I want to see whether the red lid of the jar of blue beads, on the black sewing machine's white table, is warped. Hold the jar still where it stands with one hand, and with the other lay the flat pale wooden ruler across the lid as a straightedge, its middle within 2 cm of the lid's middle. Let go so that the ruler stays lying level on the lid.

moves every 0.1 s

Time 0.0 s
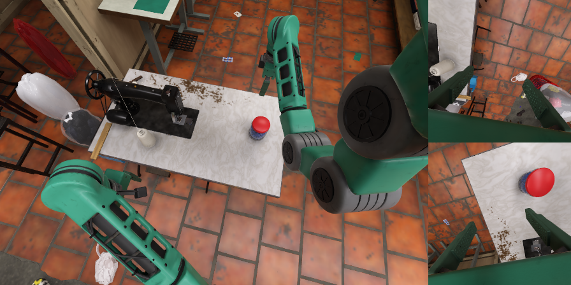C569 R552671383500600500476500403104e559623289 L433654262500600500476500403104e497619199 E424569

hold
R499500500
L500500499 B500500499
R498500500 L499500498 B500500498
R497500500500499500500 L499500497500499500500 B500500497
R495500500 L499500497 B500500496
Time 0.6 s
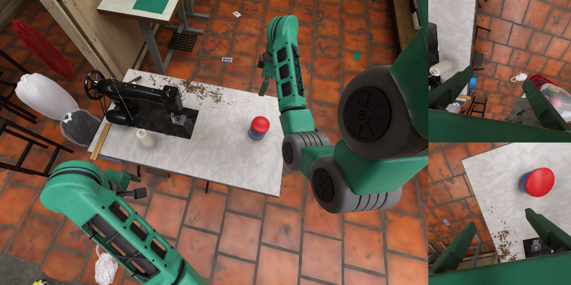C569 R551672383500600500476500403104e559623289 L433654262500600500476500403104e497620199 E424569

R494500500500499500500 L499500496500499500500 B500500495
R493500500500499500500 L498500496500499500500 B500500495
R492500500500499500500 L498500495500499500500 B500500494
R491500500500498500500 L498500494500498500500 B500500493
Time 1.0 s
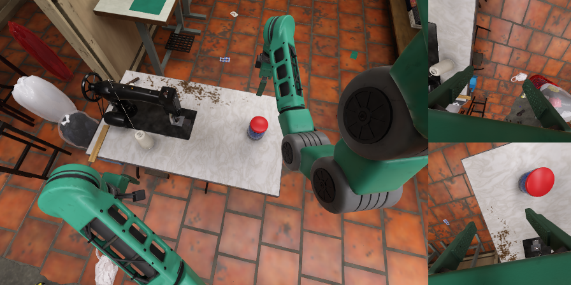C569 R548671383500600500478500403104e559623290 L433654260500600500478500403104e497620198 E424569

R491500500500498500500 L498500493500498500500 B500500491
R490500500500498500500 L498500492500498500500 B500500491
R488500500500498500500 L498500491500498500500 B500500490
R487500500500498500500 L497500491500498500500 B500500489
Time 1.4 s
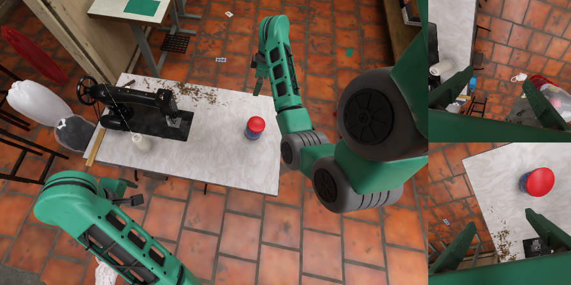C569 R545671383500600500480500402104e558623290 L432654257500600500480500402104e497621196 E424569

R487500499500498500500 L497500491500498500500 B500500488
R486500500500497500500 L497500490500497500500 B500500487
R485500500500497500500 L497500488500497500500 B500500487
R483500499500497500500 L497500488500497500500 B500500486
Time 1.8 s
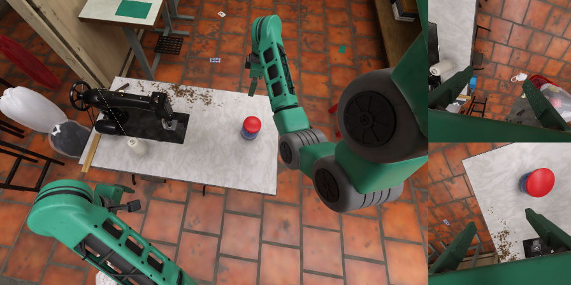C569 R538672383500600500484500401104e557623291 L430654252500600500484500401104e498622194 E424569

R482500498500497500500 L497500488500497500500 B500500485
R482500498500497501500 L497500487500497500500 B500500484
R481500499500497501500 L497500486500497500500 B500500483
R480500498500496500500 L497500485500496500500 B500500483
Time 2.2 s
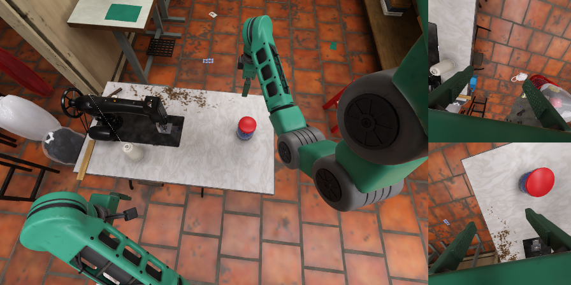C569 R531672382500600500489500401104e556623292 L429654247500600500489500401104e498623192 E424569

R479500498500496500500 L497500485500496500500 B500500482
R479500497500496500500 L497501484499496500500 B500500482
R479500497500496500500 L498500484499496500500 B500500481
R478500496500496500500 L498500484500496500500 B500500480
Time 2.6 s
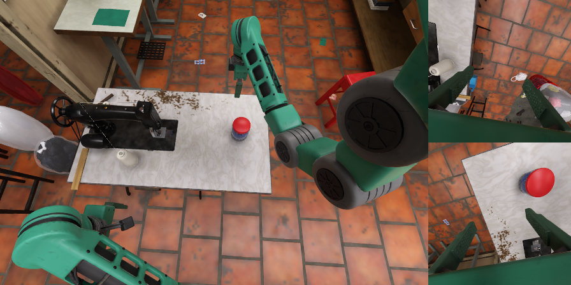C569 R522672381500600500494500400104e555623293 L428654241500600500494500400104e499624189 E424569

R477500496500496500500 L498500483500496500500 B500500480
R476500495500496500500 L498500482500496500500 B500500479
R475500495500496500500 L498500481500496500500 B500500478
R475500495500495500500 L498500481500495500500 B500500478
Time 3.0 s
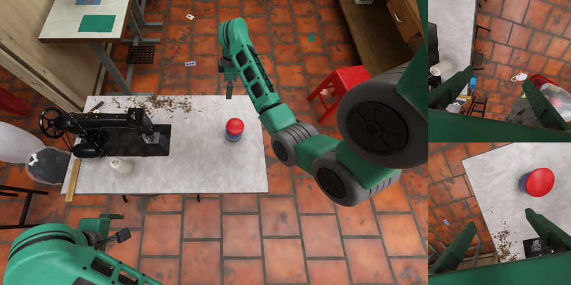C569 R513672379501600500499500400104e553623295 L427654234500600500500500400104e500625186 E424569

R475499494500495501500 L499500481500495499500 B500500478
R474499493500495501500 L499500481500495499500 B500500477
R474500493500495500500 L499500480500495500500 B500500476
R474500493500495500500 L500500480500495500500 B500500476
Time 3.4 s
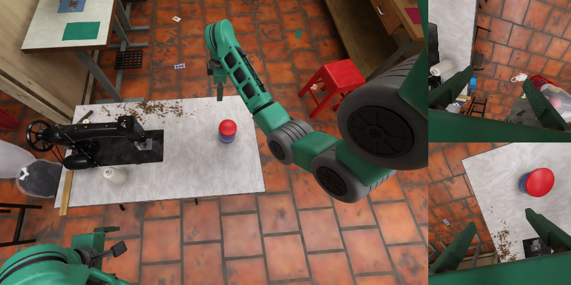C569 R501671377500600500507500400104e550623296 L427653225500600500508500400104e502626182 E424569

R474500492500495500500 L500501479500495500500 B500500476
R474500491500495500500 L501501478500495500500 B500500476
R473500490500495500500 L501500479500495500500 B500500475
R473500489500495500500 L501500479499495500500 B500500475
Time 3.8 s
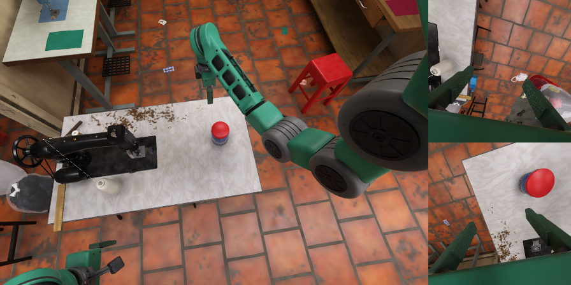C569 R492672373501600500514500401104e547622298 L427654218500600500514500401104e505627178 E424569

R473500489500495501500 L501500479499495500500 B500500475
R473500489500495501500 L502500478500495500500 B500500475
R473500488500495500500 L503500478500495500500 B500500475
R473500487500495500500 L503500478500495500500 B500500474
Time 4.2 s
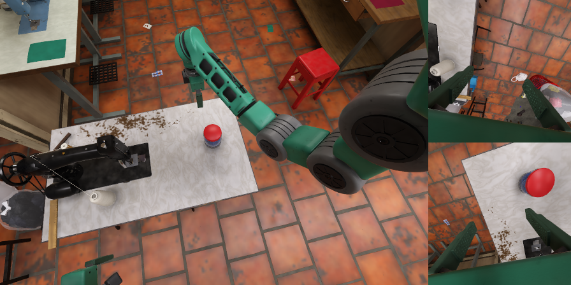C569 R479672368500600500522500402104e542622299 L428654208500600500522500402104e508627175 E424569

R474500487500494500500 L503500479500495500500 B500500474
R474500486500494500500 L504500478500494500500 B500500474
R474500486500495500500 L504500478500494500500 B500500475
R474500486500495500500 L504500478500495500500 B500500475
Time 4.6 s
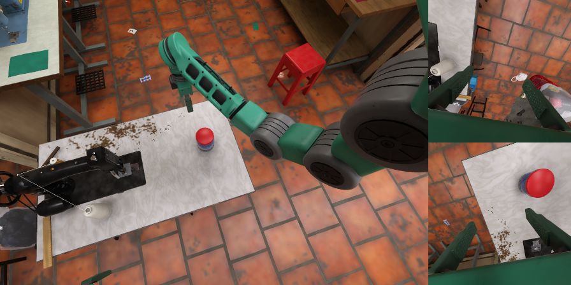C569 R470672364500600500529500404104e538621300 L429654200500600500529500404104e511627172 E424569

R474500486500495500500 L505501479500495500500 B500500474
R474499485500494501500 L506501479500495500500 B500500474
R476500484500495501500 L506500479500495500500 B500500475
R476500483500495500500 L506500479500495500500 B500500475
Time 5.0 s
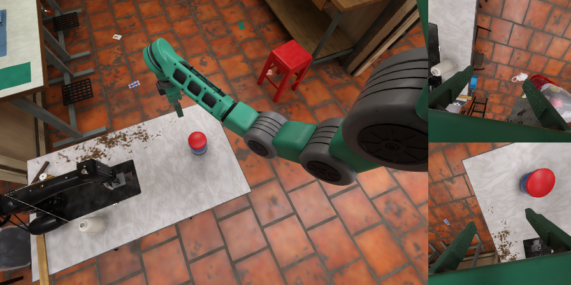C569 R459671358500600500536500407104e534619300 L431654191500600500536500407104e515627169 E424569

R477500483500495500500 L506500480499495500500 B500500475
R477499484500495500500 L507500480499494500500 B500500475
R477500483500495500500 L508500480500495499500 B500500475
R478500482500495500500 L508500481500495499500 B500500476
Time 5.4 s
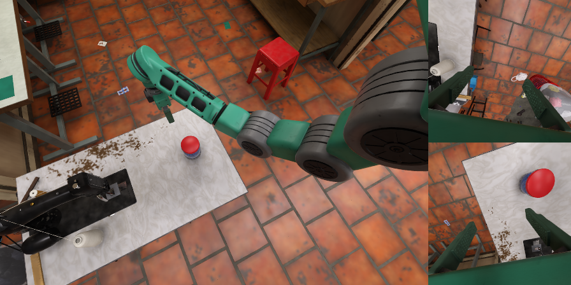C569 R449671351500600500542500409104e528618300 L434654183500600500543500410104e519627167 E424569

R478500482500495500500 L507500481500495500500 B500500476
R480500483500495500500 L507500481500495500500 B500500476
R480500483500495501500 L508501482500495500500 B500500477
R480500482500495501500 L508500483500495500500 B500500478
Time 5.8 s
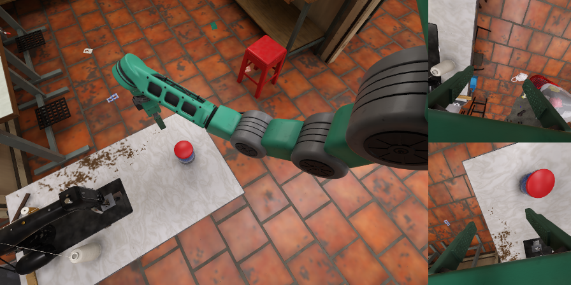C569 R439671343500600500550500413104e523616299 L437654174500600500550500413104e524627166 E424569

R481500482499495500500 L509500483500495500500 B500500478
R482499483500496500500 L508500483500496500500 B500500478
R483500483500496500500 L508500484500496500500 B500500478
R483501482500496500500 L509500484499496500500 B500500479
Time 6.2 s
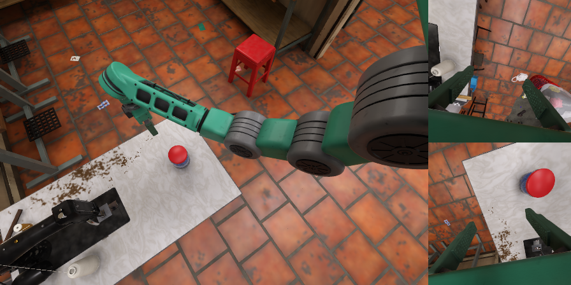C569 R432671335500600500555500416104e518615298 L440654167500600500555500417104e528627165 E424569

R484500483500496500500 L509500485499496500500 B500500480
R484499484500496500500 L508500485500496500500 B500500480
R486500484500496500500 L508500486500496500500 B500500481
R487500484500496500500 L508500487500496500500 B500500482
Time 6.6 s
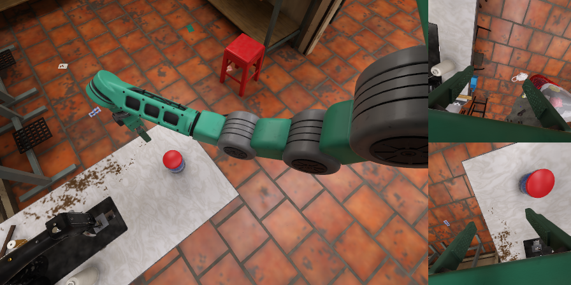C569 R425672329501600500560500420104e514613296 L444654161500600500560500420104e531627165 E424569

R487499484500496501500 L509500487500496500500 B500500482
R488500485500496500500 L508500488500497500500 B500500483
R488500485500497500500 L508501488500497499500 B500500484
R488500486500497500500 L507500489500497499500 B500500485
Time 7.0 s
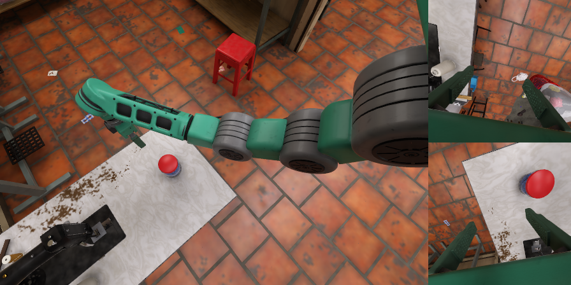C569 R420671322500600500564500423104e511611295 L447654156500600500564500423104e534627166 E424569

R489500487500497500500 L507500490500497500500 B500500485
R491500487500497500500 L508501491500497500500 B500500486
R491500487500497501500 L507500491500497500500 B500500487
R492500488500497500500 L506499491500497500500 B500500487
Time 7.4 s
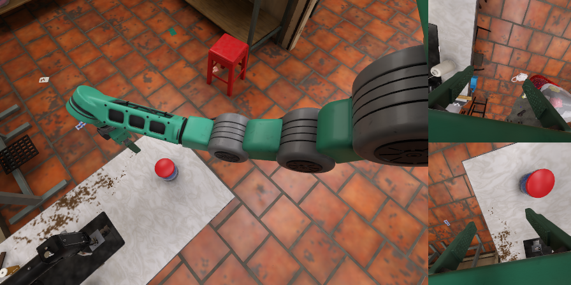C569 R416671318500600500567500426104e508609293 L450654152500600500567500426104e536626166 E424569

R493500489500498500500 L506500492500498500500 B500500488
R493499490500498500500 L506501493500498500500 B500500489
R494501491500498500500 L505500493500498500500 B500500490
R494500492500498500500 L505500494500498500500 B500500491
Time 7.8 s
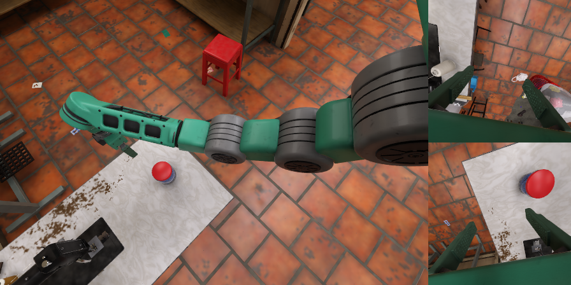C569 R414672313500600500569500428104e506608292 L452654149500600500569500428104e538626167 E424569

R494499493 L504500495500498500500 B500500492
R495500493500499500500 L504500495 B500500493
R497501493499498500500 L503500496499499500500 B500500494
R497500495 L503500497499499500500 B500500495
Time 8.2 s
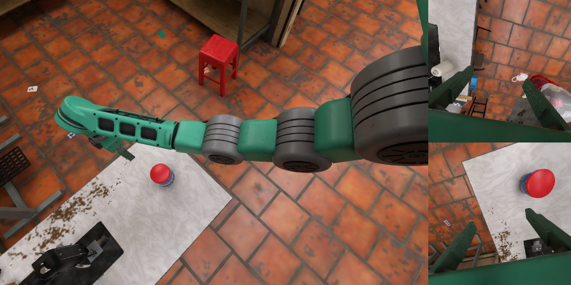C569 R411672310500600500571500430104e504607291 L454654147500600500571500430104e539626167 E424569

R497500496500499500500 L503500498500499500500 B500500496
R498500497 L502500497 B500500496
R499500497 L501500498
L501500499500499500500 B500500498
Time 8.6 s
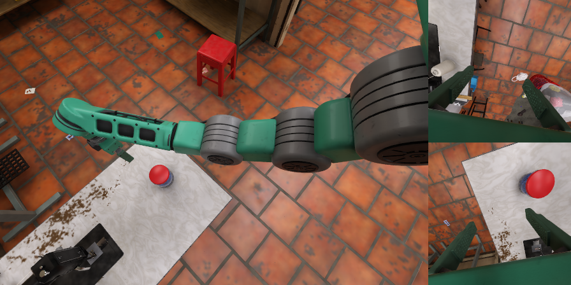C569 R410672308500600500572500430104e503606291 L455654146500600500572500430104e539626167 E424569

R499499499
hold
hold
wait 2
L500500499
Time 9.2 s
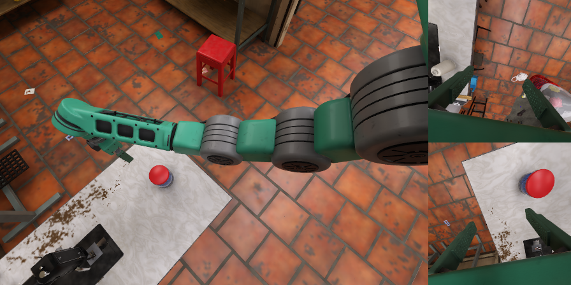C569 R410671308500600500572500430104e503606291 L455654145500600500572500431104e540626167 E424569

L500501496499501500500
L500502492497503500500
L500503488495506499500
L499503484494508498500
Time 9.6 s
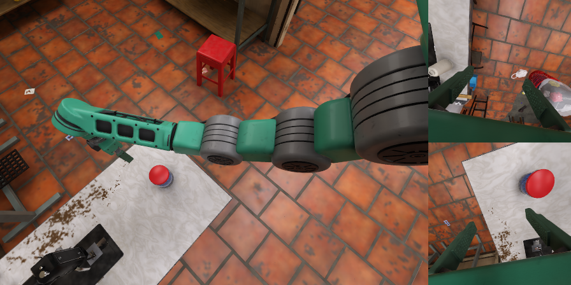C569 R410671308500600500572500430104e503606291 L455655142501600495568496427104e539627167 E424569

L499504479493509498500
L499504475491510498500
L499504471489513498500
L498503467488515497500
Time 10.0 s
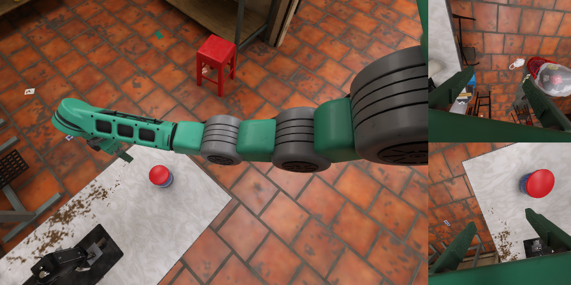C569 R410671308500600500572500430104e503606291 L454656131502598482555484418104e538628167 E424569

L497503462486517495500
L495502460485518494500
L494500458484519493500
L493497455483521492500e497500499
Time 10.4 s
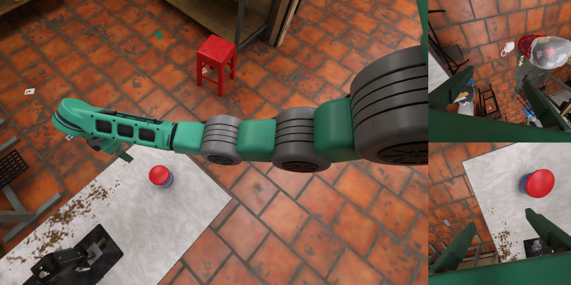C569 R410671308500600500572500430104e503606290 L452657114503592461530462412104e536629167 E424569

L492496452482523491500e497500499
L489493451481524490500e496501499
L487491450480525487500e495503498
L484487451479526486500e495502498
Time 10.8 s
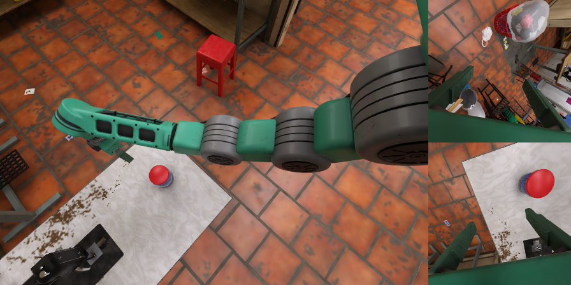C569 R410672308500600500572500430104e503606291 L448655096500581441497441420104e533629166 E424569

L481485453478527484500
L479483455477527483500
L476481457477527481500
L472479460476528480500
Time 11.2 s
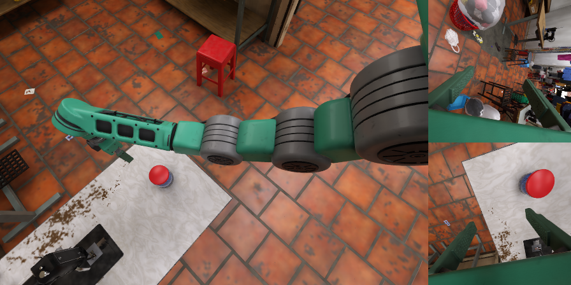C569 R410672308500600500572500430104e503606290 L440648077490560420455426450104e530630165 E424569

L470479464475528479500
L468479469474527478500
L465478474473526477500
L463479480473526476500
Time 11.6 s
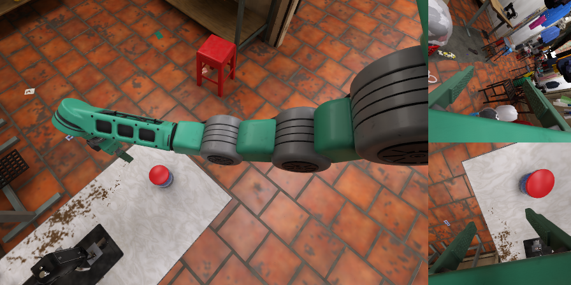C569 R410672308500600500572500430104e503606291 L424638063470532410420440506104e527630163 E424569

L462481485472526476500
L462484490471525476500
L462486496471524477500
L462489502470523477500
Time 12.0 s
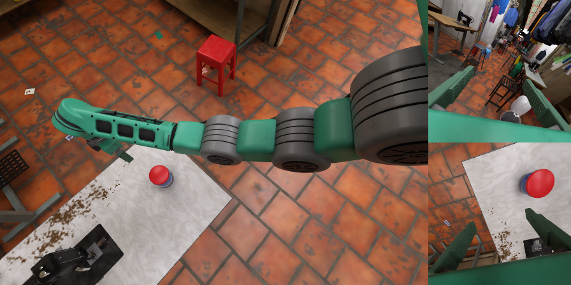C569 R410672308500600500572500430104e503606291 L409632060446510416416482551104e524631161 E424569

L463491507470522478500
L465495511470522479500e494503494
Re500502500 L467498515470521480500e494504494
L471502518470520482500
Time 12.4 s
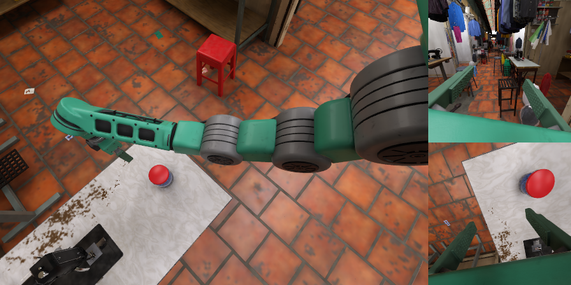C569 R410671308500600500572500430104e503606291 L396629064427498432433526570104e521630159 E424569

L474504521471520484500
L477507523471520485500e495499494
L480509524471519486500
L484511525472518488500
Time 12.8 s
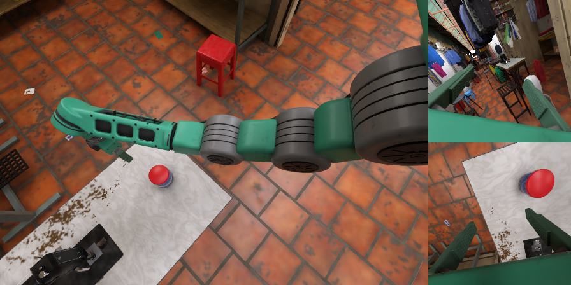C569 R410671308500600500572500430104e503606291 L387632073410492456462566565104e519631157 E424569

L487513526474517490500
L490514526476516491500
L493515524477515492500
L496515523479515493500
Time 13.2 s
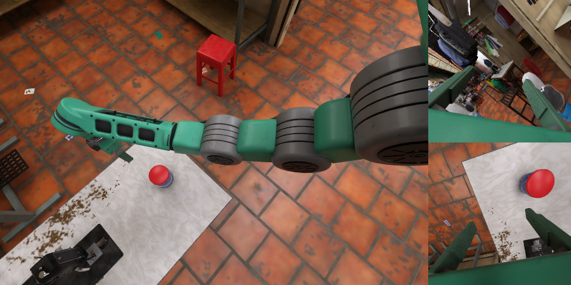C569 R410671308500600500572500430104e503606291 L382639084402493483487591540104e518631154 E424569

L499515522480514495500
L500514520482513496500
L501514518484512497500
L502511516486510498500
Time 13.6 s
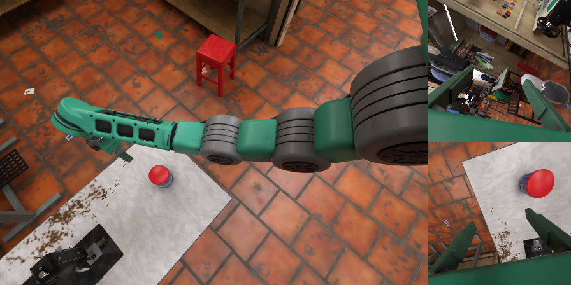C569 R410671308500600500572500430104e503606291 L382644092400496502497599517104e516631152 E424569

L503511514488509498500
L503510512490508498500
L502507509492506499500
L502505507494505499500
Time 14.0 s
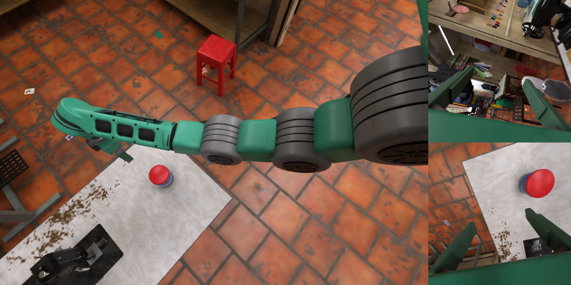C569 R410671308500600500572500430104e503606291 L384648097401499512500600503104e516631151 E424569

L502504506496504499500
L501502503498502500500
hold
hold
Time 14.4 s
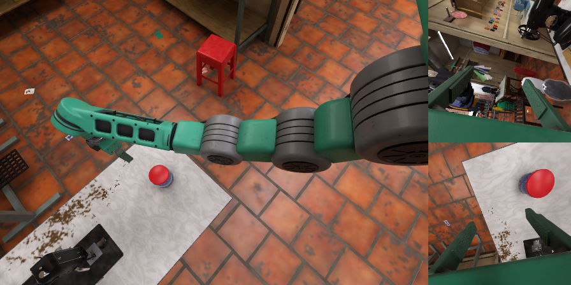C569 R410671308500600500572500430104e503606290 L384649098401500515500600500104e515631151 E424569

hold
R502500500501499500500
R505500499502497501500
R507500498503496501500
R508500498503495501500
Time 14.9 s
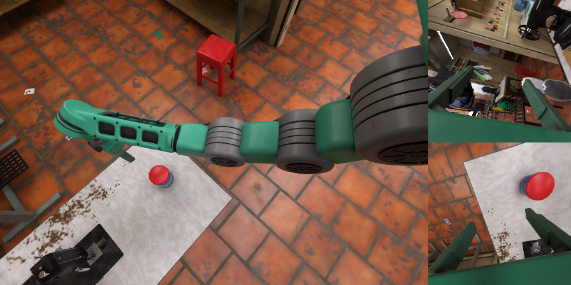C569 R412671308499600502574502433104e505608289 L384649098401500515500600501104e515631151 E424569

R508500499504495501500
R509501499504494501500
R510501498505494501500
R510500498505493501500
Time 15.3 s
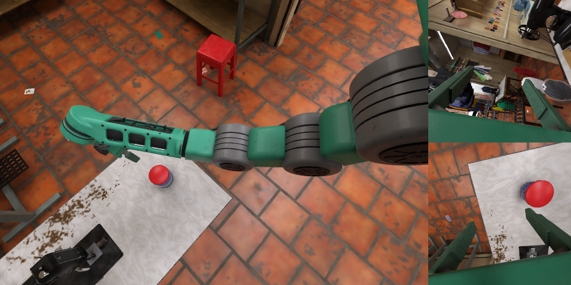C569 R415671307498600507579506438104e511612287 L384649098401500515500600501104e515631151 E424569

R511501498505493501500
R511501498505493501500
R512501497506492501500
R512501496506492501500
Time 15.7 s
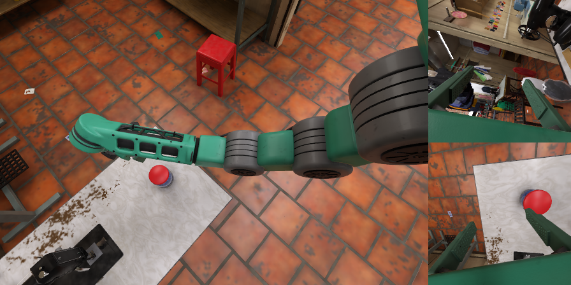C569 R420671306494599515585513449104e517616285 L384649098401500515500600501104e515631151 E424569

R513502496507491501500
R513502497507491502500
R513502497507491502500
R513502496507491501500
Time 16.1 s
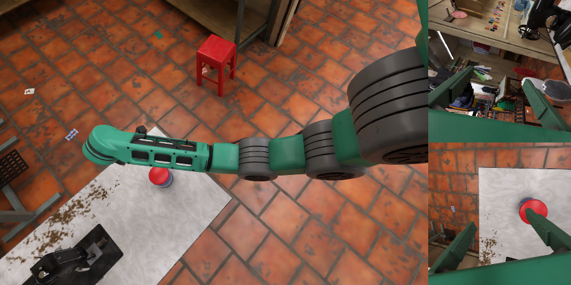C569 R425672305489597524590519462104e526620282 L384649098401500515500600501104e515631151 E424569

R513502496507490501500
R513503496507490502500
R513503496508490502500
R513504495508489502500
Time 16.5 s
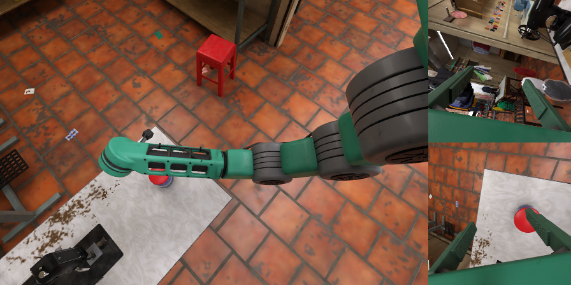C569 R431673303483593532594525477104e536624280 L384649098401500515500600501104e515631151 E424569

R513504494508489502500
R513504495508489502500
R512504495508489502500
R512505495508489502500
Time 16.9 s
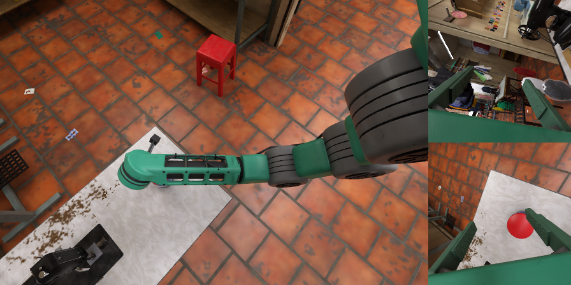C569 R436674301475588539596529496104e546627279 L384649098401500515500600501104e515631151 E424569

R512505494508489502500
R511505494509489502500
R510505494509488502500
R510506494508488502500
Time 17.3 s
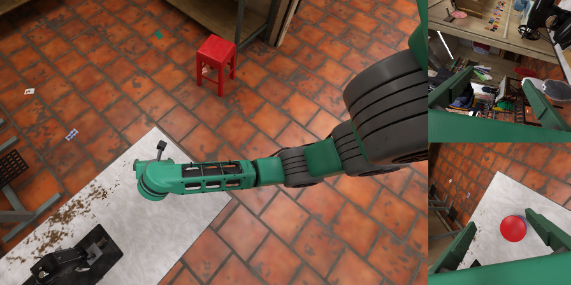C569 R440676298466582545594531515104e557628279 L384649098401500515500600501104e515631151 E424569

R510506494508488502500
R510507494508489502500
R508507494509489502500
R508507494509489503500
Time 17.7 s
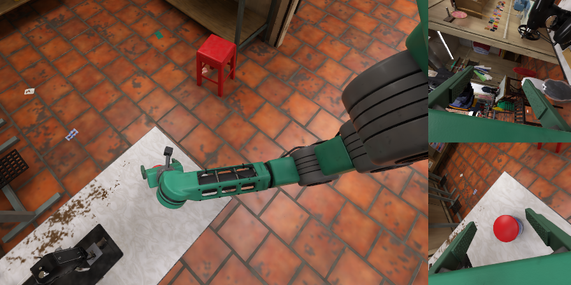C569 R444679296456576548589530534104e566629281 L384649098401500515500600501104e515631151 E424569

R508508494508488502500
R507508495508488502500
R505507495508489502500
R506508494508489503500
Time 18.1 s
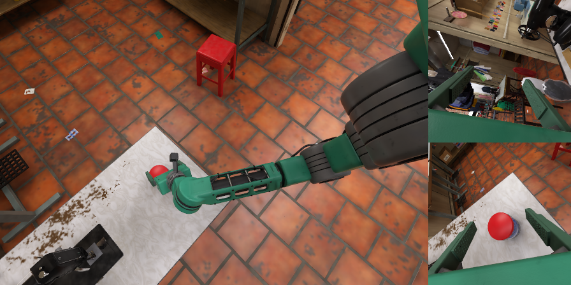C569 R447682293446569548581528552104e574628283 L384649098401500515500600501104e515631151 E424569

R505508494508489503500
R505509495508489502500
R503508496508489502500
R503509496507490502500
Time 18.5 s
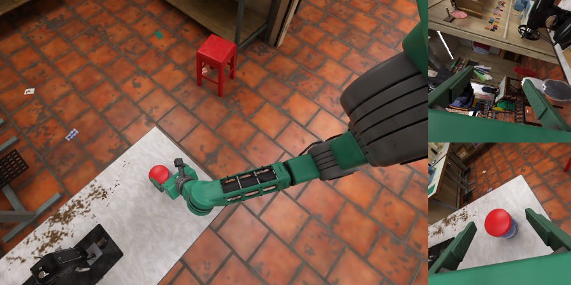C569 R449685291437562547572524565104e579628285 L384649098401500515500600501104e515631151 E424569

R503509495507490502500
R501508495507490502500
R502509496507490502500
R501509497507491502500
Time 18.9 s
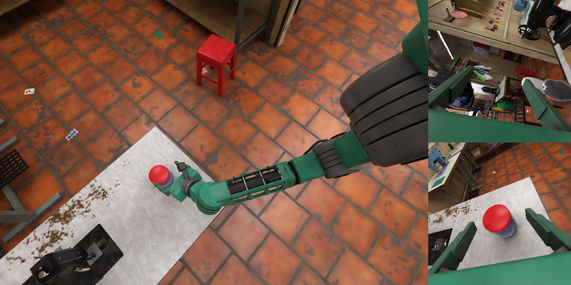C569 R450689289428555543560518578104e583627286 L384649098401500515500600501104e515631151 E424569

R501509497506491501500
R500508497506492502500
R500508498506492502500
R500509498506492502500
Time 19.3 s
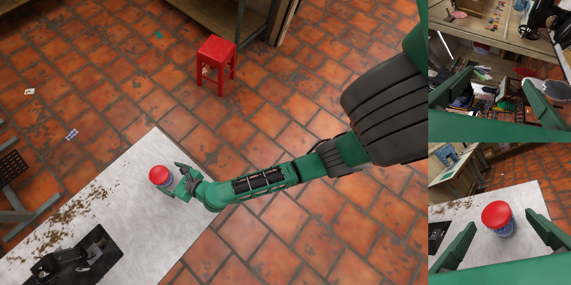C569 R450693288422550538550511586104e585627286 L384649098401500515500600501104e515631151 E424569

R499507498505493501500
R499507498505493501500
R499506498505493501500
R500507499504494501500
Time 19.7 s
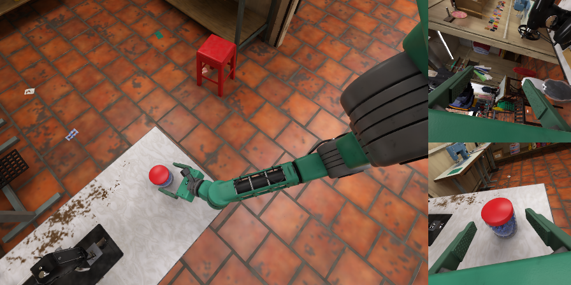C569 R450695287418546534542506591104e586628286 L384649098401500515500600501104e515631151 E424569

R499506499504495501500
R498506498503495501500
R498505498503495501500
R500504499503496501500
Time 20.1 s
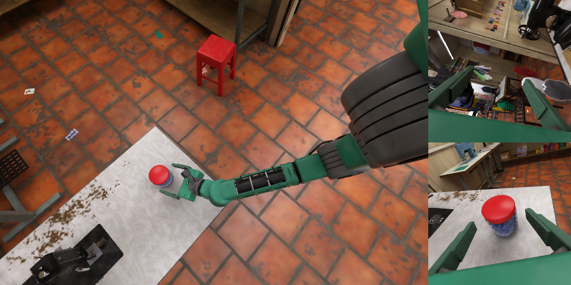C569 R449698287415543530534501594104e586628285 L384649098401500515500600501104e515631151 E424569

R501503500
R500501500
hold
hold
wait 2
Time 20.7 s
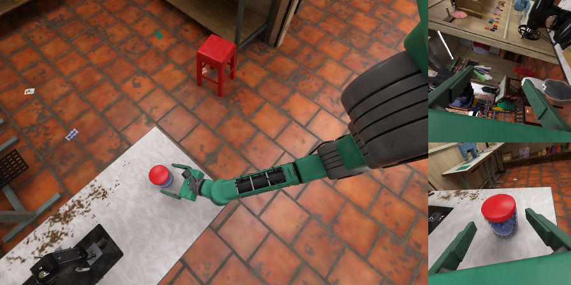C569 R449699287414542529532500595104e586628285 L384649098401500515500600501104e515631151 E424569

R500499500 L500502500
L500504500
Re502503500 L500505500e500504500
Re503506500 L500506500e500507500
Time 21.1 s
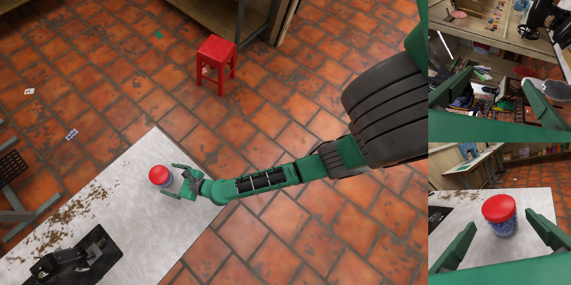C569 R449698287414542529532500595104e586628285 L384649098401500515500600501104e515631151 E424569

Re504508500 L500508500e500509500
Re504508500 L500510500e500510500
Re504509501 L500512500e500512500
Re504510501 L500513500e500514500
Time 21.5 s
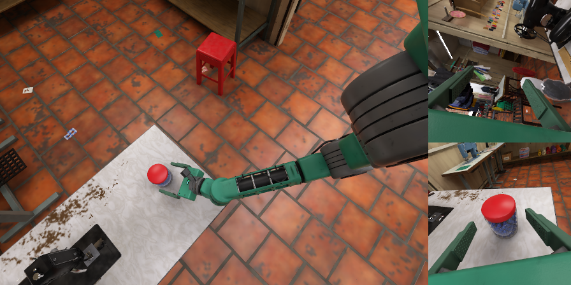C569 R449693287414542529532500595104e588627286 L384649098401500515500600501104e515631151 E424569

Re505511501 L500515500e500515500
Re505512501 L500516500e500517500
Re505513501 L500517500e500517500
Re505513501 L500518500e500517500
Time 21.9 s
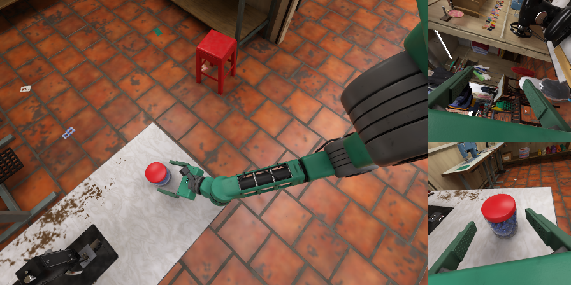C569 R449687287414542529532500595104e590625286 L384650098401500515500600501104e515631151 E424569

R499499500e505513501 L500520500e500517500
Re505512501 L500521500e500517500
Re504512501 L500520500e500516500
Re504512501 L500518500e500516500
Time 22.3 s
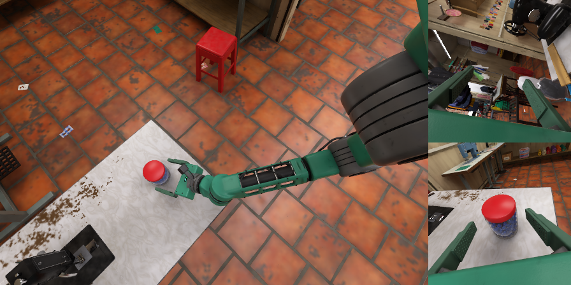C569 R449681287414542529532500595104e592624286 L384651098401500515500600501104e515632151 E424569

Re504512501 L500516500e500516500
Re504512501 L500515500e501516501
Re504512500 L500515500e501516501
Re503512500 L500515500e501516500
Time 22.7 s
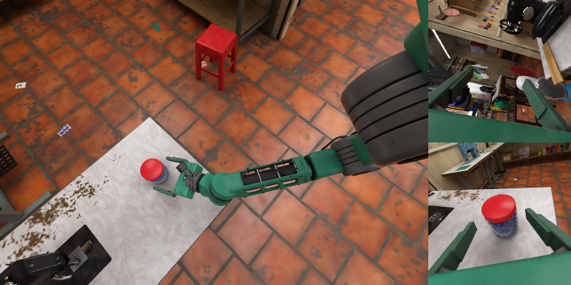C569 R449673287414542529532500595104e593622287 L384651098401500515500600501104e515631151 E424569

Re504512501 L500514500e500515500
Re503511500 L500515500e500515500
Re503511500 L500515500e500515500
Re503512501 L500515500e500515500
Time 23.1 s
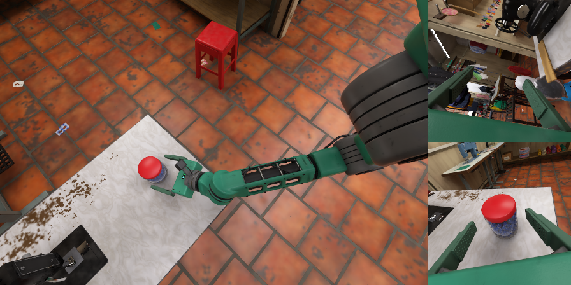C569 R449667287414542529532500595104e594621287 L384651098401500515500600501104e515631151 E424569

Re503512501 L500515500e500514500
Re502511500 L500514500e501514501
Re503511501 L500514500e501514501
Re502512501 L500514500e500514500
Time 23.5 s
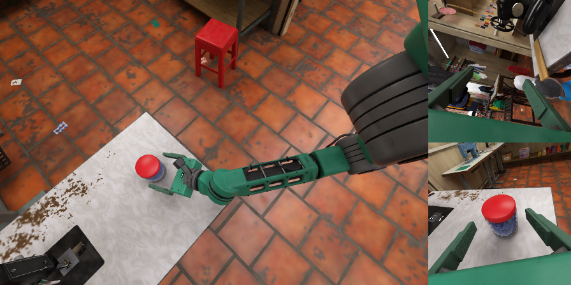C569 R449662287414542529532500595104e595621287 L384651098401500515500600501104e515632151 E424569

Re502511501 L500514500e500513500
Re502510501 L500513500e500513500
Re502510500 L500512500e501513501
Re502511500 L500513500e500513500
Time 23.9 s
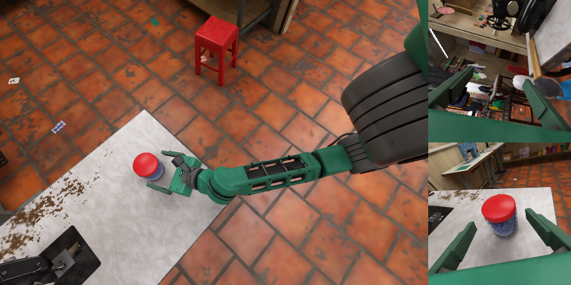C569 R449656287414542529532500595104e596619287 L384651098401500515500600501104e515631151 E424569

Re502511500 L500513500e500513500
Re502511500 L500513500e500513500
Re501510500 L500512500e500513500
Re501510500 L500513500e500512500
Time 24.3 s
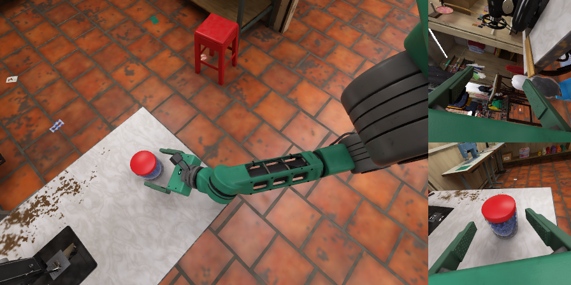C569 R449651287414542529532500595104e596618287 L384652098401500515500600501104e515632151 E424569

Re501510499 L500512500e500512500
Re501510499 L500512500e500512500
Re501510499 L500511500e500512500
Re501510499 L500512500e500512500
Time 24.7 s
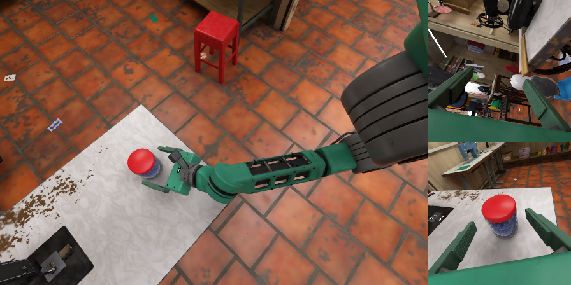C569 R449646287414542529532500595104e596617287 L384652098401500515500600501104e515632151 E424569

Re501511499 L500511500e500512500
Re501510499 L500511500e500511500
Re500509499 L500511500e500510500
Re500509499 L500511500e500510500
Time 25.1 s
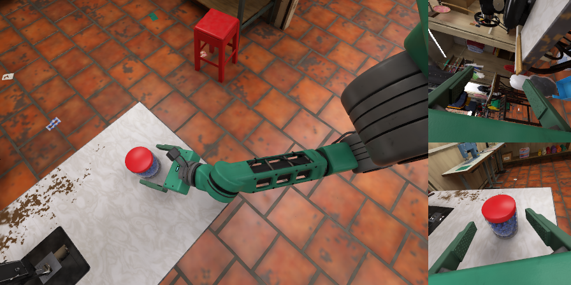C569 R449642287414542529532500595104e596617287 L384652098401500515500600501104e515632151 E424569

R500501500e500509499 L500510500e500510500
Re500509499 L500510500e500510500
Re500509499 L500510500e500510500
Re500509499 L500510500e500510500
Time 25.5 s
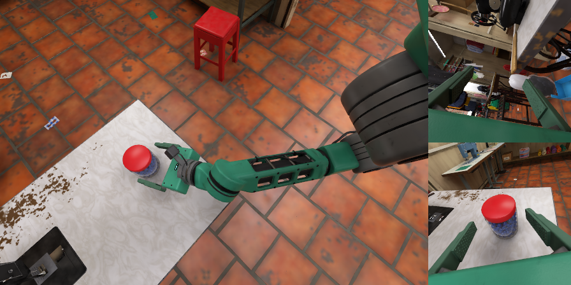C569 R449638287414542529532500595104e596617287 L384652098401500515500600501104e515632151 E424569

Re500509499 L500510500e500510500
Re500509499 L500509500e500510500
R500500500e500509499 L500508500e501510501
Re499509499 L500507500e501510501
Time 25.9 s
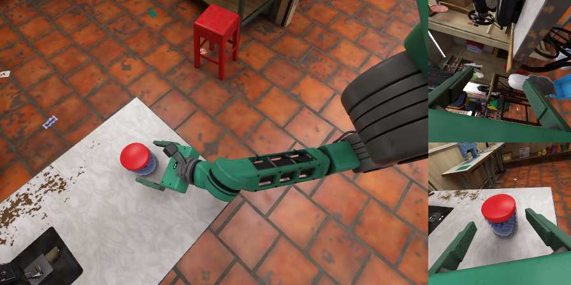C569 R449634287414542529532500595104e596616287 L384651098401500515500600500104e515632151 E424569

Re499508499 L500505500e501510501
L500503500
hold
Re500500499 Le500500500
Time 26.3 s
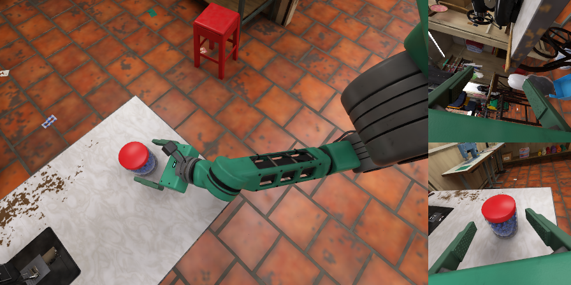C569 R449631287414542529532500595104e596616287 L384650098401500515500600501104e515632151 E424569

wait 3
L499500500499500500491
L498502500
L496503501500500500481
L496504502
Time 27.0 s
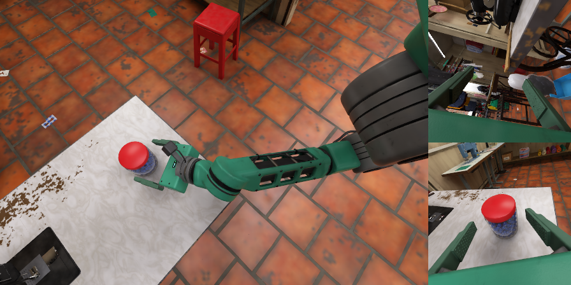C569 R449632287414542529532500595104e596616287 L384651098401500515500600500103e515632151 E424569

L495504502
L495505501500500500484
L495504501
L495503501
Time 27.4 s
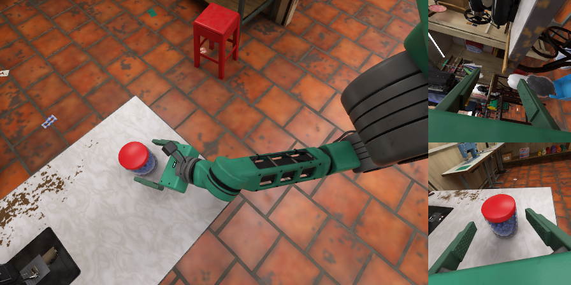C569 R449632287414542529532500595104e596616287 L381652099401500515500600500076e513632150 E424569

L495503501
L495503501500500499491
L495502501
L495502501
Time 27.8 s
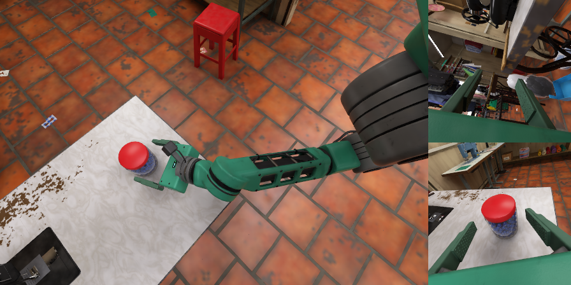C569 R449632287414542529532500595104e596616287 L379654099401501515501600500067e512631149 E424569

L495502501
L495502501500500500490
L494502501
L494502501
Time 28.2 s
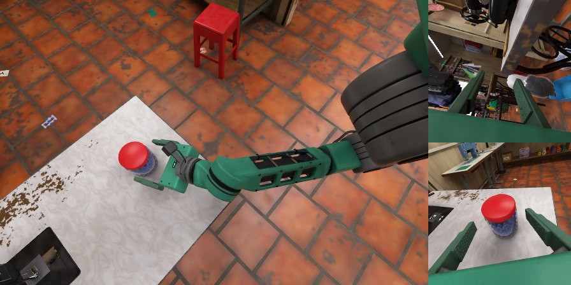C569 R449632287414542529532500595104e596616287 L377654100401501515501600500059e510631148 E424569

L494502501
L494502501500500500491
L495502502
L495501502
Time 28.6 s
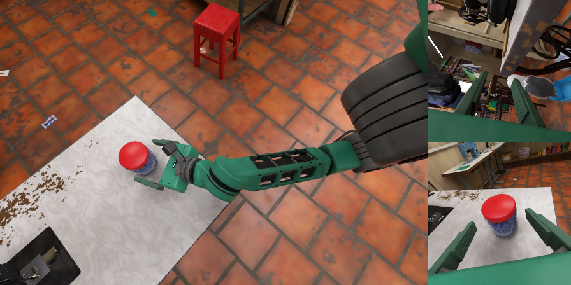C569 R449632287414542529532500595104e596616287 L375655100401500515500600500048e509630147 E424569

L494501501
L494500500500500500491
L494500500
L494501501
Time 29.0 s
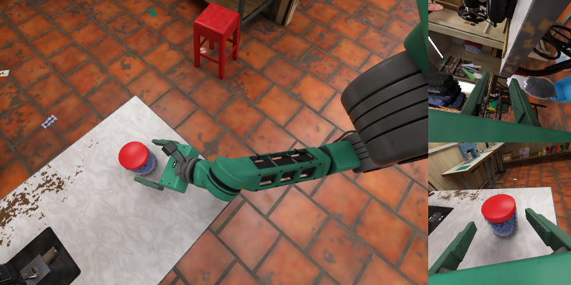C569 R449632287414542529532500595104e596616287 L372655101401500515500600500040e507630147 E424569

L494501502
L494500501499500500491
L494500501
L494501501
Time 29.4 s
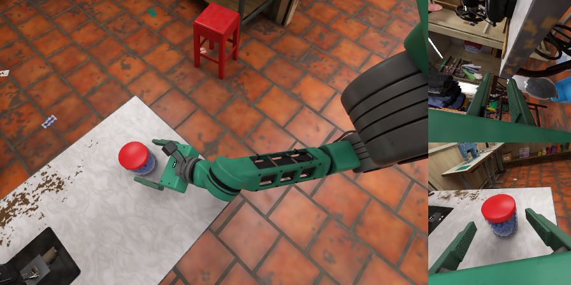C569 R449632287414542529532500595104e596616287 L370655101401500515500600499031e505629146 E424569

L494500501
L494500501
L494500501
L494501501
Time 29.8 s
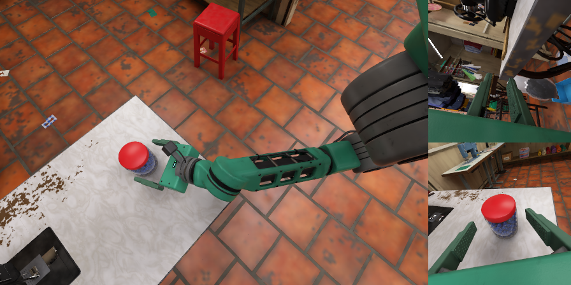C569 R449632287414542529532500595104e596616287 L367656102401501515500600499030e503628145 E424569

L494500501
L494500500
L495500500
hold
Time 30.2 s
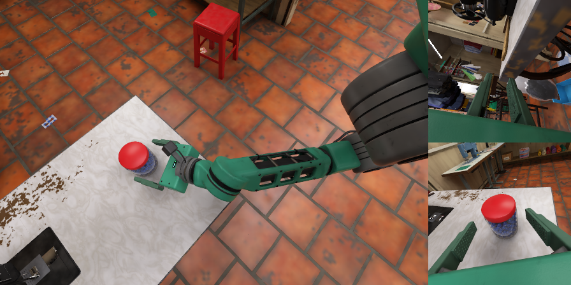C569 R449632287414542529532500595104e596616287 L365656102401501515501600499030e501627144 E424569

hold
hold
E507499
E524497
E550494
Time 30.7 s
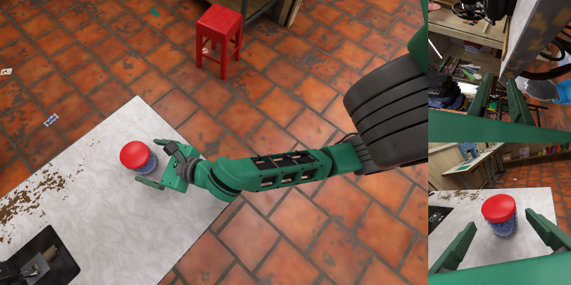C569 R451632288415542532535500594104e597616284 L361656106402501518501600499030e498627144 E425569

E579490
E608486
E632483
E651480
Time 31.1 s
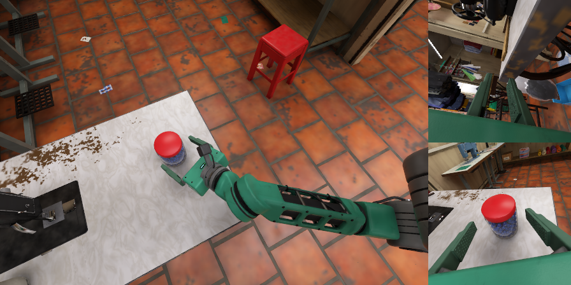C566 R475632301434542563569500572104e608617239 L321656169417501555500600499030e462628150 E449566

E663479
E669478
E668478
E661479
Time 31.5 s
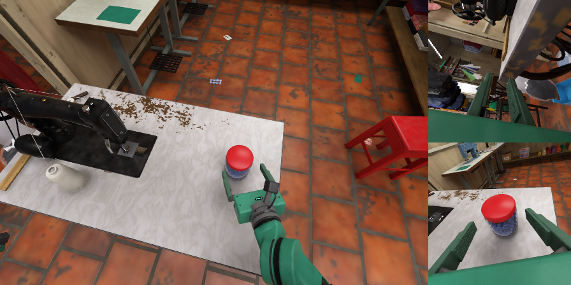C561 R525634297491542590600500510104e585619164 L322658298473501596500600499030e416629191 E489560

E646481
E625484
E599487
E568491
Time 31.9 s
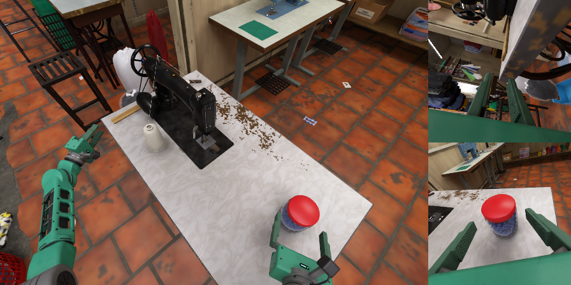C556 R556635270542542580589500454104e534620125 L386659382530501595499600500030e407631241 E522556

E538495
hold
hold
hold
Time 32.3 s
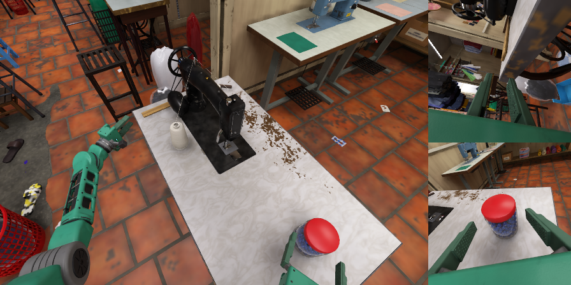C555 R560636262552542574582500443104e519620121 L407660395542501591499600500030e409631252 E530555

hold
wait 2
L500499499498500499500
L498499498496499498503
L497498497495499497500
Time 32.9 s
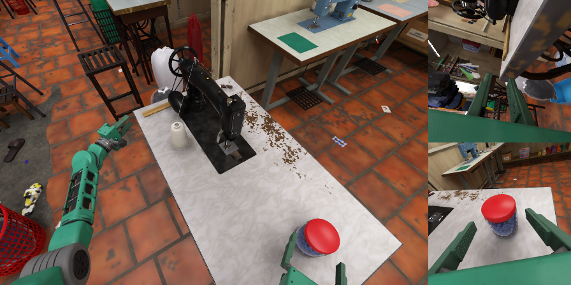C555 R560636262552542574582500442104e519620121 L407659395542502591500600497030e409631251 E530555

L497499497494499497504
L497496497494500497500
L498497497493500496506
L497496497492499496500
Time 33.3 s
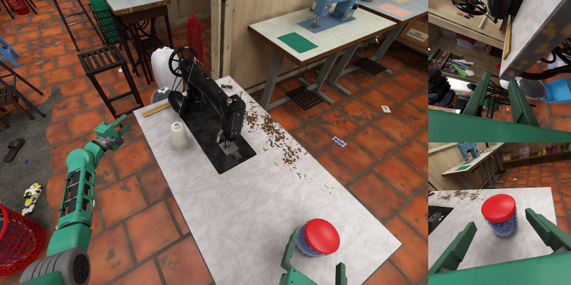C555 R560636262552542574582500442104e519620121 L406658393542509590506599487036e410632249 E530555

L497496496491499495500
L497495496491499495500
L498495497490499495503
L499494498490499495500
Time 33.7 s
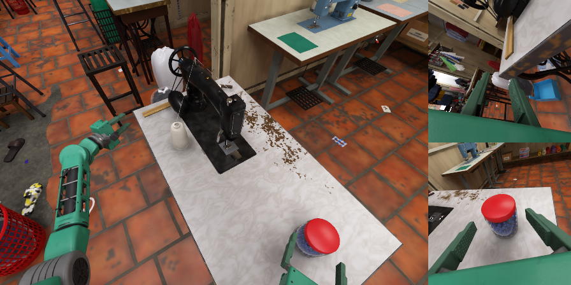C555 R560636262552542574582500442104e519620121 L404656392541519589513596474039e410632247 E530555

L500494498490499494500
L500494498489499494500
L500492498488499494503
L501492499488499494500
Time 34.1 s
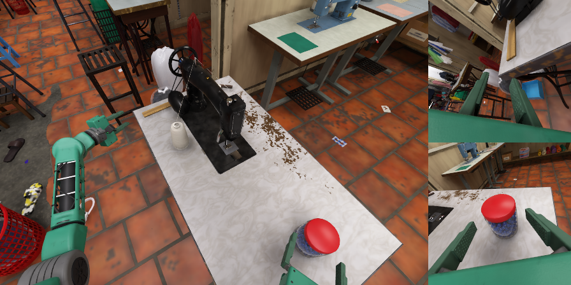C555 R560636262552542574582500442104e519620121 L404653391542530586522589459042e410632248 E530555

L503492500488499494500
L504492500488499493500
L504492500487499493503
L504493501487499493500
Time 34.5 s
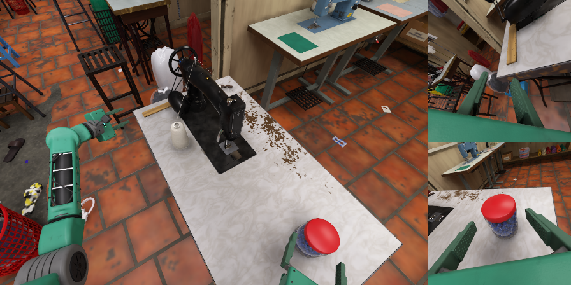C555 R560636262552542574582500442104e519620121 L406650391544540580530578445045e409629250 E530555

L505492501487499493500
L506492501487499493500
L506492502487499494503
L507493503487499494500
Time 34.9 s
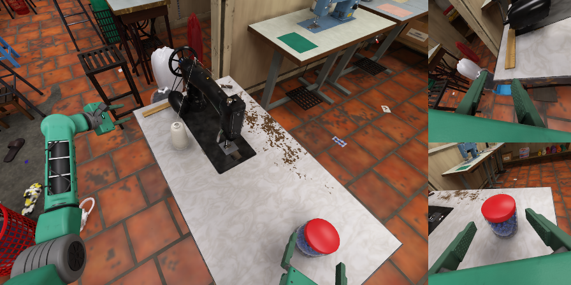C555 R560636262552542574582500442104e519620121 L408647392547550573538563432048e408626255 E530555

L508493503488499493500
L509493504488499493500
L509494504488499494503
L509494504488499494500
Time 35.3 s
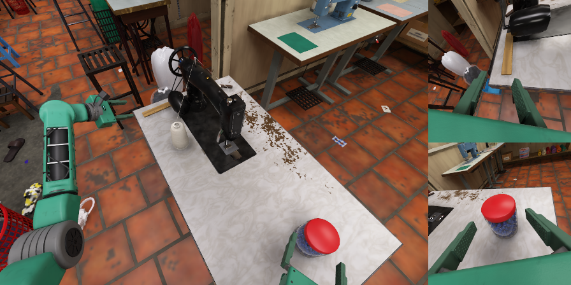C555 R560636262552542574582500442104e519620121 L412644393550557564545547424051e407621262 E530555

L509495504488499494500
L509496504488499494500
L509496505489500494503
L509497505489500494500
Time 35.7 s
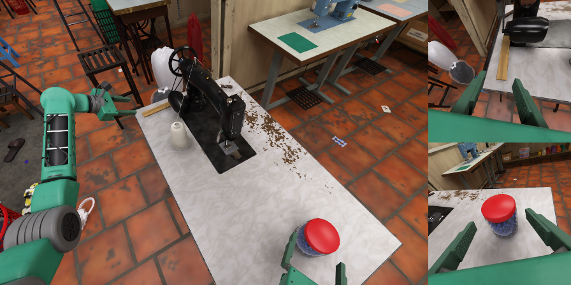C555 R560636262552542574582500442104e519620121 L415643395555562556548531418054e406615269 E530555

L509498505490499495500
L509498504491499495500
L509499503491499495503
L508499504492499495500
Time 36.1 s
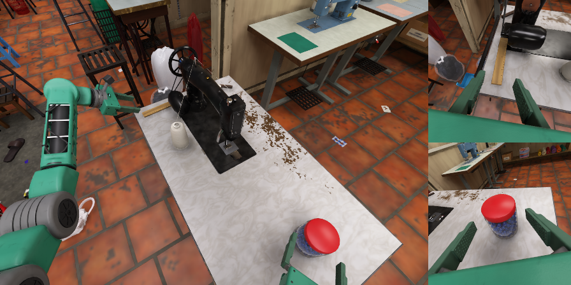C555 R560636262552542574582500442104e519620121 L419642397559566547551514415057e405609275 E530555

L508500504492499496500
L507500504493499497500
L506500503494500497503
L505501502495500497500
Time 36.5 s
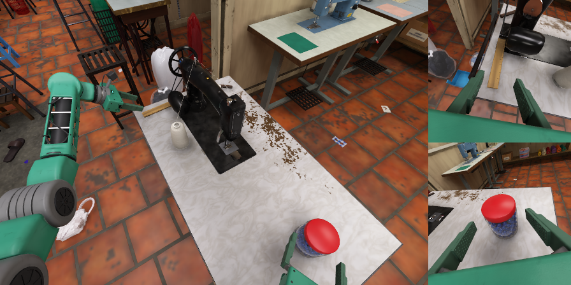C555 R560636262552542574582500442104e519620121 L422642398562567541552503415060e405604280 E530555

L504501502496500498500
L503501501497499499500
hold
L500500500500500500500
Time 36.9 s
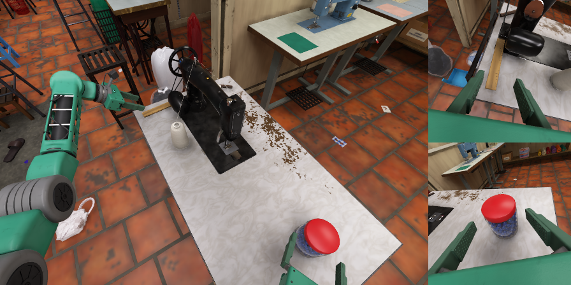C555 R560636262552542574582500442104e519620121 L423642399563567539553500415060e405601282 E530555

hold
hold
R500500501 L498499500
R498500502500499500500 L495500499500499500500 B500500497
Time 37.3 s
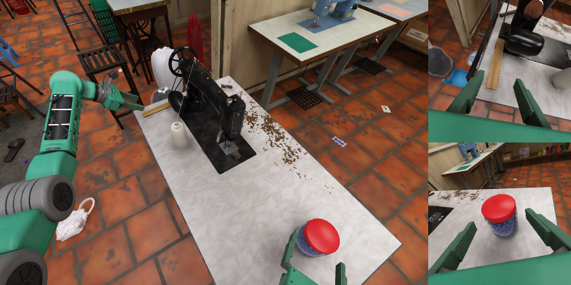C555 R560636262552542574582500443104e519620121 L423642399563567539553500415060e405601282 E530555

R496500503 L491500498 B500500494
R495500505500498500500 L486500496500498500500 B501500491
R493500507500497500500 L482500495500498500500 B501500489
R491500509500497500500 L478500494500497500500 B501499486
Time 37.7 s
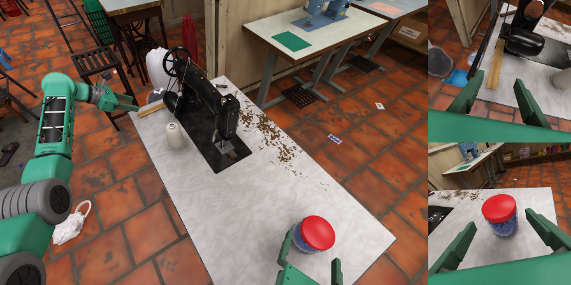C555 R558636264550542576584500445104e520621123 L417642397562567541555500417060e403602280 E530555

R489500510500497500500 L475500492500497500500 B501499483
R489500510500496500500 L471500490500496500500 B501499481
R488500511500495500500 L470501490500496500500 B501500480
R486500512500495500500 L467500489500495500500 B501500479
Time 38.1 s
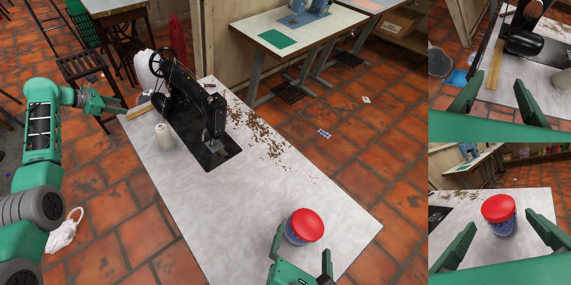C555 R553636269545542578587500450104e522622125 L404642393559567544560500420060e399605276 E530555

R485500512500495500500 L466500488500495500500 B501500478
R485500512500496500500 L465500487500495500500 B501499477
R485500512500496500500 L465500486500496500500e489507489 B501499477
R484499512500495500500 L466500485500496500500e489507489 B501499477
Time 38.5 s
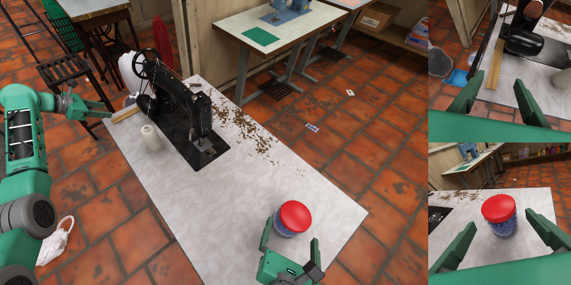C555 R547635274540542581590500455104e523623129 L390642388556567549565500424060e395606272 E530555

R484500511500495500500 L467500485500495500500e490506489 B501500478
R485499510500495501500 L469499486500495500500e491503489 B501500479
R486500509500496501500 L471501486500496500500e492503491 B502500480
R488501508500496500500 L474500487500497500500e492503492 B502499482
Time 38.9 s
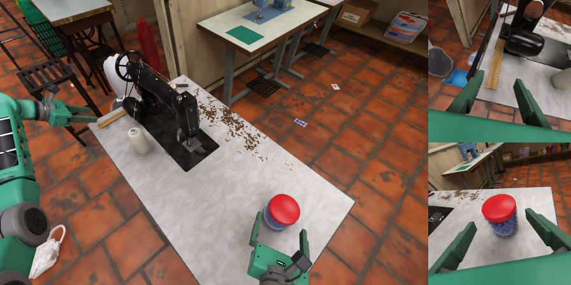C555 R541636278535543583592500461104e524624132 L377642382553567552570500429060e391609267 E530555

R489501507500496500500 L478500489500497500500e493503493 B501499484
R491499506500497500500 L481501490500497500500e495502493 B500500486
R492499504500498500500 L484501491499498500500e496502494 B500500489
R494500503 L488500494500498500500 B501500492
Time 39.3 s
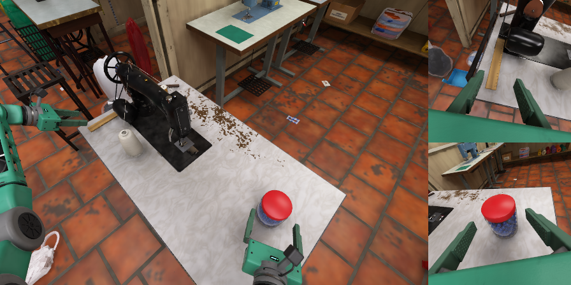C555 R537635280532542585594500465104e524625134 L370642378551567554573500431060e389610265 E530555

R496501502500499500500 L493499497500499500500 B501500495
hold
L499500499
hold
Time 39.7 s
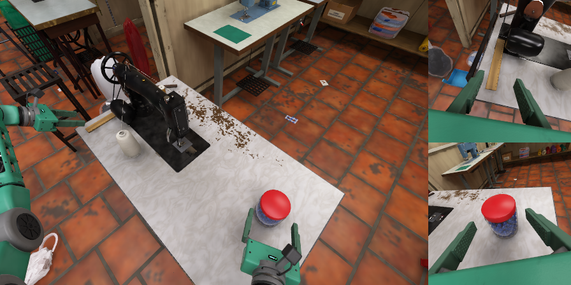C555 R536635281531542585594500466104e524625134 L369642377551567554573500432060e389610265 E530555

hold
hold
L500500500500500500497
L501501502
L502502503
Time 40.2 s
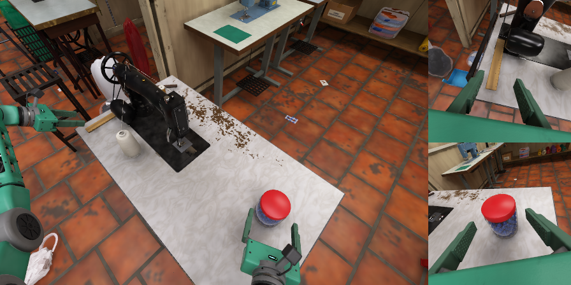C555 R536635281531542585594500466104e524625134 L369642378551567554573500432060e389610265 E530555

L504503504
L504502505
L503502505
L503502505
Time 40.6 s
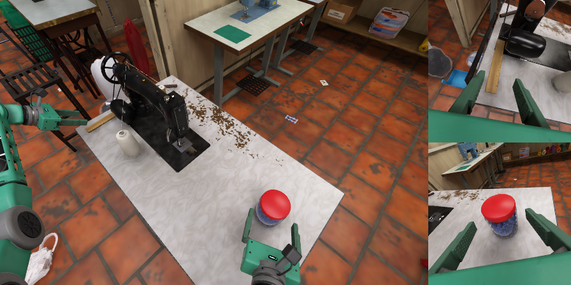C555 R536635281531542585594500466104e524625134 L370643379551567554573500432057e389609266 E530555

L503503504
L504503504
L503502505
L503502505
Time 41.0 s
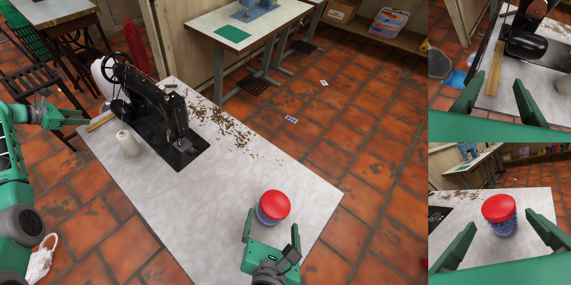C555 R536635281531542585594500466104e524625134 L371644381551567554573500431057e389609267 E530555

L503502505500500500497
L503503504
L503503504
L503503504
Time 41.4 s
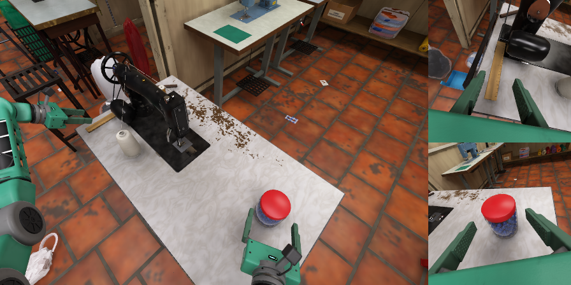C555 R536635281531542585594500466104e524625134 L372645383551567554573500431055e390608268 E530555

L503502504
L503502505
L503503505
L503503504
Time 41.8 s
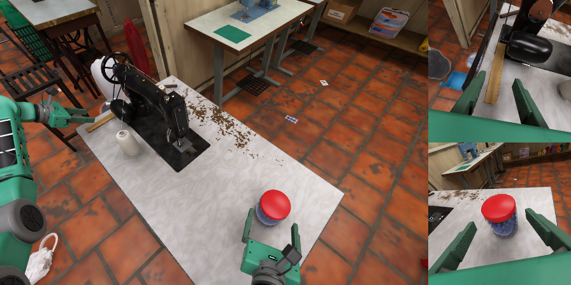C555 R536635281531542585594500466104e524625134 L374646385551567554573500431054e390608269 E530555

L503503504
L503503504
L503503504
L503502504
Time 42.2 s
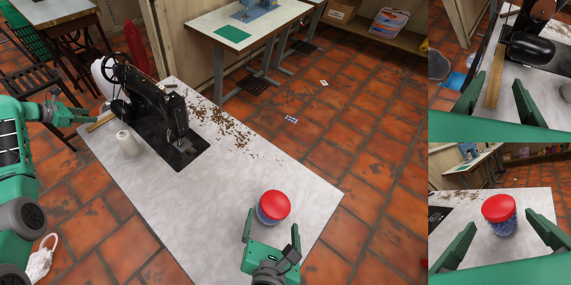C555 R536635281531542585594500466104e524625134 L375647386551567554573500431054e390607270 E530555

L504503504500499500500
L504503504500499500497
L504504504
L503503505
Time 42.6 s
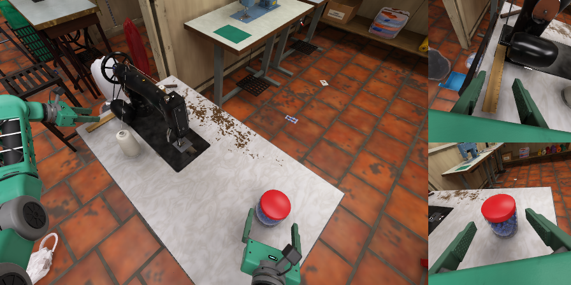C555 R536635281531542585594500466104e524625134 L377648388550567554573500432054e391607271 E530555

L503503505
L503503505
L503503504
L502503504
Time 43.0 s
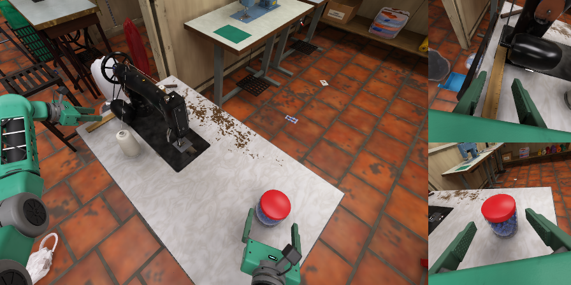C555 R536635281531542585594500466104e524625134 L378650390550567554573500432051e391606272 E530555

L503504504
L503504504
L503503504
L502502504
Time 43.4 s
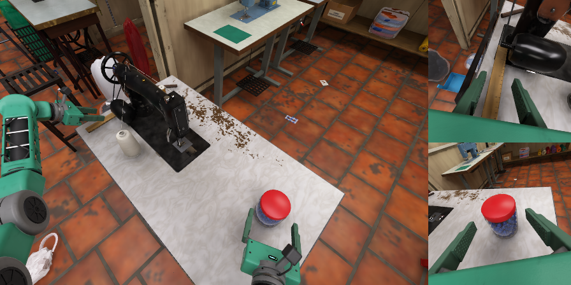C555 R536635281531542585594500466104e524625134 L379651392550567554573500432051e391605274 E530555

L503503504
L503504504500500500497
L503505503
L502504503
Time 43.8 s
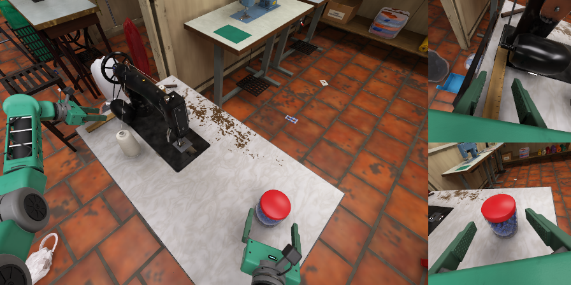C555 R536635281531542585594500466104e524625134 L380653393551567554573500432051e391605275 E530555

L502504503
L503504503500500500496
L503505503
L502505503
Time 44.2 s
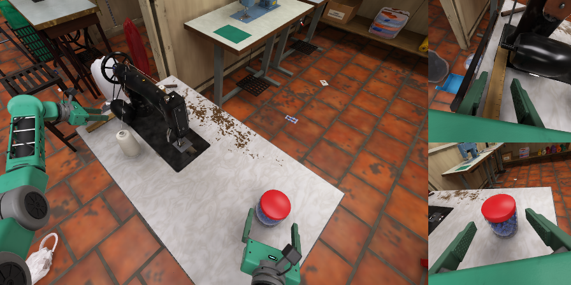C555 R536635281531542585594500466104e524625134 L382655395551567554573500432047e392604276 E530555

L502504503
L502504503
L502506502
L502506502
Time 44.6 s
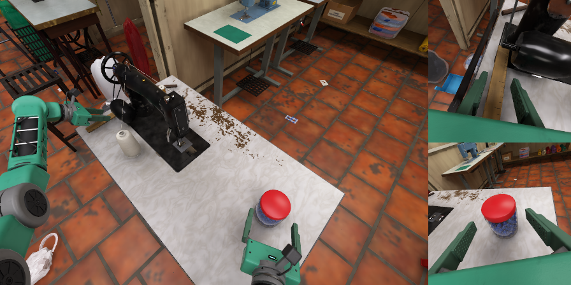C555 R536635281531542585594500466104e524625134 L382656396551567554573500432047e392603277 E530555

L502505502500499500500
L501505502
L501506501
L501505501
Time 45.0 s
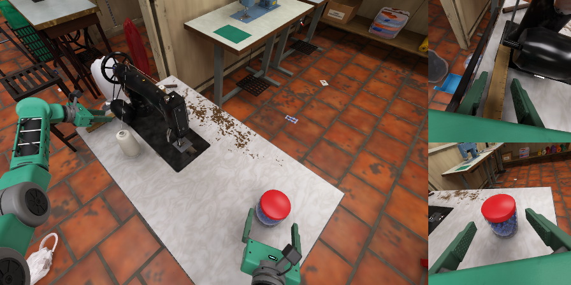C555 R536635281531542585594500466104e524625134 L383659396550567555574500433047e392603277 E530555

L501505500
L500504500
L500503500
L500500500
hold
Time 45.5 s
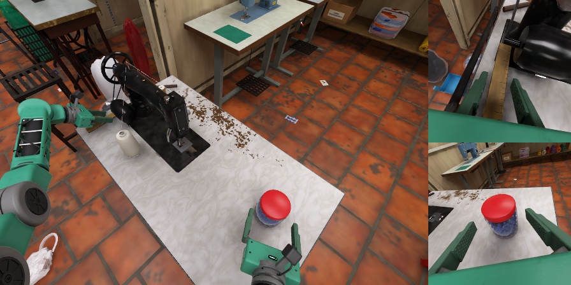C555 R536635281531542585594500466104e524625134 L383660397550567555574500433047e392603277 E530555

hold
hold
hold
hold
L500500500500500500474
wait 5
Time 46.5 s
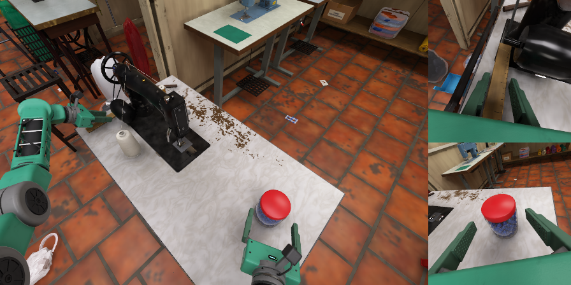C555 R536635281531542585594500466104e524625134 L383660397550567555574500433034e392603278 E530555

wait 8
L500501500
hold
hold
hold
hold
hold
L499500499
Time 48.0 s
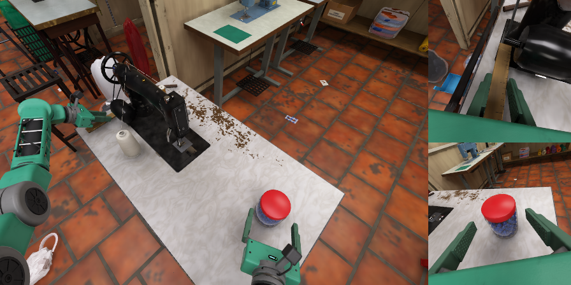C555 R536635281531542585594500466104e524625134 L383660397550567555574500433031e392603278 E530555

L497498497
L495496494
L493495492
L490496489
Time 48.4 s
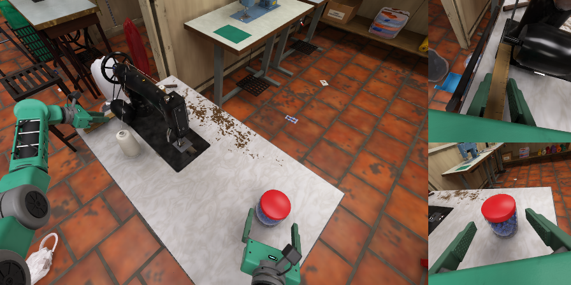C555 R536635281531542585594500466104e524625134 L381659395550567555574500433031e392604276 E530555

L488495486
L485495481
L484494477
L482494475
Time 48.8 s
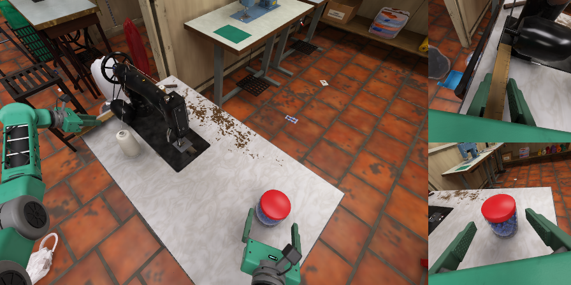C555 R536635281531542585594500466104e524625134 L376657388550567555574500433031e390608270 E530555

L483494474
L484493474
L486492474
L488492476
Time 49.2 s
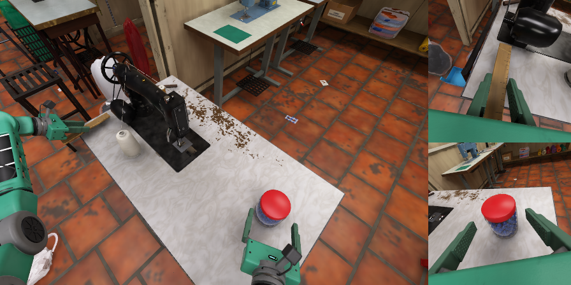C555 R536635281531542585594500466104e524625134 L369654378550567555574500433031e390613263 E530555

L491493479
L494493483
L496493487
L498496492
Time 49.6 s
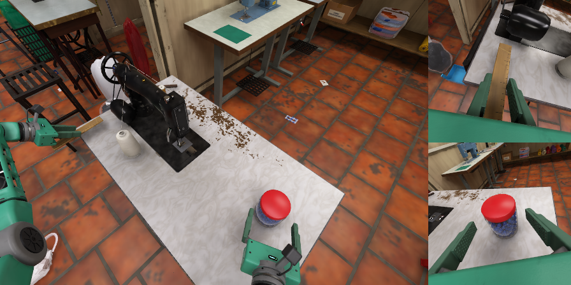C555 R536635281531542585594500466104e524625134 L365651369550567555574500433031e390615258 E530555

hold
hold
hold
L500499500
R500501500e500497499 L500496500e500498500
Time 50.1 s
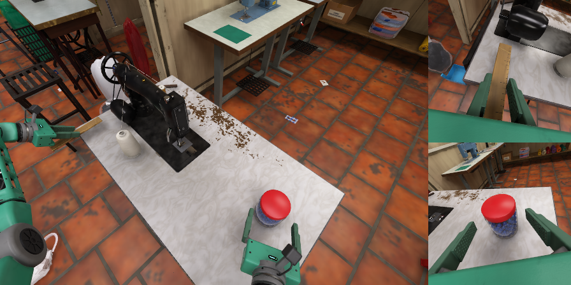C555 R536635281531542585594500466104e524625134 L365650368550567555574500433031e390615258 E530555

Re500493499 L500493500e500494500
Re500489498 L500489501e500489501
Re500487498 L500486500e500485500
Re500485498 L500483500e500483500
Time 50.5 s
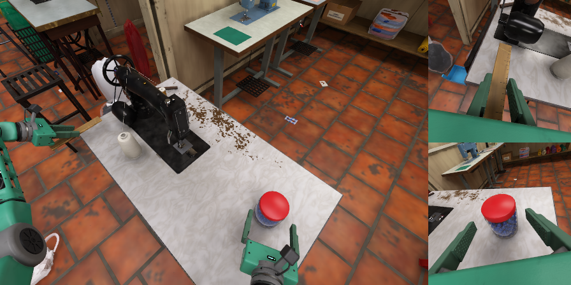C555 R536639281531542585594500466104e524625133 L365650368550567555574500433031e390615258 E530555

Re500484498 L500481500e500483500
Re500485498 L500480500e499483501
Re500486498 L500480500e500483501
Re500487499 L500482500e500483500
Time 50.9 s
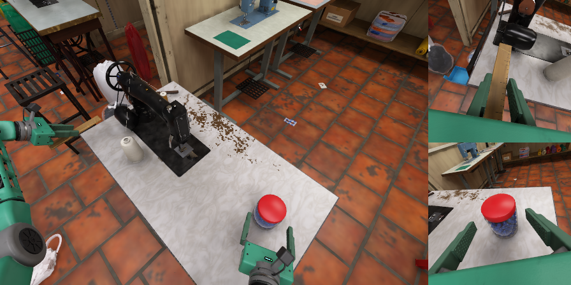C555 R536646281531542585594500466104e524625133 L365648368550567555574500433031e390615258 E530555

Re501486500 L500484500e500484500
Re501486500 L500485500e500485500
Re501487500 L500485500e500485500
R500499500e500488500 L500486500e500485500
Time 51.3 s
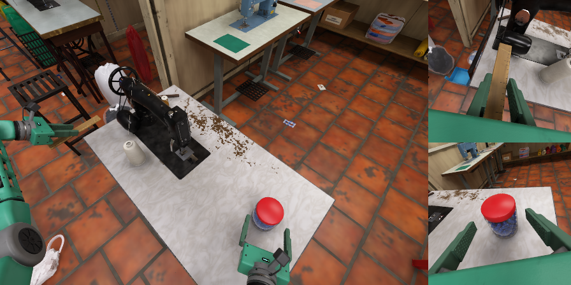C555 R536652281531542585594500465104e524626132 L365648368550567555574500433031e390614258 E530555

Re500488500 L500489500e500487500
Re500488500 L500492500e500488500
Re501492500 Le500492500
L500499500
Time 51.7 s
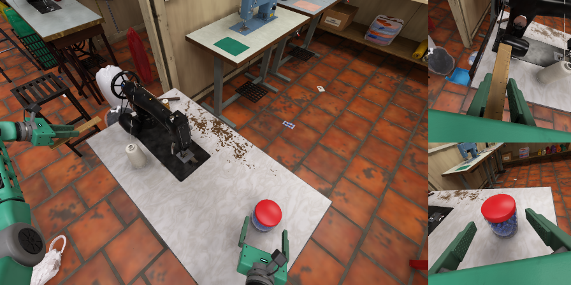C555 R536657281531542585594500465104e524626132 L365649368550567555574500433031e390614258 E530555

hold
hold
hold
hold
L503498493500501500500
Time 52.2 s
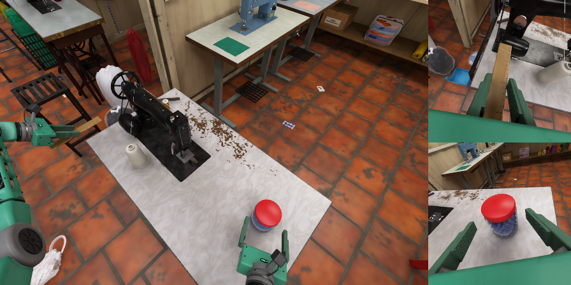C555 R536657281531542585594500466104e524626132 L365649368550567555574500433031e390614258 E530555

L506496485500502500500
L509496478500503500500
L511496475500503499500
L513495474500504499500
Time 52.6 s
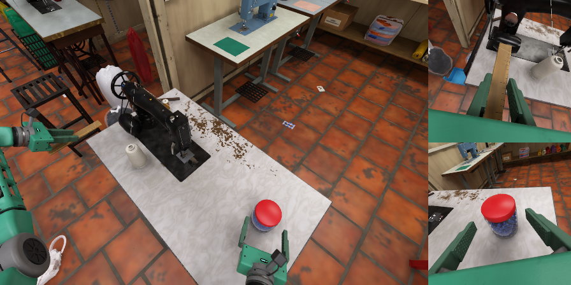C555 R537657281531542585594500465104e524626132 L369648360552567553572500430031e393618252 E530555

L515495472500504500500
L517495470499505500500
L520495468499505499500
L522495467500505499500
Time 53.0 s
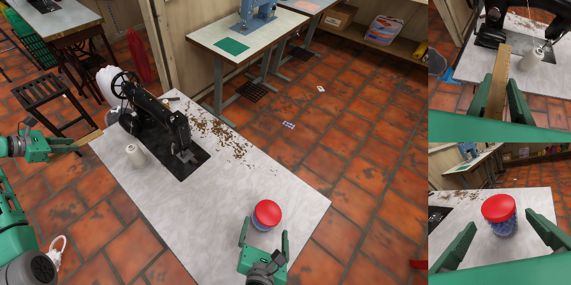C555 R536657281531542585594500465104e524626132 L375645348555567550568500426031e399621244 E530555

L524495466500506500500
L527495465500506500500
L529495466499506499500
L532496467499507499500
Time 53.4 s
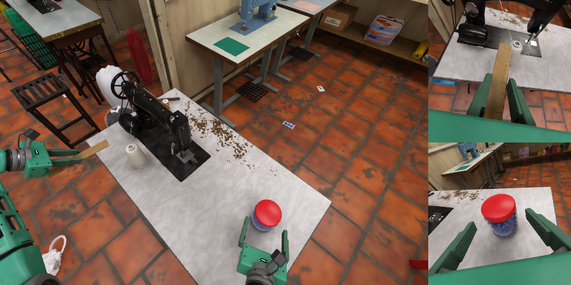C555 R537657281531542585594500465104e524626132 L386643334558567546562500422031e407624234 E530555

L535496468500507499500e521505476
R500501501 L538497469500507499500e522505475
R501503501500499500500 L540497471500507499500e522503475
R502504502 L542497474499507500500e521500475
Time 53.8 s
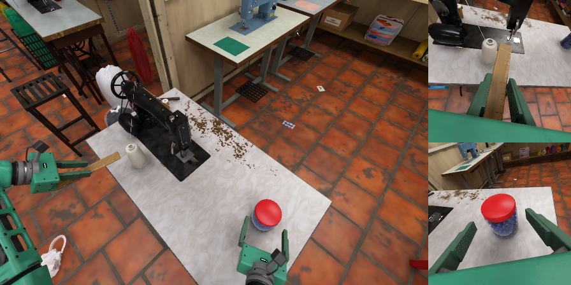C555 R537657281531542585594500466104e524627133 L401642321562567541555500417031e417626223 E530555

R502506503501499500500 L544499475499508500500e520499474
R502506504501499500500 L546500477500508499500e518499474
R502506504501498500500 L547500479500508499500e515499474
R502507504 L548500483500507499500e511499476
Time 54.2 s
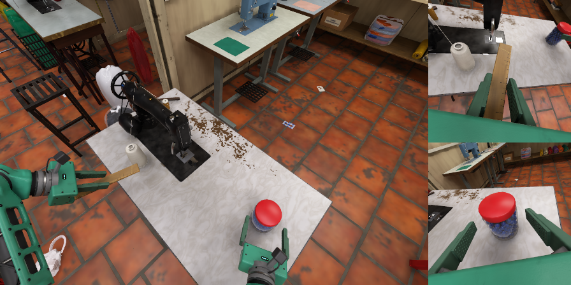C555 R538660282530541586595500468104e524627133 L419641311566567534546500411031e424625212 E530555

R502508504501498500500e499501501 L549500486500508499500e507500478
R502507506e499499501 L552500488500508499500e503501479
R503507506501498499500e498501504 L553499490500508500500e501499488
R503507507501498499500 L553501492500507500500
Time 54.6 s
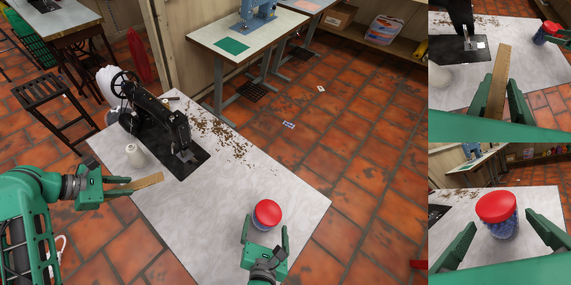C555 R539662285528540587595500470104e523627135 L440641306569567527536500407031e426625203 E530555

R502508507501498500500 L553502494500507499500
R502506508501498500500 L554502495500507499500
R502506507501498500500 L553501497500507500500
R502506508501498500500 L553501499500507500500
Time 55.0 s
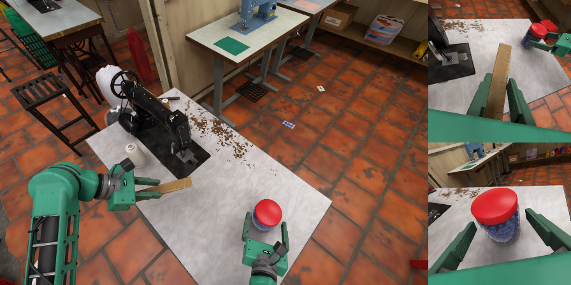C555 R540665288525539589596500472104e522628137 L462641304571567520527500404031e422625200 E530555

R502506508501498500500 L553502499500507499500
R502505508501498499500 L553503500500507499500
R502504508501498499500 L552503501500507499500
R502504508 L551503501500507500500
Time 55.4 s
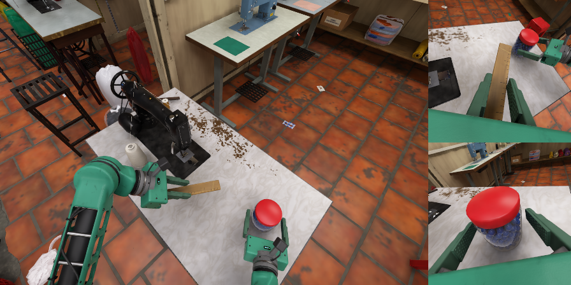C555 R540667291523537590597500475104e522629140 L483643303573567512517499401031e418626206 E530555

R501504507501499500500 L550503500501506500500
R501503506501499500500 L549503499501506499500
R501503506501498500500 L547504497500506499500
R501502505 L545503497500506500500
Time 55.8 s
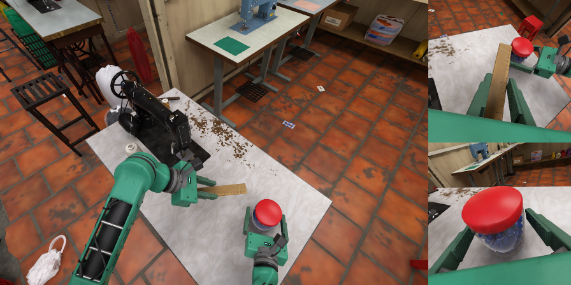C555 R541668294522536591597500477104e521630143 L503644302574567506508500400031e420627215 E530555

R501502505 L544503496500506500500
L542503494500505500500
L540504492500505500500
L538503491500505499500
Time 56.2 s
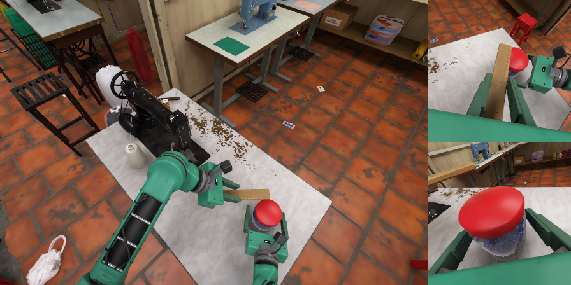C555 R541669295521536591597500477104e521630144 L520645300574567500500500400031e424627223 E530555

L535503490500504499500
L532503489500504500500
L529503488500504500500
L527502488500504500500
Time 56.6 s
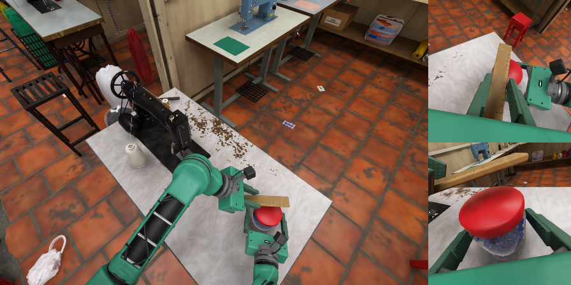C555 R541669295521536591597500477104e521630144 L534647295574567495494500400031e429627227 E530555

L524502488500503500500
L521503489500503500500
L517502490
L510501493
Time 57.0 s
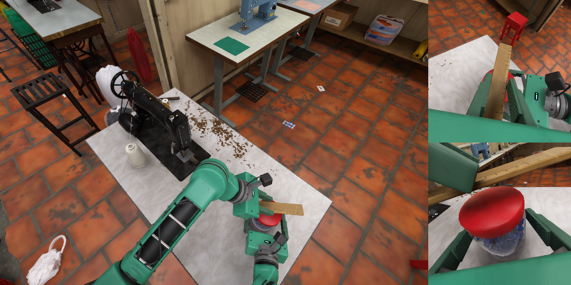C555 R541669295521536591597500477104e521630144 L542648291574567492490500401031e432627229 E530555

hold
hold
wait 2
R500500500500500500471
hold
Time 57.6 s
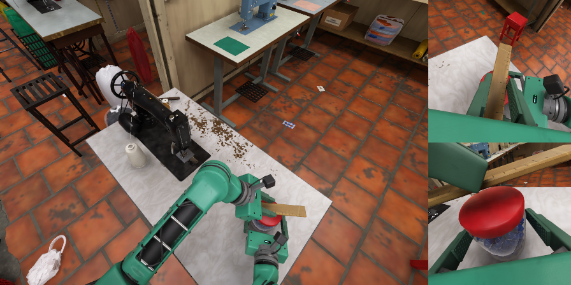C555 R541669295521536591597500477104e521630144 L544648290574567492490500401031e432627229 E530555

hold
hold
hold
hold
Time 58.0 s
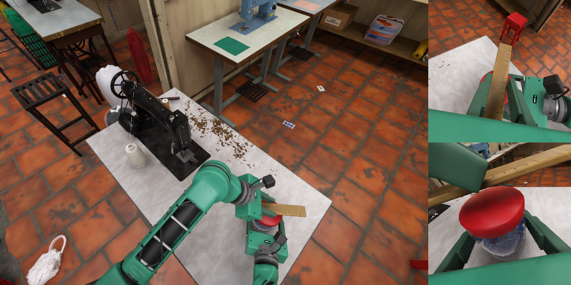C555 R541669295521536591597500477084e521630144 L544648290574567492490500401031e432627229 E530555

hold
hold
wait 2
L500501500
L500503500
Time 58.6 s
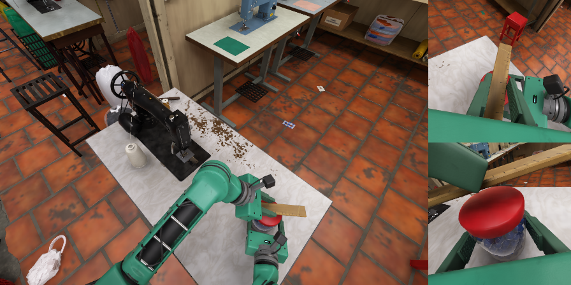C555 R541669295521536591597500477084e521630144 L544648290574567492490500401031e432627229 E530555

L500505499
L499506499
L499507499
L499507499
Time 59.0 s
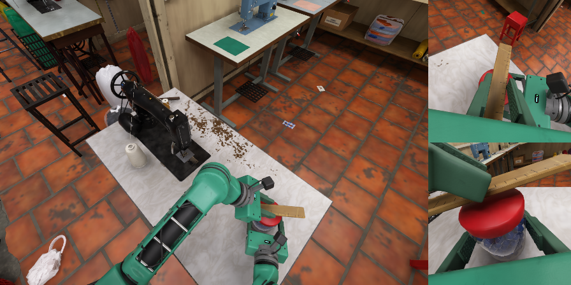C555 R541669295521536591597500477084e521630144 L543650290574567492490500401031e431627228 E530555

L500506499
L500505499
L500504500
L500503500
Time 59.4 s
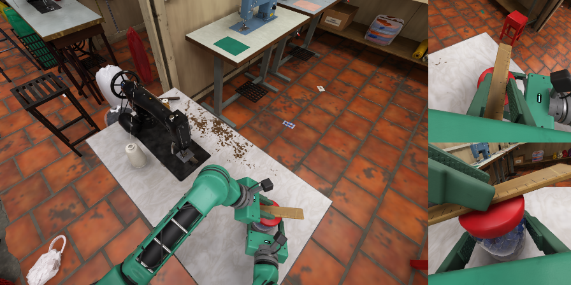C555 R541669295521536591597500477084e521630144 L543652289574567492490500401031e431627228 E530555

L500502501
L500502500
L500502500
hold
L500502500
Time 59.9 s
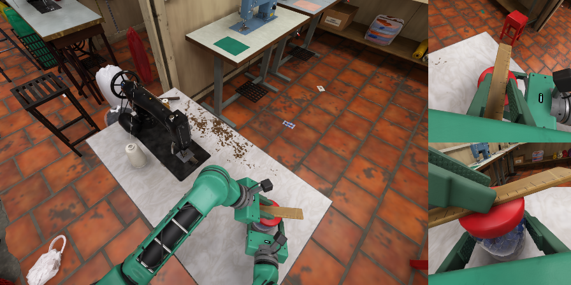C555 R541669295521536591597500477084e521630144 L543653289574567492490500401031e431628228 E530555

L500500500
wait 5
L500500500500500500515
L500500500500500500513
hold
hold
hold
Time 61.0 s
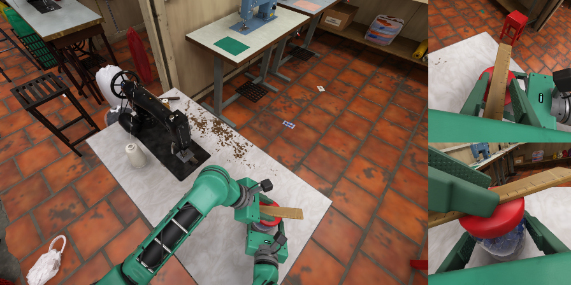C555 R541669295521536591597500477084e521630144 L543653289574567492490500401041e431628228 E530555

hold
hold
L499499500
hold
L500499500
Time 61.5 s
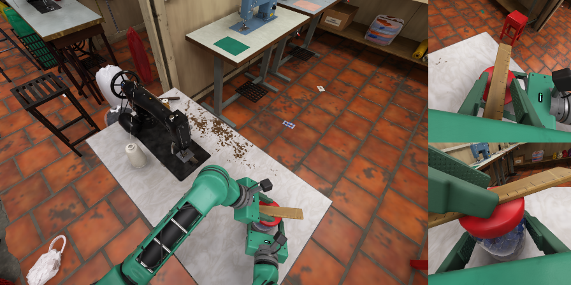C555 R541669295521536591597500477084e521630144 L543653289574567492490500401044e431628228 E530555

hold
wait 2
L499497500500501500503
L499494500500501500505
L497491501
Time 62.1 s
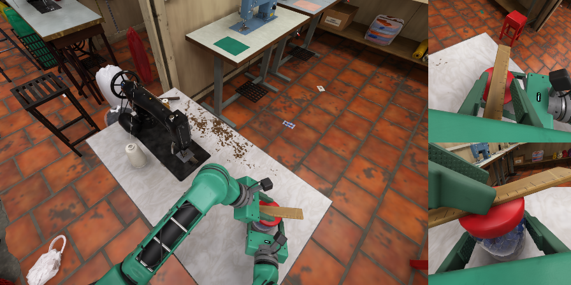C555 R541669295521536591597500477084e521630144 L543651289574567492489500401044e431627228 E530555

L495490501500499500508
L491489502
L488487502500500500503
L484487504
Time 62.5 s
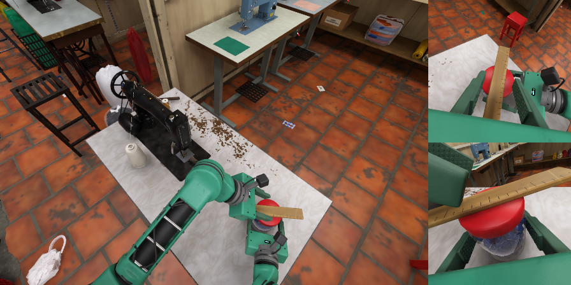C555 R541669295521536591597500477084e521630144 L539646290574567492490500401054e430627227 E530555

L480487504500500500503
L475487505
L472487505
L470488506
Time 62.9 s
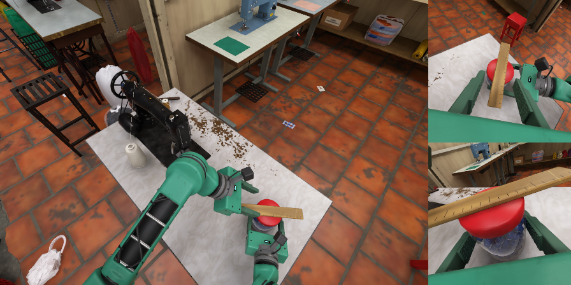C555 R541669295521536591597500477084e521630144 L528641292574567493490500401057e427626225 E530555

L468490507500501500505
L468492507
L470493506500500500503
L473494505
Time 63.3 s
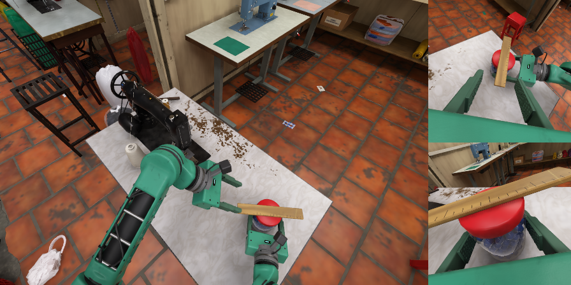C555 R541669295521536591597500477084e521630144 L516637295574566493490500401064e424625222 E530555

L479494504
L488497503
L496499501
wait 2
R500500500500500500520
hold
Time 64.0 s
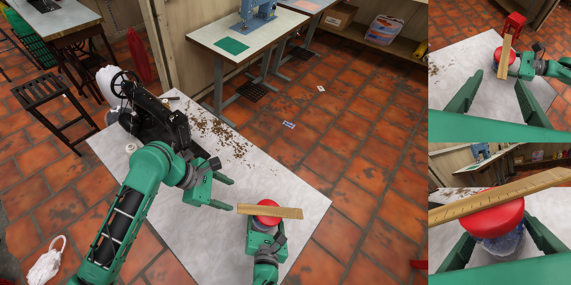C555 R541669295521536591597500477084e521630144 L511636296574567492490500401064e423625221 E530555

hold
hold
hold
hold
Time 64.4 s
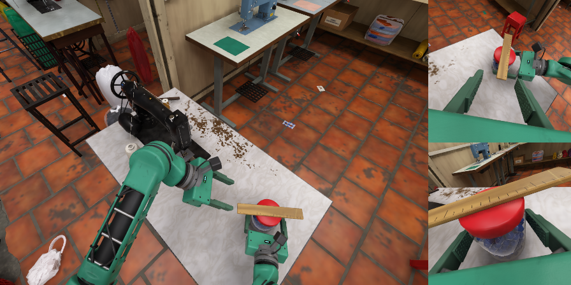C555 R541669295521536591597500477104e521630144 L511636296574567492490500401064e423625221 E530555

hold
hold
R499500498
R498499494
R497498489
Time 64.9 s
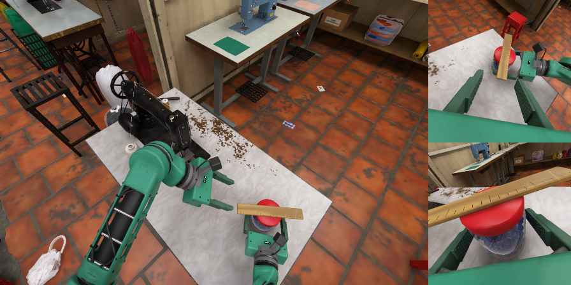C555 R541669294521536591597500477104e521630143 L511636296574567492490500401064e423625221 E530555

R497497486
R497497483
R496495482
R495494480
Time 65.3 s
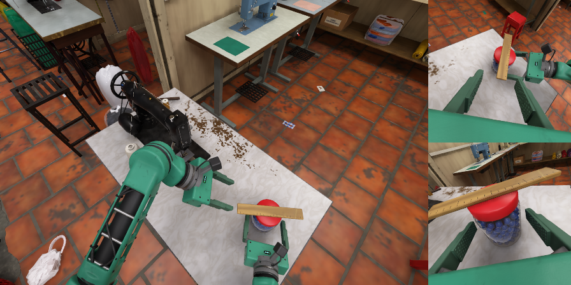C555 R540668288521536591597500477104e521628136 L511636296574567492490500401064e423625221 E530555

R495493479
R496492478
R496490478
R495489478
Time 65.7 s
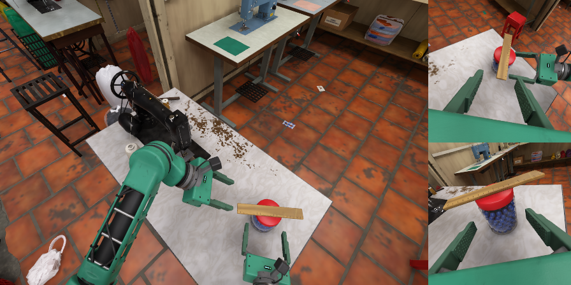C555 R537664278521536591597500477104e522625127 L511636296574567492490500401064e423625222 E530555

R495489479
R496488480
R496487481e503496480 Le500499500
R496488483
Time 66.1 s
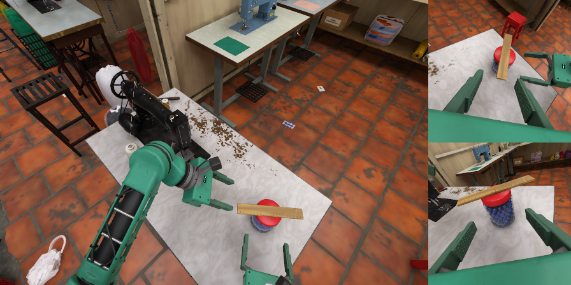C555 R535658270521536591597500477104e523621118 L511636296574567492490500401064e423624221 E530555

R496489485
R498489487
R498492490
R498494493
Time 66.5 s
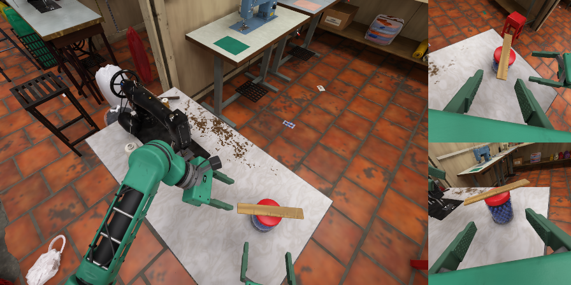C555 R534654264521536591597500477104e524618113 L511635296574567492490500401064e423623221 E530555

hold
hold
hold
hold
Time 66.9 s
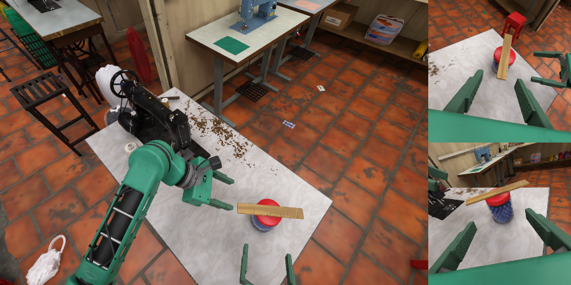C555 R534653263521536591597500477104e524617112 L511635296574567492490500401064e423623221 E530555

hold
hold
hold
hold
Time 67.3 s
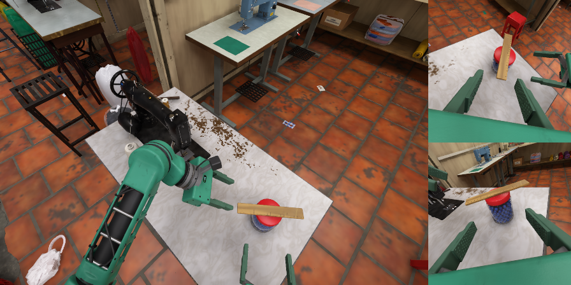C555 R534653263521536591597500477104e524617112 L511635296574567492490500401064e423623221 E530555

hold
hold
hold
hold
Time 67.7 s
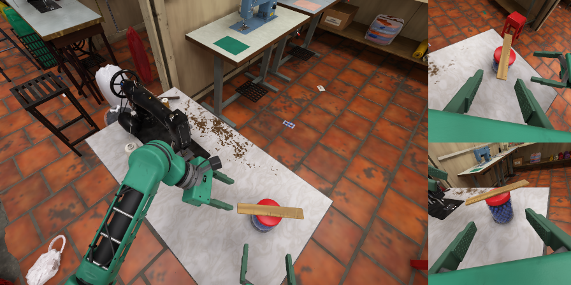C555 R534653263521536591597500477104e524617112 L511635296574567492490500401064e423623221 E530555

done
